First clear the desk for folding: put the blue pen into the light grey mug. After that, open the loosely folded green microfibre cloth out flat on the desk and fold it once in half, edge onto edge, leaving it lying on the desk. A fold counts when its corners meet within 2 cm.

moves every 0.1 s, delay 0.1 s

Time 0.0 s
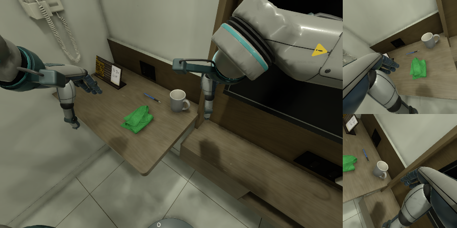C548 R525567324500600500510500600093t515490622i521603619m504605623r487605619l472601598e599525257 L450563315500600501490501400093t515510622i521397619m504395623r487394619l472398598e380562257

hold
Lm500501500
Li498500500m500515501r500508502l500502501
Li496500500m500539494r500536501l501519507
Li495500500m501558477r501558485l504543503
Lm502552466r503561465l508561482
Lm502531470r504540462l509549468
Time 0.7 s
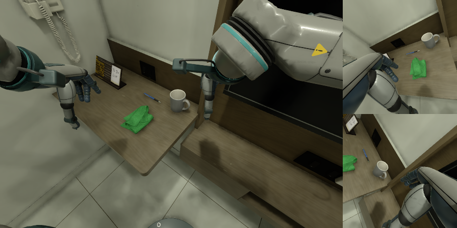C548 R525567324500600500510500600093t515490622i521603619m504605623r487605619l472601598e599525257 L450563315500600501490501400071t515510622i517397619m505452605r488451608l475440602e380562257

Li499500500r503517471l506526473
Lm501503493l503508484
Lt500499500i500501500l502502493
L501504505500501500500t500488500i499511503r500501497
L502509513500502500500
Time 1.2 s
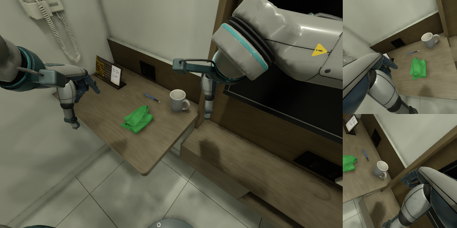C548 R525567324500600500510500600093t515490622i521603619m504605623r487605619l472601598e599525258 L450565316500600501489501401056t515504622i515402620m507463587r491468579l481467571e380562257

L504516525500504500500t500489500
L505524535500506500500t500492496i500506499
L507530543500507500500t500489488i500510490
L507532546500507500500t500490487i501513484
L508532547501508500500t501490488i502511485
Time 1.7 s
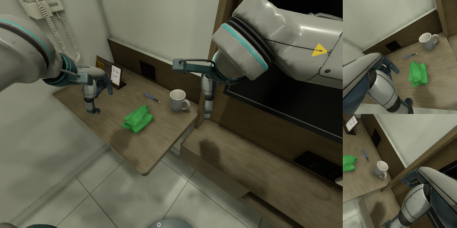C548 R525568324500600500510500600093t515490622i521603619m504605623r487605619l472601598e599525257 L453577334500600499479499402033t515488613i515417614m507463587r491469579l481467571e382561263

L508533548501508500500t502489491i502510491
L507533548501508500500t502489495i502510497
L507533548501508500500t501489497i501506499
L507533547501508499500t500495499i500505500e514499527
L508532547501508499500i500504500e516502529
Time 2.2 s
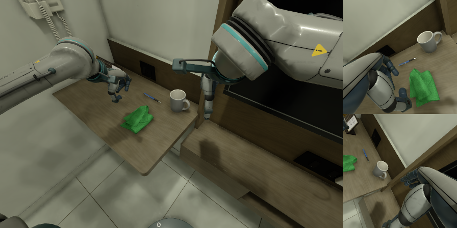C548 R525567324500600500510500600093t515490622i521603619m504605623r487605619l472601598e599525257 L458596362500600499463499407012t517473604i517430605m507464587r491469579l481467571e388558276

L508532548501508500500t500499500e519503531
L508532548502508500500t500499500
L508532548502508500500t500500499i501503499m500500499r500500499l501500499
L508531547501508500500t500495498i501507497m500501496r500501496l501501497
L508532547501508499500t500499499i500503499m500500499r500500499l501500499
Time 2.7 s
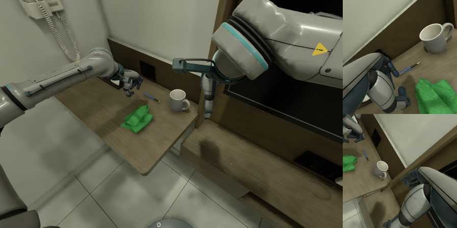C548 R525567324500600500510500600093t515490622i521603619m504605623r487605619l472601598e599525257 L462611385499600499450499413008t517472603i518435604m507464586r491469578l482468570e401560293

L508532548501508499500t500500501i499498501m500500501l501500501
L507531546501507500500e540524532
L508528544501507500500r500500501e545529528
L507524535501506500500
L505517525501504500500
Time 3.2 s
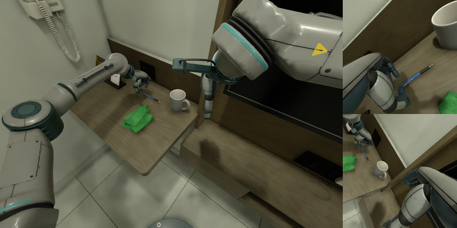C548 R525567324500600500510500600093t515490622i521603619m504605623r487605619l472601598e599525257 L466628409500600499438499421008t517472604i518433605m507464587r491469578l482468571e423573309

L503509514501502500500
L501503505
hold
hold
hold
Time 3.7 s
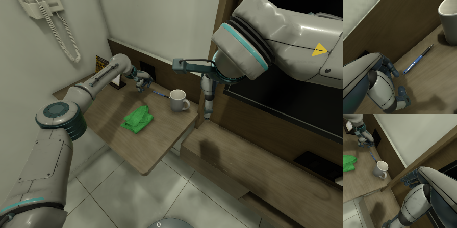C548 R525567324500600500510500600093t515490622i521603619m504605623r487605619l472601598e599525257 L467629412500600500438500422008t517472604i518433605m507464587r491469578l482468571e430575312

hold
L507503504502498501500
L515507508504496503500
L525511513506492506500
L529514516508490507500
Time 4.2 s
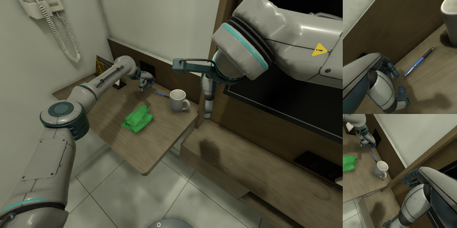C548 R525567324500600500510500600093t515490622i521603619m504605623r487605619l472601598e599525257 L474633416494600506444502417008t517472604i518433605m507464587r491469578l482468571e435575313

L526520514507492506500
L516525509505494504500
L507523505
L502518502501499501500
L500513500
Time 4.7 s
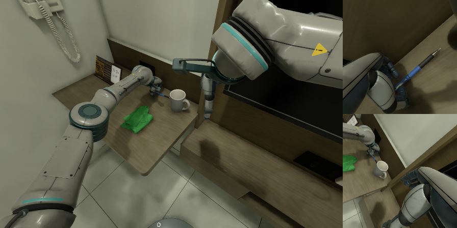C548 R525567324500600500510500600093t515490622i521603619m504605623r487605619l472601598e599525257 L480643420488599511450504413008t517472604i518433605m507464587r491469578l482468571e446580314

L500510499
L500509499i500499501
hold
hold
L500505500t500495501i500503501
L500502500
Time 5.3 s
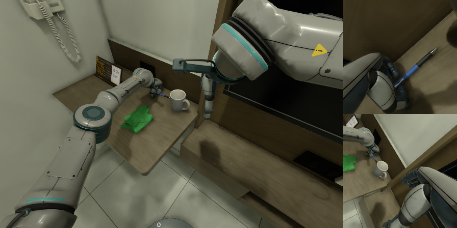C548 R525567324500600500510500600093t515490622i521603619m504605623r487605619l472601598e599525258 L480644421489599512451505413008t517471604i518433604m507464587r491469578l482468571e447581314

Li500504500
Li501504500
Li501504500
Lt501499500i501504500
Lt500503500i500504500
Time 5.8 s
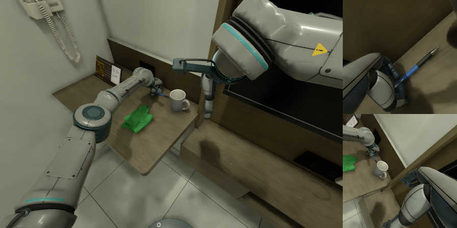C548 R525567324500600500510500600093t515490622i521603619m504605623r487605619l472601598e599525258 L480644420488599511450504413000t517466604i519439604m507464587r491469578l482468571e447581314

Li500504499
Li500504499
L499502499i501504499
Lt501500500i500501500
Lt501497499i500502499m500501498r500500497l501500498
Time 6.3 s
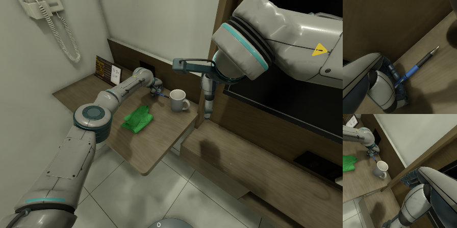C548 R525567324500600500510500600093t515490622i521603619m504605623r487605619l472601598e599525258 L480644420488599511450504413000t517468603i519444603m507464587r491469578l482468571e446581314

Lt501496499i500502499m500502496r500501496l501501496
Lt501496499i501503498m500502496r500501496l502501496
Lt500497499i501504498m500502496r500501496l502501496
Lm500502496r500501496l502500496
Lt500498500m500502496r500501496l501501496
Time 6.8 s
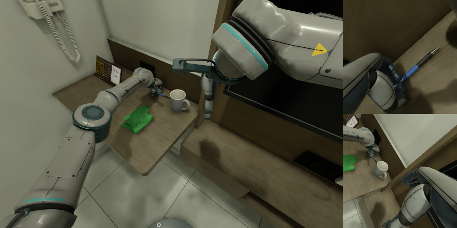C548 R525567324500600500510500600093t515490622i521603619m504605623r487605619l472601598e599525258 L480644420488599511450504413000t518464603i520444602m507466582r492470574l483469566e446581314

Lm500501496r500501496l501500497
Lm500501496r500501496l500500497
hold
Lm500500497r500501496l500500498
hold
hold
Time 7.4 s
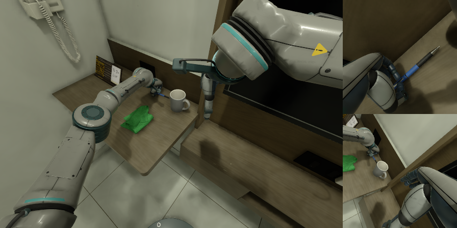C548 R525567324500600500510500600093t515490622i521603619m504605623r487605619l472601598e599525258 L480644420488599511450504413000t518463603i520444603m507468575r492472568l483470559e446581314

L500497500m500500497r500499498
L499493500
L499489500
L500487499t500497499i501505498r500500497
L499480497
L497473496e484485499
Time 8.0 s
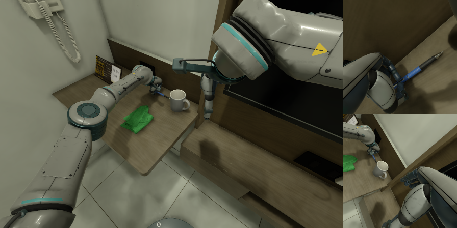C548 R525567324500600500510500600093t515490622i521603619m504605623r487605619l472601598e599525257 L480639419488599511450504413000t518463604i520445603m507468572r492471566l483470559e443576314

L495465495
L495460494t499498497i499503498m500500501r499499499
L496457493i499502499m500499503r499499501l501499503
L498456492501500502500i500502499m500499504r499499502l501499504
L501457491504501506500t500499498m500499504r500500502e489474493
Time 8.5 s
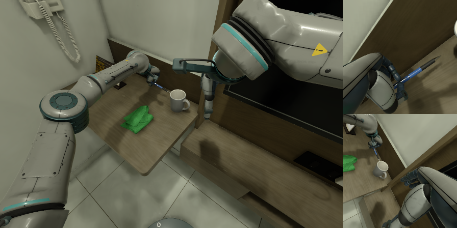C548 R525567324500600500510500600093t515490622i521603619m504605623r487605619l472601598e599525257 L477616416487598512450504413000t518463604i519445604m507467575r492470568l483469560e434563311

L505461490506501510500r500500501e493474493
L510468489508501513500e499473493
L513475490509501515500t500498499i501504498e504477494
L513480490509501516500i501504497r500500498e508479495
L513482491509501515500t500497498i501505497m500500498r500500497l501500500
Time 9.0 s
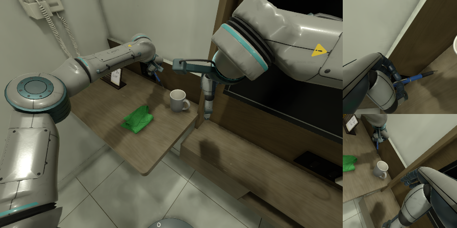C548 R525568324500600500510500600093t515490622i521603619m504605623r487605619l472601598e599525258 L481600411464589527447505415000t518463604i520445603m507467577r492470570l483469562e433550308

L513483491509501515500m500501497r500500496l501500499
L513485491509501515500i500504498l501500498
L513488490509502516500m500501498r500500496
L513490490510502516500m500500498
L513492491510501515500
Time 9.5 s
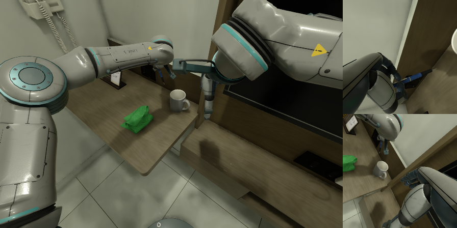C548 R525568324500600500510500600093t515490622i521603619m504605623r487605619l472601598e599525258 L487592407444572541444504417000t518463604i519445604m507468574r492470566l483469559e441541305

L513494491509501515500e516494498
L513498491509501516500e516497499
L512500491510501516500
L512500491510501515500
L512501491509501515500
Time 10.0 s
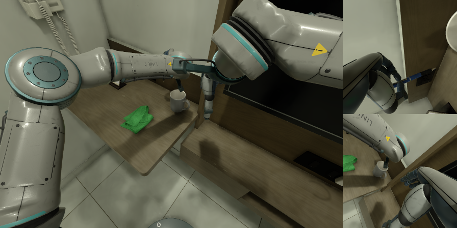C548 R525568324500600500510500600093t515490622i521603619m504605623r487605619l472601598e599525257 L493589402428545554441503419000t518463604i519445604m507467573r492470566l483469559e450538304

L512502491509501515500
L511503492508501514500
L508502494506501511500
L505501496504501507500e507503501
L502501498503500504500
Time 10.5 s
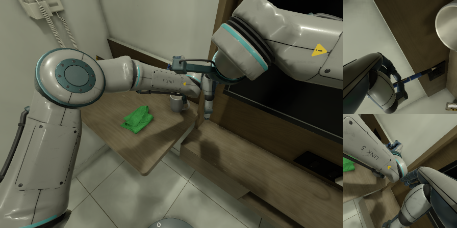C548 R525568324500600500510500600093t515490622i521603619m504605623r487605619l472601598e599525257 L498589398422518560439500421000t518463604i519445604m507467573r492470566l483469559e458539304

hold
L500500500
hold
L500500500499500499500
L500499499496501496500
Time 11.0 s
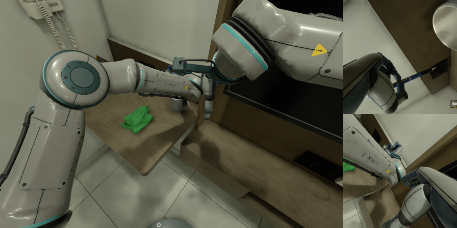C548 R525568324500600500510500600093t515490622i521603619m504605623r487605619l472601598e599525258 L498589398422516560439500421000t518463604i519445604m507467573r492470566l483469559e459539304

L499499499493502492500
L498498498490503489500
L498498497488503487500
L499498497488503486500
L499499498488503486500e476500499
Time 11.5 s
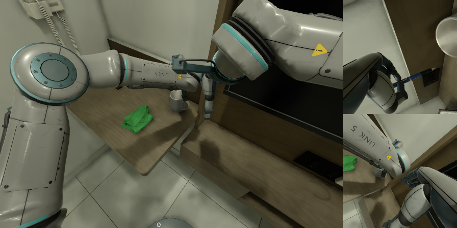C548 R525568324500600500510500600093t515490622i521603619m504605623r487605619l472601598e599525258 L498590397431542558435499424000t518463604i519445604m507467573r492470566l483469559e450536303

L498498499488503486500
L497498499487504485500
L498498498487504486500
L498500498488503486500
L501505498489503487500t499497497
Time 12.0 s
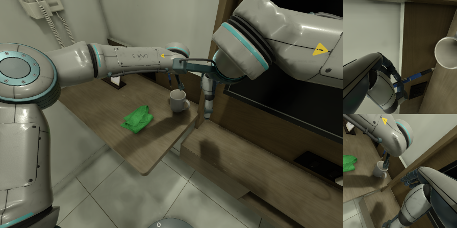C548 R525567324500600500510500600093t515490622i521603619m504605623r487605619l472601598e599525258 L498589395449571549430499429000t518463604i519445604m507467573r492470566l483469559e438537302

L503512498491502490500
L505520497495501495500
L507526497e501510506
L508529496
L508529496
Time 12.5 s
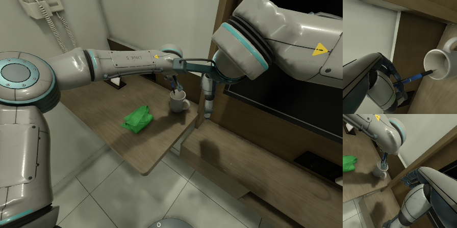C548 R525567324500600500510500600093t515490622i521603619m504605623r487605619l472601598e599525257 L501601393457579544429500430000t517463604i519445604m507467573r492470566l483469559e437541305

L508529496
L509527497
L508525497e506510506
L506520497
L503512498
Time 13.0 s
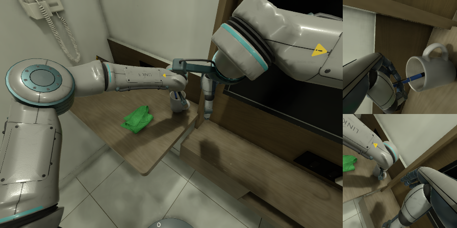C548 R525568324500600500510500600093t515490622i521603619m504605623r487605619l472601598e599525257 L505616391457579544429500430000t517463604i519445604m507467573r492470566l483469559e441546307

hold
L500500500
hold
Lt500498498i501503498
L500501500t500499499i500501499r500500499l501500500
Lt500501500i500499500r499500500l501500500
L501501499t500504500i499497501r499500500l500500501
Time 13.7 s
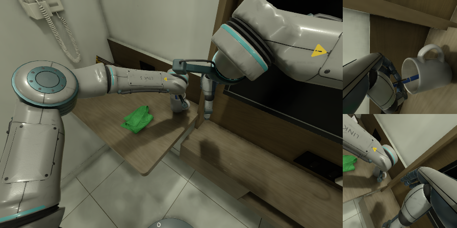C548 R525568324500600500510500600093t515490622i521603619m504605623r487605619l472601598e599525257 L506616391457579544429500430000t517463604i519444604m507467573r493470566l483469559e441546308

L501501500t500506501i499495501r499500500l500500501
L500501500t499512500i498485502m500499503r500500503l500500502
L500500500i498487501m500500507l501501506
L502491497t500506499i499491500m500500508r500501507l500499509
L505482494500500499500m499497509r499500506
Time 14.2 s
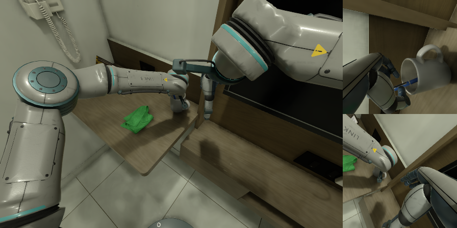C548 R525568324500600500510500600093t515490622i521603619m504605623r487605619l472601598e599525257 L506616391457579544429500430011t517475604i517431606m507467577r492470569l483470562e441546307

L504474491499499498500m499497508r499500505
L498470490497498497500l500498504e490488492
L486467491493497493500r500499502e478490490
L476467491490495490500m500499501e470491488
L476472493491495491500r500499501e474493489
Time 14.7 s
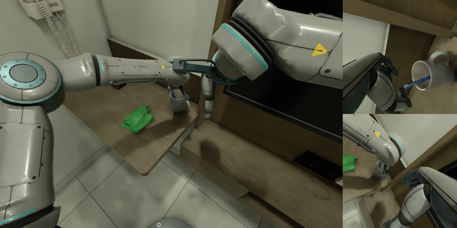C548 R525567324499600500510500600093t515490622i521603619m504605623r487605619l472601598e599525257 L503601386462585537431500428013t517475604i517429605m506464586r491470577l481468570e433539302

L484481494494497494500e482497493
L493491497497498497500e491499496
hold
L500501501499500500500
hold
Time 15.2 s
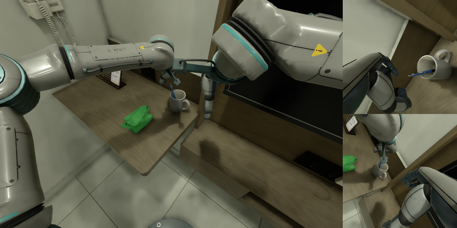C548 R525568324500600500510500600093t515490622i521603619m504605623r487605619l472601598e599525257 L498594384467590529434500425014t517475604i517429605m506464586r491469578l481468570e428539300

hold
hold
Lt500502503i500497505m500498503
Lt501511512i500487513m499487520
L500500500t500523517i502476514m498468533
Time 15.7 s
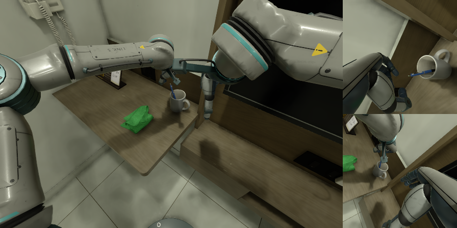C548 R525567324500600500510500600093t515490622i521603619m504605623r487605619l472601598e599525257 L498594384467590528434500425020t518478608i517425611m506461592r491469578l481468570e428539301

Lt497529514i504472508m500440532
Lt498524507i504482502m501449519
Lt500514501i505491499m502463504
Lm501483499
Lt500503500i502498500
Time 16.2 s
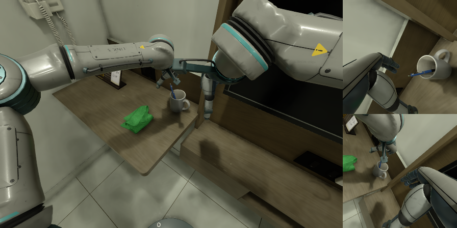C548 R525567324500600500510500600093t515490622i521603619m504605623r487605619l472601598e599525257 L498594384467590528434500425093t517509622i523398619m506398623r491469578l481468570e428539301

Lt498501500
Rr500499500
Ri501500500m501500500r500482503l500494503
Ri502500500m502500500r501452496l501474507
Rr502437475l507445495
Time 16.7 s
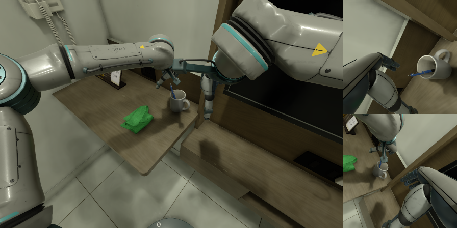C548 R525567324500600500510500600093t515490622i523603619m505605623r488573621l472586604e599525257 L498594384467590528434500425093t515510622i524396619m506395623r491469578l481468570e428539301

Rr503447462l509441475
Ri501500500r503471463l508458467
Rr501491482l504484476
Rr501498495l503496489
R499501501t500506500i500495502m500494500r500499495l502499495 L499501500t500494500i500505502m500506500
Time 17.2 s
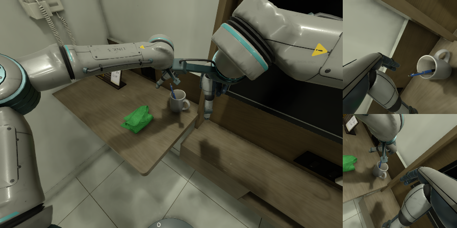C548 R525567324500600500510500600093t515490622i524603619m506605623r491532583l481533573e599525257 L498594384467590528434500425093t515510622i524396619m506395623r491469578l481468570e428539301

R493507504500499500500t500512500i500490503m500488500 L492505499499500497500t500487500i500511503m500512499
R485514508501498500500t500512500m500488500 L482510497497500494500t500488500i500511503
R475522513501497500500t500511500i500490502m500488500 L470517496494500491500t500488500i500510503m500511500
R467529517502495500500t500512500i500489501m500488500 L461523495492500488500t500488500i500509501m500512500
R464533519502495500500t500511500i500489501m501488500 L456526494491499486500t500489500i500511501m500512500e455527486
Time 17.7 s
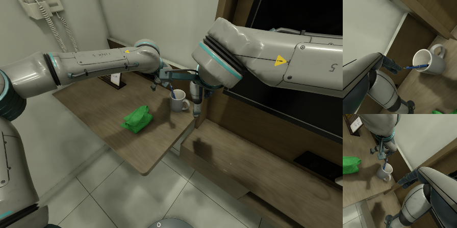C548 R513578331500600502504498600063t515508622i524587623m506586623r491532579l482533570e593525266 L484602382481596520435503424063t515491622i524412623m506413623r491469578l481468570e415544297

R463534519502495500500t500508500i500486500m501488500 L455526494490499485500i500513500m500512500e457531484
R463534519503495501500t500506500i500487500m500488500 L456526493490500485500t500495500i500512500m500512500e462531482
R463535519503494501500t500505500i500488500m500488500 L456527493491500485500t500496500i500510500m500512500e466529479
R463535519502494500500t500505500i500488500m500488500 L455528493491500485500t500495500i500512500m500512500e471531480
R463534519502495500500t500507500i500495500m500494500 L455527493491500485500t500493500i500506500m500505500
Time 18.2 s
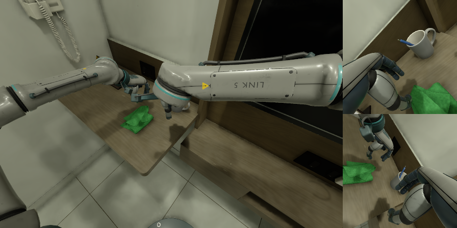C548 R495595340500600505495495600038t515517622i524570623m506570623r491532579l482533570e577529282 L464615378506600504436507423039t515483622i524428623m506430623r491469578l481468570e395560287

R463534519503495501500t500508500i500495500m500496500 L456527493491499486500t500492500i500507500m500505500
R463534519503495501500t500508500 L461524494492499487500t500492500i500503500
R464534520503495501500t500503499i500497500m500496499 L470519495493500490500t500498499i500504499m500503499
R464534520503495501500t501515495i499491498m499491497r500499496l501499498 L479513497495500493500t501485495i499509498m500509497r500500497l501501498
R464533519503495501500t500504499i500498499m500498499r500500499l500500501 L489506499t500496499i500502500m500502500r500499500l501500500
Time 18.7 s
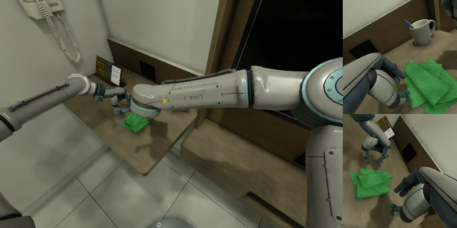C548 R476613351499600508486492599020t516527621i524563623m506563622r491531578l482533570e558539294 L446626375527596491439510422021t516473621i523437622m506436622r491469577l482468570e389570281

R467531518502495500500t501514496i499494498m500495498r500499497l500499499 Lt501485496i499506499m500506498r500500497l501500498
R475523514502496500500t499497502i500505501m500505502r500500501l500500502 Lt499502503i501495501m500496502r500500501l500499502
R483516510502497501500t500502500i500501500m499500500r500500499l501500500 Lt500496500i500501500m500501500r500501499l501500500
R492508505t499494502i501506501m500504501r500500501l500501502 Lt499506503i501495501m500495502r500500502l500500502
Rt499497502i501503501m500503501
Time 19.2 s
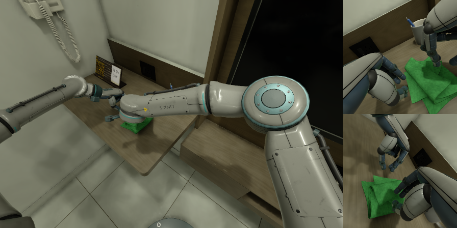C548 R464625357498599511480489597016t515532621i524564622m506563622r491531578l482532570e546549299 L445627375528596491439510421015t515467621i524437623m506437623r492469578l482468570e389570281

R500499501m501503501
Lt500502500m500499500
R499501500r500500499 L501501500500501500500
R497506501500502500500 L503508497500502500500
R494513503500504500500 L505515495500504500500
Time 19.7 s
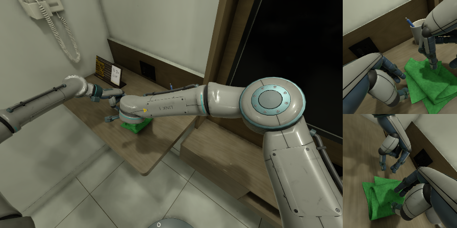C548 R463626358498599511481489597020t515530622i524566623m507565623r491531579l482532570e545549299 L446628374527596490438510422020t515470622i524435623m506435623r492469578l482468570e389571281

R492518504500505500500 L506520494500505500500
R491520505500504500500 L506521495500504500500
R494518503500503500500 L505518496500503500500
R498514501 L502513498
R500512500 L501509499
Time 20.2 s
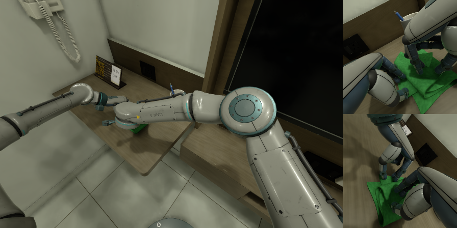C548 R460635359498599511487489599020t515530622i524566623m507565623r491531578l481532570e538555300 L448638372527596489433510427020t515470622i524435623m506435623r492469578l482468570e390573283

R500511500 L500508500
R500507500 L500506500
L500506500
hold
Rt501499499i499499499 Lt499502501
Rt501506500i499493499m500495500 Lt499497501i500507499m500505500
R500502501t501505500 L500504500
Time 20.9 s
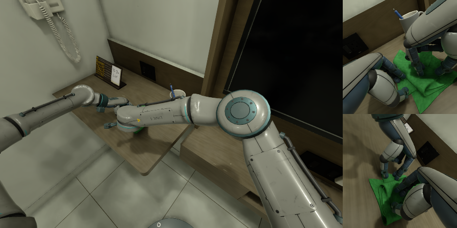C548 R460637360498599511487489599020t514531622i524565623m507565623r491531578l481532570e538557301 L448639372527596489433510426019t516469621i524436623m506435623r492469578l482468570e390573284

Ri500496500m500495500 L500503500m500505500
Rt500505500i500497500m500494500 Lt499497500i500505499m500505500
Ri500496499m500494500 L500504500t499496500i500505499m500505500
Rt500505500m500494500 Li500505499m500505500
Rt500506499i500496499m500493499 Lt499496500i500505498m500506499
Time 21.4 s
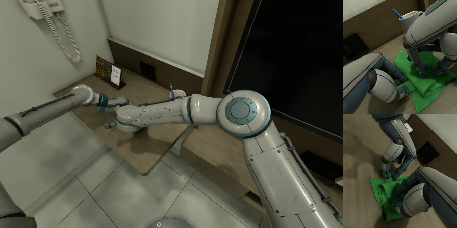C548 R460637360498599511487489598007t515536623i523558622m507559624r491531578l481532570e538557300 L448638372527596489433510426005t516464622i524445621m506443623r492469578l482468570e390573283

Rt500506499i501500500m500492499 Lt499496500i500505498m500506499
Rt500506499i500501500m499492498 Lt499495500i500504499m500506500
Rt500505500i500497500m499492499 Lt499495500m500505500
Rt500505500i500500501m499497498 Lt499500500m500506500
Rt500506500i500503501 Lt500490496i498505498m499505497r500500498l501500499
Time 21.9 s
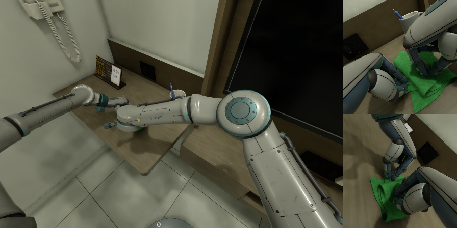C548 R460637360498599511487489598000t515541623i524555621m507554625r491531578l481532570e538557300 L448638372527596489433511426000t516462623i525450620m507448624r492469578l482468570e390573283

Rt500507499i500496499 Lt501482493i497508497m498510495r500501496l501501497
Ri500496499 Lt502475489i496510496m498512493l502501496
R500501500t500502499 L498503500r500501496l502501496
R500493501i500495499m500497499 L498495500r500501496l502500496
R500483501t500506497i499498499m500495498e505493499 L499485500r500501496l501501496
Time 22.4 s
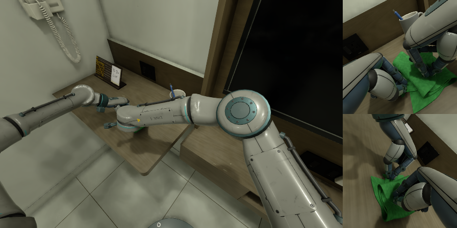C548 R460637359498599511487489598000t515544623i524553621m506555624r491531578l481532570e538556300 L448638372527596489433510427000t515459622i523454618m505448624r492470574l483469566e390573283

R500478500t501515493i498495498m499492496r500499497l501499498 L500478500t503481491i498506497m500511494r500501496l501501496
R501478499t502522489i497493497m499489494r500499496l502499496 L500477500t502487495i499503499m501508496r500501496l501501496
R500486499t503524488i497490496m499487493 L500486500t501490496i499502499m502506497r500501496l501500497
R500496500r500499496l502500496 L500496501r500501496
Rm498490495r500499496l502499496 Lr500501496l500499498
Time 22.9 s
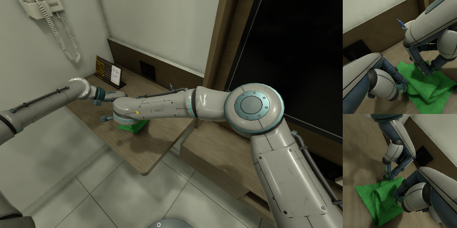C548 R460628359498599511487489599000t516546622i523552620m509552623r491530575l483531567e540552299 L448629372527596489433510426000t516459622i523452619m506449624r492471569l484470560e389570282

Rt501516492i499492497m497492496r500499496l501499496 Lt500490496r500501496
Rt501514493i499493498m497493497r500499496l501499496 Lr500500496l500499499
Rt501512494i499494498r500499496 L500500499l500500499
Rt500505497i499497499m499496498r500499496l500500498
Rt500501499i499500500m499499500r500500497l500501500 Lr500499498
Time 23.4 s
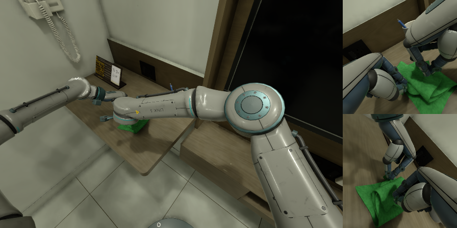C548 R460628359498599511487489599000t515545622i524552620m506552623r492529570l483530560e540552299 L448629372527596489433510426000t516459622i523452619m506448624r492472565l483469557e389570281

Rt500500499i500501500m499500500r500501500l500501504
Rt501502499r500501502l500501506 Lr499499498
Rt501504498i500499499m500499499r500501502
Rm500498499l500500502
R499502501t501502499i500501500m500500499l500500502
R499506502t500493500i501506502m500507500r500501502l500500502
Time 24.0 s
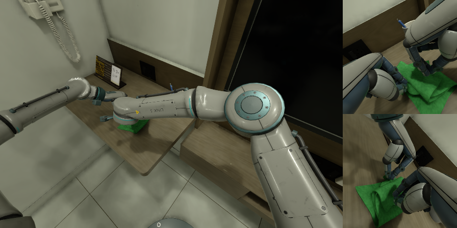C548 R460628359498599511487489599000t515544621i524553620m506553623r492530573l483531564e540552299 L448629372527596489433510426000t516459622i523452619m506448624r492471564l483469557e389570281

R499508502t500486500i501511502m501512500r500501503l499501504
R500508503t500485500i500512502m501512500r500501504l499502504
R500509502i499508501l500501504
R500510501r500500502
R500511500
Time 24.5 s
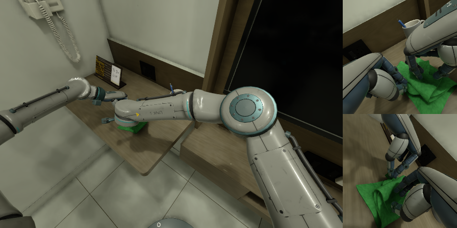C548 R460633360498599511487489599022t515529621i524566623m507566622r492531578l482532569e539555300 L448629372527596489433510426000t516459622i523452619m506448624r492471564l483469557e389570281

R500510500l500500502
R500510500
R500509500
R500507500t500501500
Rt500506499i499497500m499498500r500500498l501500499
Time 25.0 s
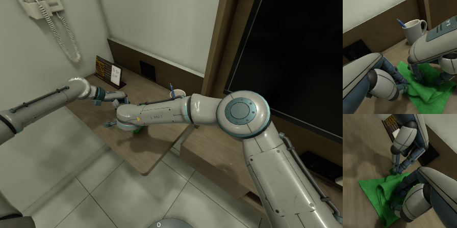C548 R460637360498599511487489599022t515529621i524566623m507566622r492531578l482532570e538558300 L448629372527596489433510427000t516459622i523452619m506448624r492471564l483469557e389570282

Rt501511498i499494499m499495499r500499496l501499496
Rt501512497i499493499l502499496
Rt500506499i499495499m500496499r500499496l502499496
Rr500499496l502500496
Rt499498501i500499500r500499496l501499496
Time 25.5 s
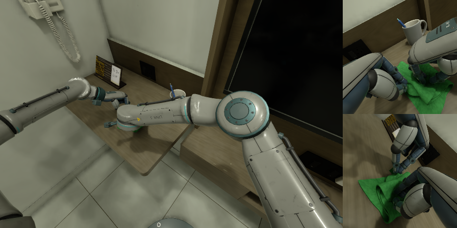C548 R460638360498599511487489599007t516539619i523561622m506562622r492530574l483531565e538558300 L448629372527596489433510427000t516459622i523452619m506449624r492471564l483469557e389570281

Rt500497501m500499500r500499496l501500497
Rt499496501i501500500r500499496l500500498
R500499500r500500498l500501501
R500495500t500497501r499501500l500501503
R500495502t500497501i500501500m500500501r499501502l500501504
R500497503r500501503l500501505
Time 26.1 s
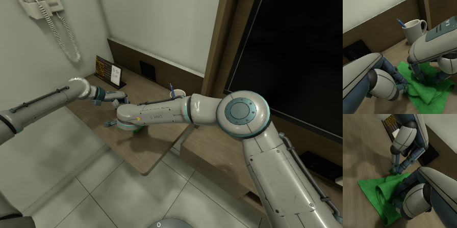C548 R460636361498599511487489599011t515535621i524561622m506561622r492530571l483531563e538557300 L448629372527596489433510426000t516459622i523452619m506449624r492471564l483469557e389570281

R500501503
R500505501r500500502l500501504
R500506501t500499501
R500504501m500501500
hold
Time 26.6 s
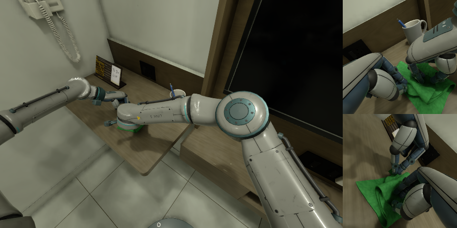C548 R460637362498599511487489599013t515533622i524562622m506561623r492530576l482532568e538558300 L448629372527596489433510427000t516459622i523452619m506448624r492471564l483469557e389570282

R500502500
Rr500501500l500500502
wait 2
Rt500505499i500498500m500498500r500500499
Rt501512496i499494499m500494498r500499496l501500498
Rt502518492i498490497m500491496l502499496
Rt502517493i498490497m500490496r500499496
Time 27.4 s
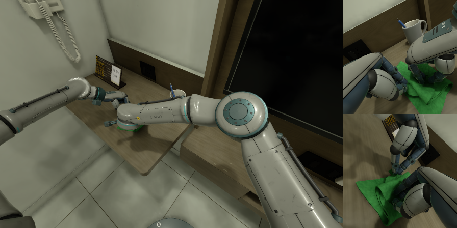C548 R460638362498599511487489599000t516543619i523557622m506558621r492531574l482531567e537558300 L448629372527596489433510427000t516459622i523452619m506449624r492471564l483469557e389570282

Ri499492498r500499496l502500496
Rr500499496l501500496
Rr500499496
Rt501511495i499493498m499491497r500499496l500499496
Rt501512495i499493498r500499496
R500501500r500499496l501500497
Ri499493497m499491496r500500496
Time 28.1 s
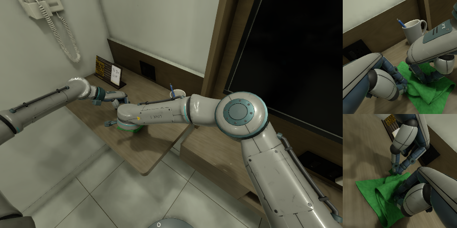C548 R460638362498599511487489599000t516545619i523554621m506556622r492528567l483530559e537558300 L448629372527596489433510427000t516459622i523452619m506449624r492471564l483469557e389570281

Rt502513494m499490496
Rr500500497l500501499
hold
Rr499500497
hold
R500495500
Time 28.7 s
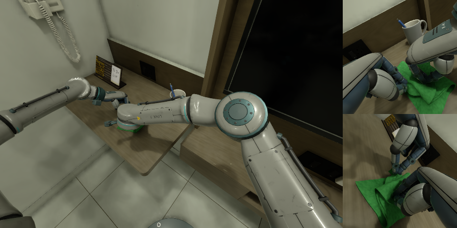C548 R460638362498599511487489599000t516545619i523554621m505555622r492529564l483531556e537558300 L448629372527596489433510426000t516459622i523452619m506449624r492471564l483469557e389570282

R500486500
R501479500
R500477500
R500483500
R500492500
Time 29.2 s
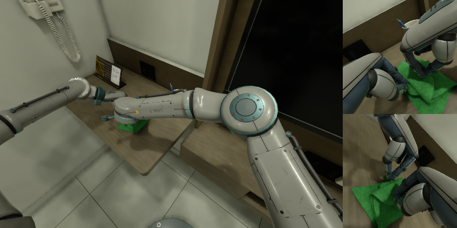C548 R460628362498599511487489599000t516545619i523554621m505555622r492529564l483531556e539553299 L448629372527596489433510427000t516459622i523452619m506449624r492471564l483469557e389570282

hold
hold
hold
R503499498500501500500 L498498501
R506498495500503500500 L496497503501499501500
R510497493500505500500 L495495504502498503500
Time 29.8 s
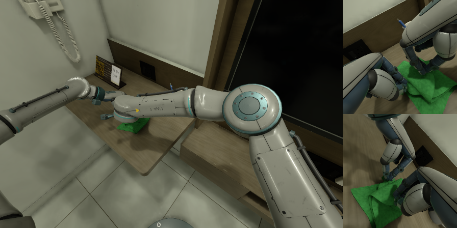C548 R461627361498599511489489599000t516545619i523554621m505555622r492529564l483531556e540552299 L447629372526596489433510426000t516459622i523452619m506448624r492471564l483469557e389570281

R513496490500506500500 L493494505503498504500
R517493488500508500500 L491492507504498504500
R521490487500510500500 L490490508505498505500
R523487487500510499500 L490485510505497506500
R525483488500510499500 L491481512505497506500e500496499
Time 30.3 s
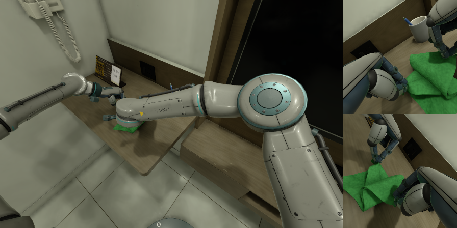C548 R472622354501599512506488599000t516545619i523554621m505555622r492529564l483531556e545544296 L442622377517599499436510424000t516459622i523452619m506448624r492471564l483469557e389568280

R527479489500510500500 L493477515505497505500e502496502
R529475491500510500500 L495475516505497505500
R528472495500509499500 L498470517506497504500
R527469498501508499500 L501468518505498503500
R525466503502506499500e519485489 L505466519504499502500
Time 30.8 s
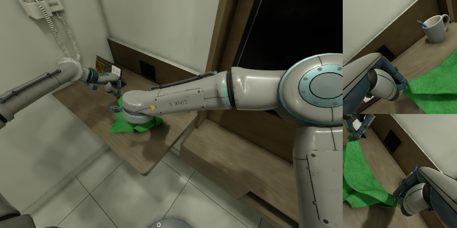C548 R487607351503599513522486597000t516546619i523554621m505555622r492529564l483531556e555533291 L440607387510599509439513422000t516459622i523452619m506448624r492471564l483469557e391564283

R524464509502504499500 L509464519504499501500
R523464514503502499500 L513463520504499500500
R521462516504501499500 L515463520504499499500
R519465516503501499500 L515465519504500498500
R517469515503501499500 L514469517503500498500
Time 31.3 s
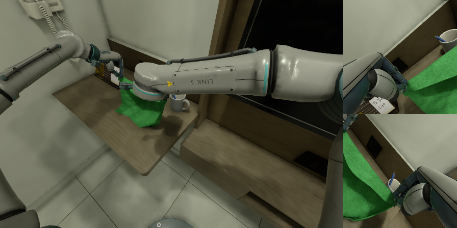C548 R498588358504598519525481595000t516546619i523554621m505555622r492529564l483531556e564527285 L447588397511598515440519422000t516459622i523452619m506448624r492471564l483469557e399557290

R514473514503500499500 L513473515503500498500e515495513
R513477513503500499500 L512477514503500498500
R511482511503500499500 L510483511502500498500
R509486509502500499500 L508485509502500498500
R506490506502500499500 L506489507
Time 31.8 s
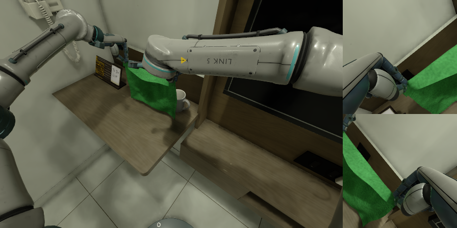C548 R504577364506597523525476594000t516546619i523554621m505555622r492529564l483531556e567524282 L453577404515597519441524423000t516459622i523452619m506448624r492471564l483469557e407554296

R504492504 L504493505
R502496502 L502497502501500500500
R500499501 L500499501
hold
hold
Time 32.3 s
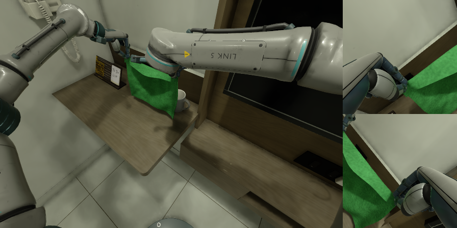C548 R505576365506597524525475594000t516546619i523554621m505555622r492529564l483531556e568524281 L454576405515597520440525424000t516459622i523452619m506448624r492471564l483469557e408553297

R500500500
hold
hold
hold
hold
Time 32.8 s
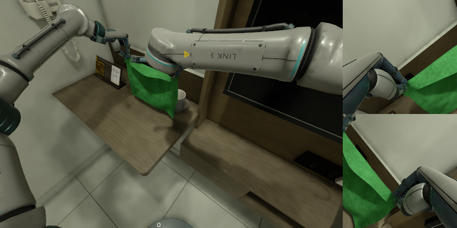C548 R505576365506597524525475594000t516546619i523554621m505555622r492529564l483531556e568524281 L454576405515597520440525424000t516459622i523452619m506448624r492471564l483469557e408553297

hold
hold
hold
hold
hold
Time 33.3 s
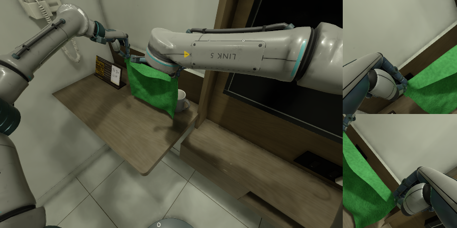C548 R505576365506597524525475594000t516546619i523554621m505555622r492529564l483531556e568524281 L454576405515597520440525424000t516459622i523452619m506448624r492471564l483469557e408553297

hold
hold
hold
hold
hold
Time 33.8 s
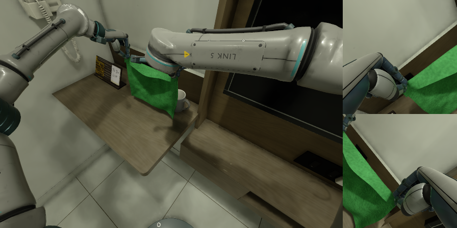C548 R505576365506597524525475594000t516546619i523554621m505555622r492529564l483531556e568524281 L454576405515597520441525424000t516459622i523452619m506448624r492471564l483469557e408553297

hold
hold
hold
hold
hold
hold
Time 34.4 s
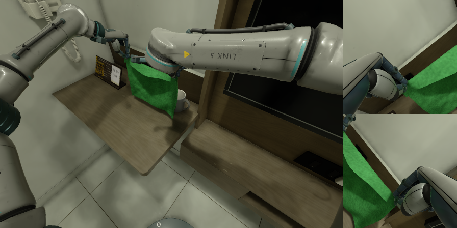C548 R505576365506597524525475594000t516546619i523554621m505555622r492529564l483531556e568524281 L454576405515597520440525424000t516459622i523452619m506448624r492471564l483469557e408553297

hold
R499509499499500500500 L499509499499500500500
R498518498498500501500 L498518497498500501500
R494528494498500501500 L494528493498500502500
R490533488497500501500 L490533488498500502500
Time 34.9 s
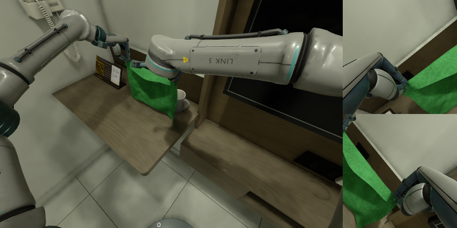C548 R503585363505598521525478594000t516546619i523554621m505555622r492529564l483531556e567526283 L452585402513598517440522423000t516459622i523452619m506448624r492471564l483469557e406555296

R485534480496500501500 L485534481497500502500
R481531476496500501500 L481531476496500502500
R479530473496500501500 L479529473496500502500e476513479
R479529473496500501500 L479529472497500502500t500487495i499505498m499508496
R479529473496500501500 L479529473497500503500t500489495i499504498m499507496
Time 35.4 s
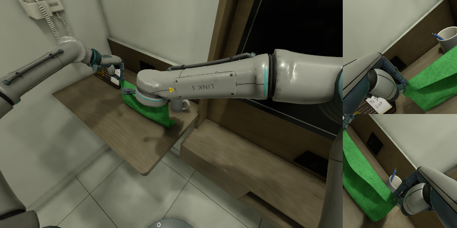C548 R493602349503599514525485596000t516546619i523554621m505555622r492529564l483531556e562528286 L442602389509599512440515422000t516459622i524452619m506448624r492471564l483469557e394561286

R479530473496500501500 L479530473496500503500t500490496m499507497
R479530474496500501500 L480530474496500502500t500488495i498504498m499508496
R480530475495500501500 L480530474496500502500t500490496i498503499m500507497
R480529475495500501500 L481530475496500503500
R480529475496500501500 L481529475496500503500
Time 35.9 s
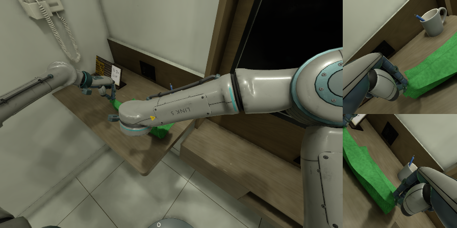C548 R483616337502600507526493596000t516546619i523554621m505555622r492529564l483531556e552533291 L432616376504600506439508421000t516459622i523451619m507449624r492471564l483469557e385567274

R481527476497500501500 L482526476497500502500i499504498
R482523478497500501500 L482523477497501502500
R484520479497500501500 L484521479497501502500
R486517481497500501500 L486518481498500501500
R488515483497500501500 L488514484498500501500
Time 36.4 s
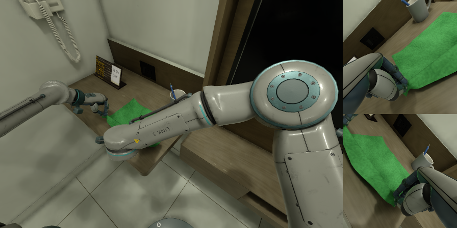C548 R474629324500600502526498597000t516546619i523554621m505555622r492529564l483531556e542539293 L422629364501600502439502421000t517459622i524452619m507449624r492471564l483469557e381572263

R490511487 L490510487498500501500
R494506493 L494506493
hold
hold
hold
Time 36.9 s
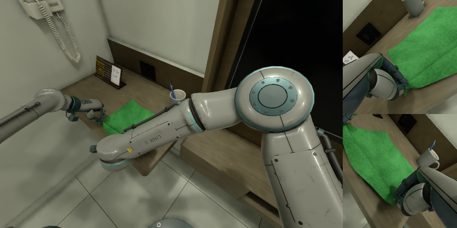C548 R471632321500600500526500597000t516546619i523554621m505555622r492529564l483531556e539540294 L420632361500600500439500421000t517459622i524452619m507449624r492471564l483469557e380574261

hold
hold
Rt501512495i498493498m500492496r500500499 Lm499506497r500500499
R500499499t500504498i499499500m501497498r500500503l501499504 L500499499t499496497i500498501m499500498r500500503l500499504
Rt499491502i500507502m501507500r500501506l500500511 Lt499506499i501489503m499490499r500501506l500500505
Rt499483503i501512502m501512501r499502511l500501512 L499499499t498513500i500485503m499484500r499498508l500499509
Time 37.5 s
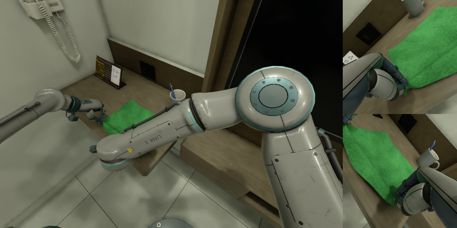C548 R471631321500600500526500597000t516543619i523557622m506558622r492529569l483530562e539540294 L420631360500600500439500421001t516461621i525446621m506444623r492471568l482469560e380574260

R499499500t498481504i501512502m500513501l500501507 Lt498514501i500486503m500485500r499499506
Rt499487502m500508501r499502506l500501503 L500499500t499509501i499490501m500492500r500499504
R499499499t500495501i500503500m500502500r500501503l500501502 L500499500r500499503
Rt500499500l500501502 Lr500499503l500499502
Rl500501504 Lr500499503l500499502
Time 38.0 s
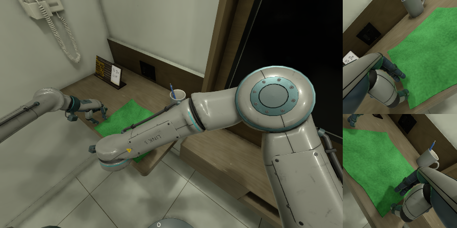C548 R470631321500600500526500597025t515527622i524567623m506568623r491531578l482532568e539540293 L419631360500600500439500421025t515473622i524433623m506432623r491469576l482468566e380574260

R500498499 L499498499r500499503l500499502
R499492498 L498492498l500500504
R498484497e504495498 L498484497
R501476495501502500500 L495476499501500500500
R507471494501505499500 L492471504501500499500
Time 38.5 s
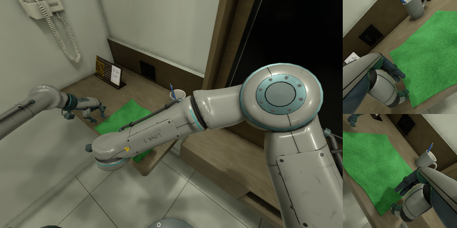C548 R470624319500600501527499596025t515527622i524568623m506568623r491531578l482532570e541537292 L418625359500600501439501421025t515473622i524433623m506432623r492468578l482468570e379574258

R517476495503509498500 L491475515502500498500
R526483496504513498500 L490483525504500497500
R531487498505515498500 L489487530505500497500
R531488498505515497500 L489488530505500497500
R529489497504514497500 L490488528504500497500
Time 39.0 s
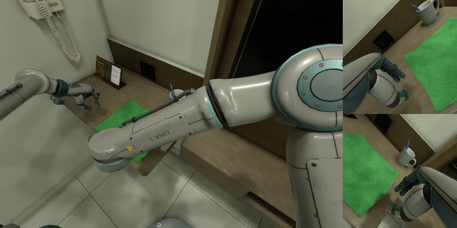C548 R484615317504600508548491587025t515527622i524568623m506568623r491531578l482532570e545528286 L413615372505600507439509421025t515473622i524433623m506432623r492468579l482468570e382570266

R527490497504513497500 L490489525504500497500
R521492498503510498500 L493492519503500498500
R513495499502506498500 L495495512502499499500
R507498500501503499500 L497498506
L499500502501500500500
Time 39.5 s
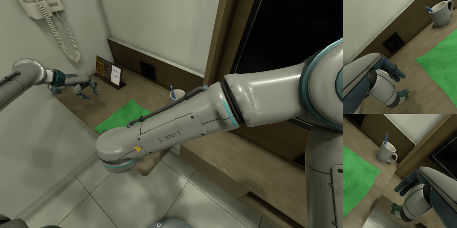C548 R493611316509599512560485579025t515527622i524568623m506568623r491531578l482532570e548525283 L409611381509599511440514422025t515473622i524433623m506432623r492468579l482468570e385567273

R500500500
L500500500
R499501501 L501501500
R498505506499500500500 L506505499499500500500
R495511514498500501500 L513512499498500501500e500505501
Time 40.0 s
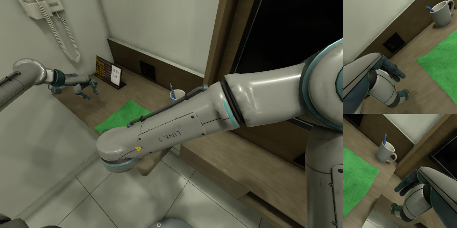C548 R493612317509599511560486579025t515527622i524568623m506568623r491531578l482532570e548525284 L411612381509599511439514422025t515473622i524433623m506432623r492468579l482468570e385567273

R492519524498500502500 L523520500497500502500e502504504
R489526531497500503500 L530526499497500503500
R488529535496500504500 L534528499496500503500
R488530536496500504500 L535530498496500503500
R490531530497500503500 L529531498497500503500
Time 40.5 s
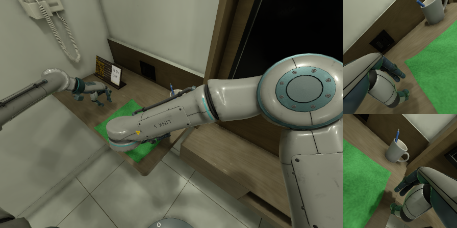C548 R487627335503600504561495579025t515527622i524568623m506568623r491531578l482532570e543537293 L428627380503600504439506421025t515473622i524433623m506432623r492468579l482468570e387568277

R492531522498500502500 L521531499498500502500
R495527511 L511528499
R498523503 L503523500
R499516500 L500515500500500500500
R500511500 L500510499
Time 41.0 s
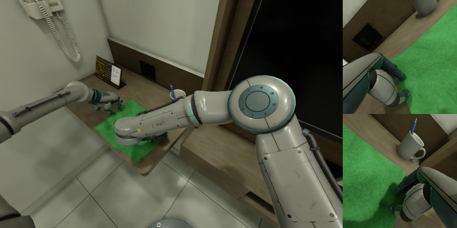C548 R485639339502600503561496579025t515527622i524568623m506568623r491531578l482532570e540547297 L432638380502600503439504421025t514473622i524433623m506432623r492468579l482468570e389569281

hold
Lt501500500
Lt502501500
hold
Rt500504500i500494499m500495500 Lt502496501i500508499m500505500
L500504501i500509499
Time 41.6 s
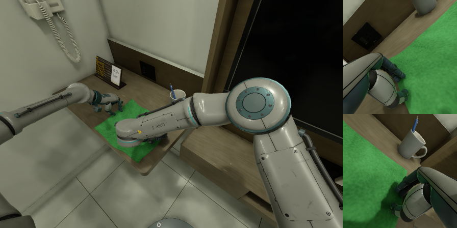C548 R485639339502600503561497579023t515528622i524567623m506567623r491531578l482532570e540548298 L432639380502600503439504421023t514472622i524434623m506433623r492468579l482468570e389569282

Rm500495500 L500503501m500505500
Rt500504500m500494500 L500504501t501494500i500505499m500505500
Rt500504500i500499500 Lt501494500i500505499m500505500
R501503501t500504500m500494500 Lt501494500i500505499m500505500
Rt500504500i500504501m500494500 Lt501494500i500505499m500506500
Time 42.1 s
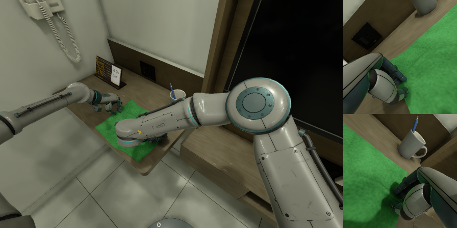C548 R485639339502600503561497579012t515533622i524561622m507558623r491531578l482532570e540548298 L432639380502600503439504421008t514466623i524445621m506441623r492468579l482468570e389569282

Rt500504500m500494500 Lt501494500i500505499m500506500
Rt500504500m500494499 Lt500494499i500505498m500506499
Rt500504500m500494500 Lt500494500m500507500
Rt500504500m500494500 L499505500t500494499m500507499
Rt500504500 Lt500494499m500503499
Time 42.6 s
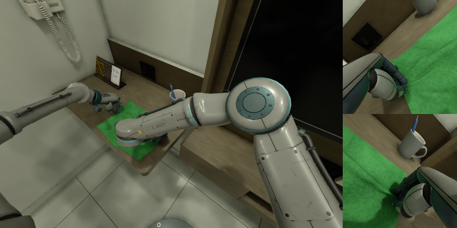C548 R485639340502600503561496579007t515536622i524565623m507551624r491531578l482532570e539548298 L432638380502600503439504421000t515461623i524451619m507447625r492468579l482468570e389569282

Rt500501500i500499500m499497499 Lt501490496i498504499m499507497r500501498
Rt501510496i499494499m499493496r500500498l501500499 Lt502482492i497507497m498510494r500501496l501500497
Rt502518493i499489498m498489494r500499496l501499497 Lt503476489i496510496m498514493l502501496
Rt503523490i498488497m498486493l502499496 Lt503477489r500501496
R500502500m498486493r500499496l502499496 L499504500r500501496l502501496
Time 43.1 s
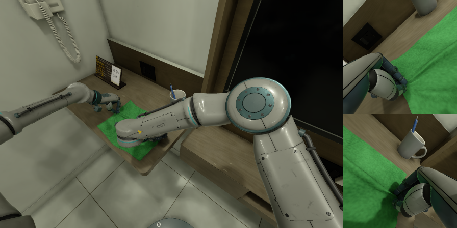C548 R485639340502600503561496579000t516540621i523557622m506550624r492531576l482531568e539548298 L432638380502600503439504421000t514459623i522453619m505448624r492469575l483469567e389569282

R500496500i499494498r500499496l502499496 L499497500r500501496l501501496
R500489500r500499496l501499496 L499490500r500501496l501501496
R500483500r500499496l501499496 L499485500r500501496l501501496
R500483499r500499496l501500496 L500483499r500501496
R500490499r500499496 L500489499r500501496l500500498
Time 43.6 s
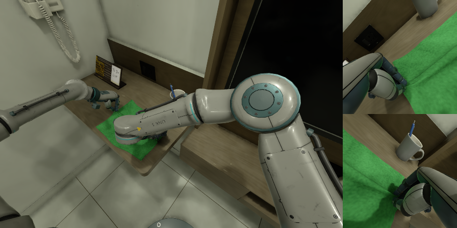C548 R485633339502600503561496579000t517540621i523557622m506550624r492529570l484530561e541544296 L432632380502600503439504421000t514457622i522453618m505451622r492471569l484470560e389568280

R500497500r500499496l500500498 Lr500501496l500499498
Rr500499496l500500498 Lr500501496
Rr500499496 Lt503485493i499504498m500506496r500500496l500499499
Rr500500496l500501499 Li500502499
Rl500501499 Lt503484493l500499501
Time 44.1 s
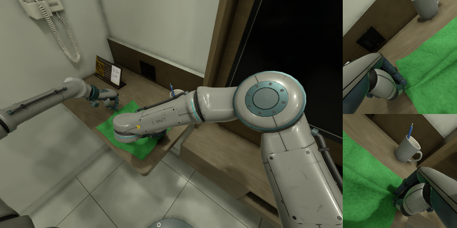C548 R485632339502600503561496579000t517540621i523557622m506550624r492528566l483530557e541544296 L432632380502600503439504421000t514457622i523452619m505451622r492472566l483469557e389568280

Lt502489496i500501500m500504498r500500496l500499498
Rr500500497 Lt501497499i500498501m501500500r500500497l501500499
Lt501499499i501497501m500499500r499499501l501500504
Lr499499506l501500507
Rr500501498 Lt501497498m500501499r499499506l500500508
Lt500496498i500501499m500502499l500500502
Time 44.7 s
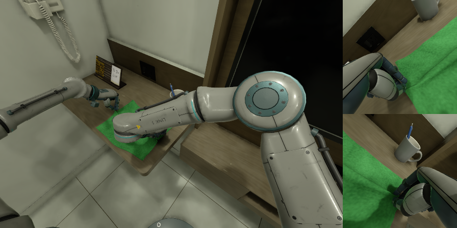C548 R485632339502600503561496579000t517540621i523557622m506550624r492528564l483531556e541544296 L432632380502600503439503421000t515458621i524449620m506449623r492471570l483469562e389568280

L501500499t500499499i500499500m500499500r500499502l500500502
L503500497t500506501i500493502m500492501r500499503l500500502
L505501495t500512501i500487503m501487501r500498505l500500506
L506501494t500512501i500487502m501488500r500499503
L504503496i499492501r500499503l500500504
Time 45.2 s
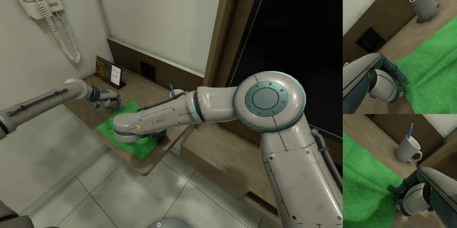C548 R485633339502600503561496579000t517540621i523557621m506550624r492529564l483531556e541544296 L434632378502600503439503421014t515467622i524438623m506437623r492469575l482469567e388567279

L501505498r500500502l500499502e499506500
L500508499l500499502e499505499
L499510500r500500501l500499502
L500511500l500499502
L500511500
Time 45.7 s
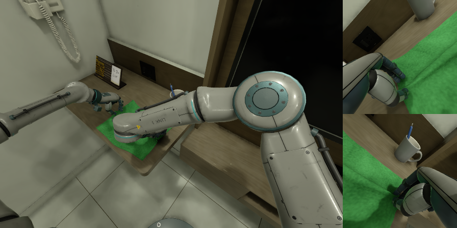C548 R485633339502600503561496579000t517540621i523557622m506550624r492529564l483531556e541544296 L434637377502600503439503421021t515470622i523435623m507435623r492469578l482468569e388569279

L500509500
L500507500
hold
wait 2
Lt501495500i500504500m500505500
L500503500
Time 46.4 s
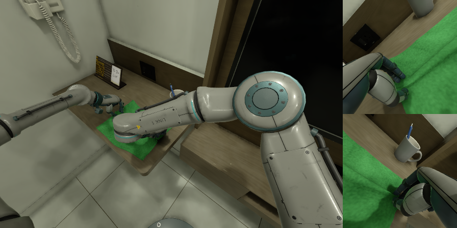C548 R485633339502600503561496579000t517540621i523557622m506550624r492529564l483531556e541544296 L434639377502600503439504421021t515470622i523435623m507435623r492469578l482468570e388570280

Li500504500m500505500
L500504500t500496500i500504499m500505500
Lt500496500i500505499m500505500
Li500503499m500505500
L500504500t500496500i500501500m500505500
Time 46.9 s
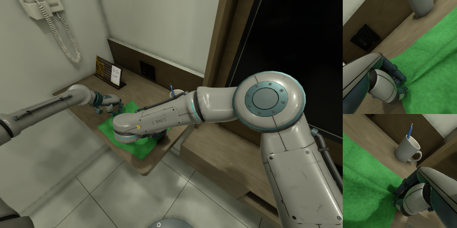C548 R485633339502600503561496579000t517540621i523557622m506550624r492529564l483531556e541544296 L434639377502600503439504421007t515464622i523442622m507443623r492469578l482468570e388570280

Lt500496500i500503499m500506500
Lt500495500i500504499m500506500
Lt500495500m499507499
Lt500494500m499502499
Lt500498499i500503499
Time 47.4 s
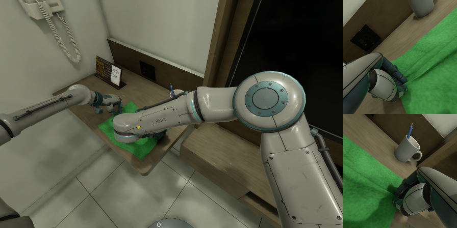C548 R485633339502600503561496579000t517540621i523557622m506550624r492529564l483531556e541544296 L434638378502600503439504421001t514462623i524446621m507447624r492469578l482468570e388570280

Li500504499
L499504500
L499497500i500503499
L500489500t501495498i499501499m500504498
L500484500t502487495i498504498m499508496r500501497l501500498
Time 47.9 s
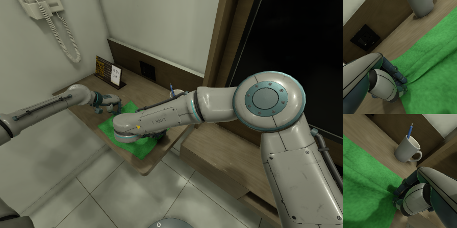C548 R485633339502600503561496579000t517540621i523557622m506550624r492529564l483531556e541544296 L434638377502600503439503421000t515462622i524449620m506447624r492469578l482468570e388569279

L500483500t503479491i498507497m499511494r500501496l502501496
L500489500t503478490i498509497m499512494r500501496
Lr500501496l502501496
Lr500501496l501501496
Lt503478490i497509496m497512494r500501496l501501496
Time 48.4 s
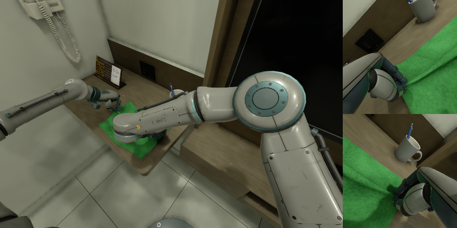C548 R485633339502600503561496579000t517540621i523557622m506550624r492529564l483531556e541544296 L434632377502600503439504421000t515460622i524449620m508448623r492470574l483469565e388568279

Lr500501496l501501496
Re503503502 Lr500501496l501500497
Re510514508 Lr500501496
Re516525513 Lr500501496l500499498
Re517530513 Lr500501496
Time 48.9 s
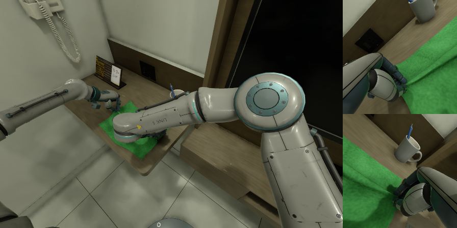C548 R485632339502600503561496579000t517540621i523557622m506550624r492529564l483531556e545549299 L434632377502600503439504421000t514460622i523449620m506448623r492471569l484470559e388568279

Re516533512 Lr500500496l500499499
Re513533510 Ll500499499
Re511533508
Re510531505 Lr500500497
Re507533504
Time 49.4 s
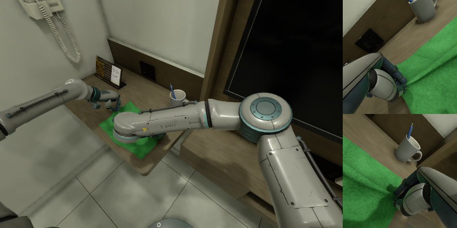C548 R485633339502600503561496579000t517540621i523557622m506550624r492529564l483531556e552567304 L434632377502600503439504421000t514460622i523449620m506448623r492472565l483469557e388568279

R500500499500500500500e506531502 Le500502501
R501499500e505522501 L500499500
R501497501 L500498500
R500492502 L501491502
R502489502 L502488503
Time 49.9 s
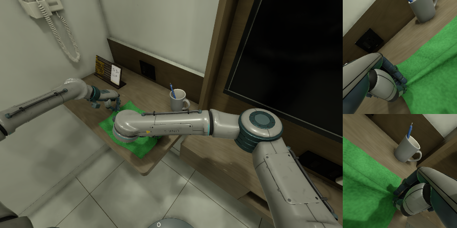C548 R485630339502600503561496579000t517540621i523557622m506550624r492529564l483531556e554574304 L434630377502600503439504421000t514460622i523449620m506448623r492472564l483469557e388568278

R503485503 L503485504
R504481504 L504482505
R505478505 L504478506
R506475506 L505475507
R506472507 L506473508
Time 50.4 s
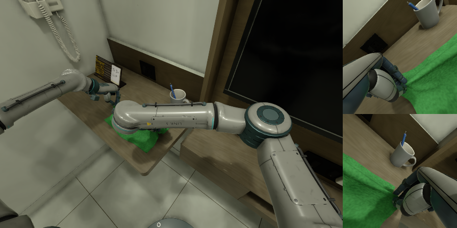C548 R487621341502600503561496579000t517540621i523557622m506550624r492529564l483531556e556567304 L436621380502600503439503421000t514460622i523449620m506448623r492472564l483469557e390564280

R507472508 L507473509
R507473508 L506473509
R507476508 L506476508
R506479507 L505479507
R505483506 L505483507
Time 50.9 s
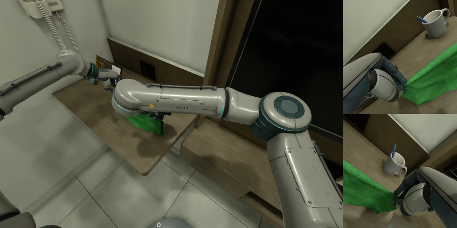C548 R491606346502600503561496579000t517541621i523557622m506550624r492529564l483531556e558559302 L439606385502600503439503421000t514460622i523449620m506448623r492472564l483469557e393559284

R504487505 L504487506
R503491505 L503491504
R502498503 L501498502501500499500
R500510499503500498500e500506502 L499510500503500498500
R497522495506500496500e495509503 L496522496506500496500
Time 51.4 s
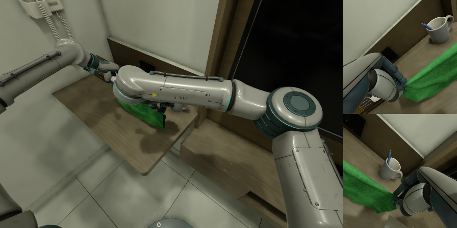C548 R493604348503600505561494579000t517541621i523557622m506550624r492529564l483531556e559558302 L441604386503600505439506421000t514460622i523449620m506448623r492472564l483469557e394559285

R492530491508500494500e487509503 L492530491508500494500
R488532486508500493500e482507502 L488534485508500493500
R484530481508500493500t501519491e477505501 L485531481508500493500m499513494
R483528478509500493500e471505500 L483528478509500494500
R483526477509500494500 L482527477509500494500
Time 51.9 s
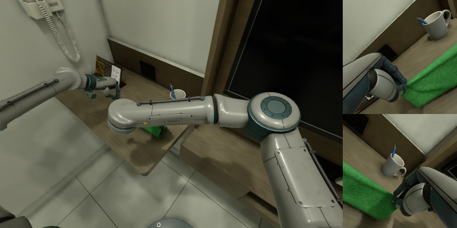C548 R488619341514597518559477577000t517541621i523557622m506550624r492529564l483531556e548562303 L436619380514597518440523423000t515460622i523449620m507448624r492472564l483469557e384570271

R482525476508500494500 L482527477508500493500
R482526476508499494500 L482527476508501493500
R481524476508498495500 L481524475508501494500
R482521476508498497500 L481521476507500494500
R483517476506497499500 L482518477506500495500
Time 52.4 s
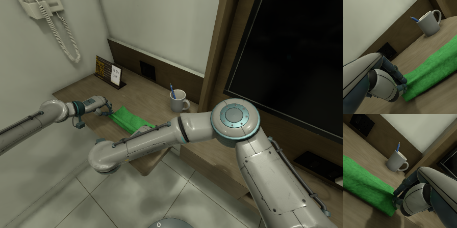C548 R478632329523591533555460573000t517541621i523557622m506550624r492529564l483531556e530565299 L426632368525591533444541428000t515460622i523449620m508448624r492472564l483469557e379578254

R484511477504495501500e483510495 L484512478504500497500
R486507479502494503500e492510498 L485507480
R488504482501494504500e498508500 L487503483
R491501487500496504500e498507500 L490502487500501500500
R495500494500498502500e499504500 L495501494
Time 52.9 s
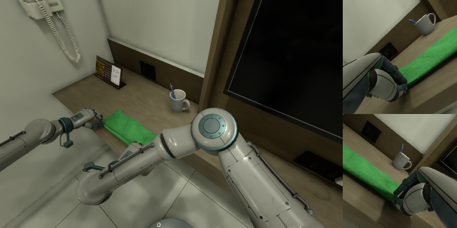C548 R470637318515590541550457576000t517541621i523557622m506550624r492529564l483531556e525569298 L418637357528588537446547430000t515460622i523449620m508448624r492472564l483469557e378581243

Re500501500
R500501500
L500500500
Rt500517492i499495499m499488493r499500500l500500501 Lt502479491i498507497m497511494r499499499
R500499500t499506496i500501500m500498496r499500503l500500502 Lt501491495i500499500m498502497r499500503l500500502
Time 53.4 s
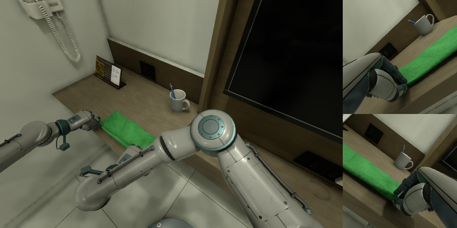C548 R469637318515590541549458576000t517541621i523557622m506550624r492529564l483531556e525569298 L417637356529588537446547430000t515460622i523449620m509448624r492472564l483469557e378581243

Rt498491500i501509501m501513499r499501506l500501507e502502501 L500499500t500506499i501487503m499489499r499499509l500500507
R500499500t498483501i501512501m502519500r499502512l500501513 Lt500515500i501482503m498483499r500499507l500500509
Rt497480503i501512501m501520500 L500499500t499517501i500481503m499483500r500499505
Rt499488502i500506500m500511500r500502507 Lt499511501i499490501m499490500r500499503
R499499500t500496501m500503500 Lt500504500i499497500m499497500r500499503l500499502
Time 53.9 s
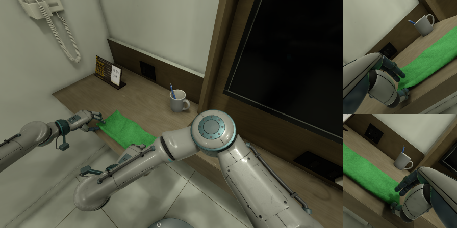C548 R469636318515590541549458576031t515525622i524571623m507571623r491531577l482532568e525570298 L417636356529588537446547430029t515474622i524429623m507430623r492470573l482469565e378581242

Rl500501502 L500500499r500499503l500499502
Rm500499500 Lm500501500r500499503l500499502
L500499500t500502500r499499503l500499502
R500496499 L500496500499500500500l500499504
R499488498498499503500 L499488499498500502500t500501500
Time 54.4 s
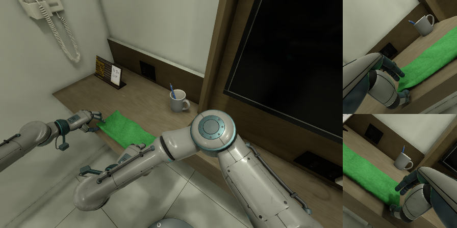C548 R469635317515590541549458576031t515524623i524570623m507570623r491532578l482532570e525569298 L417636356529589536446546430031t515476622i523430623m506430623r491469578l482468568e378580242

R501480497495498505500 L498480499495500504500
R506474497492498506500 L497474503492500506500t500499500l500500501
R514475497489498506500e532487508 L495474511490500508500l500500501
R525481499486499505500l500500501e541488508 L493480523488500509500
R533488500485500503500e546493507 L493488531487499510500
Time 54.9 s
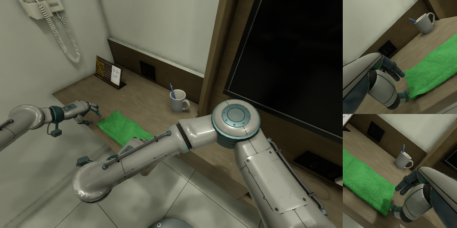C548 R474624315504597525550476583031t515524623i524570623m507570623r491532578l482532570e540563302 L414624360517596523441528425030t515475622i523430623m506430623r491468579l482468570e378577249

R535492501486500502500 L494491533487499510500
R531494500488500501500 L495492529489500509500
R524495500491500501500 L496494522491500507500
R515497500494500501500 L497496513495500504500
L498499506498500502500
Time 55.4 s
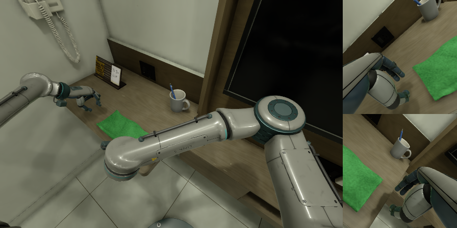C548 R489621314501600506551494586031t515524623i524570623m507570623r491532578l482532570e559564303 L411621373504600504439506421030t515475622i523430623m506430623r491468579l482468570e382573268

hold
hold
R500500500
hold
hold
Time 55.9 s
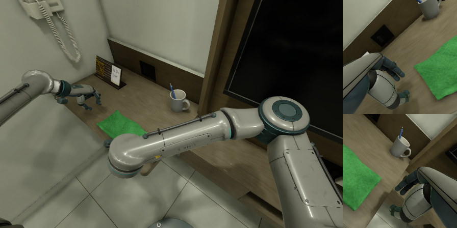C548 R489621314501600505551495586031t515524623i524570623m507570623r491532578l482532570e560564303 L411621373503600504439505421030t515475622i523430623m506430623r491468579l482468570e383573269

L500500500
hold
hold
hold
hold
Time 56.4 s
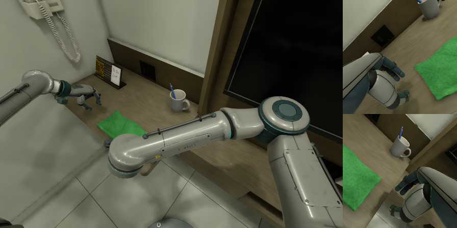C548 R489621314501600506551495586031t515524623i524570623m507570623r491532578l482532570e560564303 L411621373503600504439505421030t515475622i523430623m506430623r491468579l482468570e383573269

done
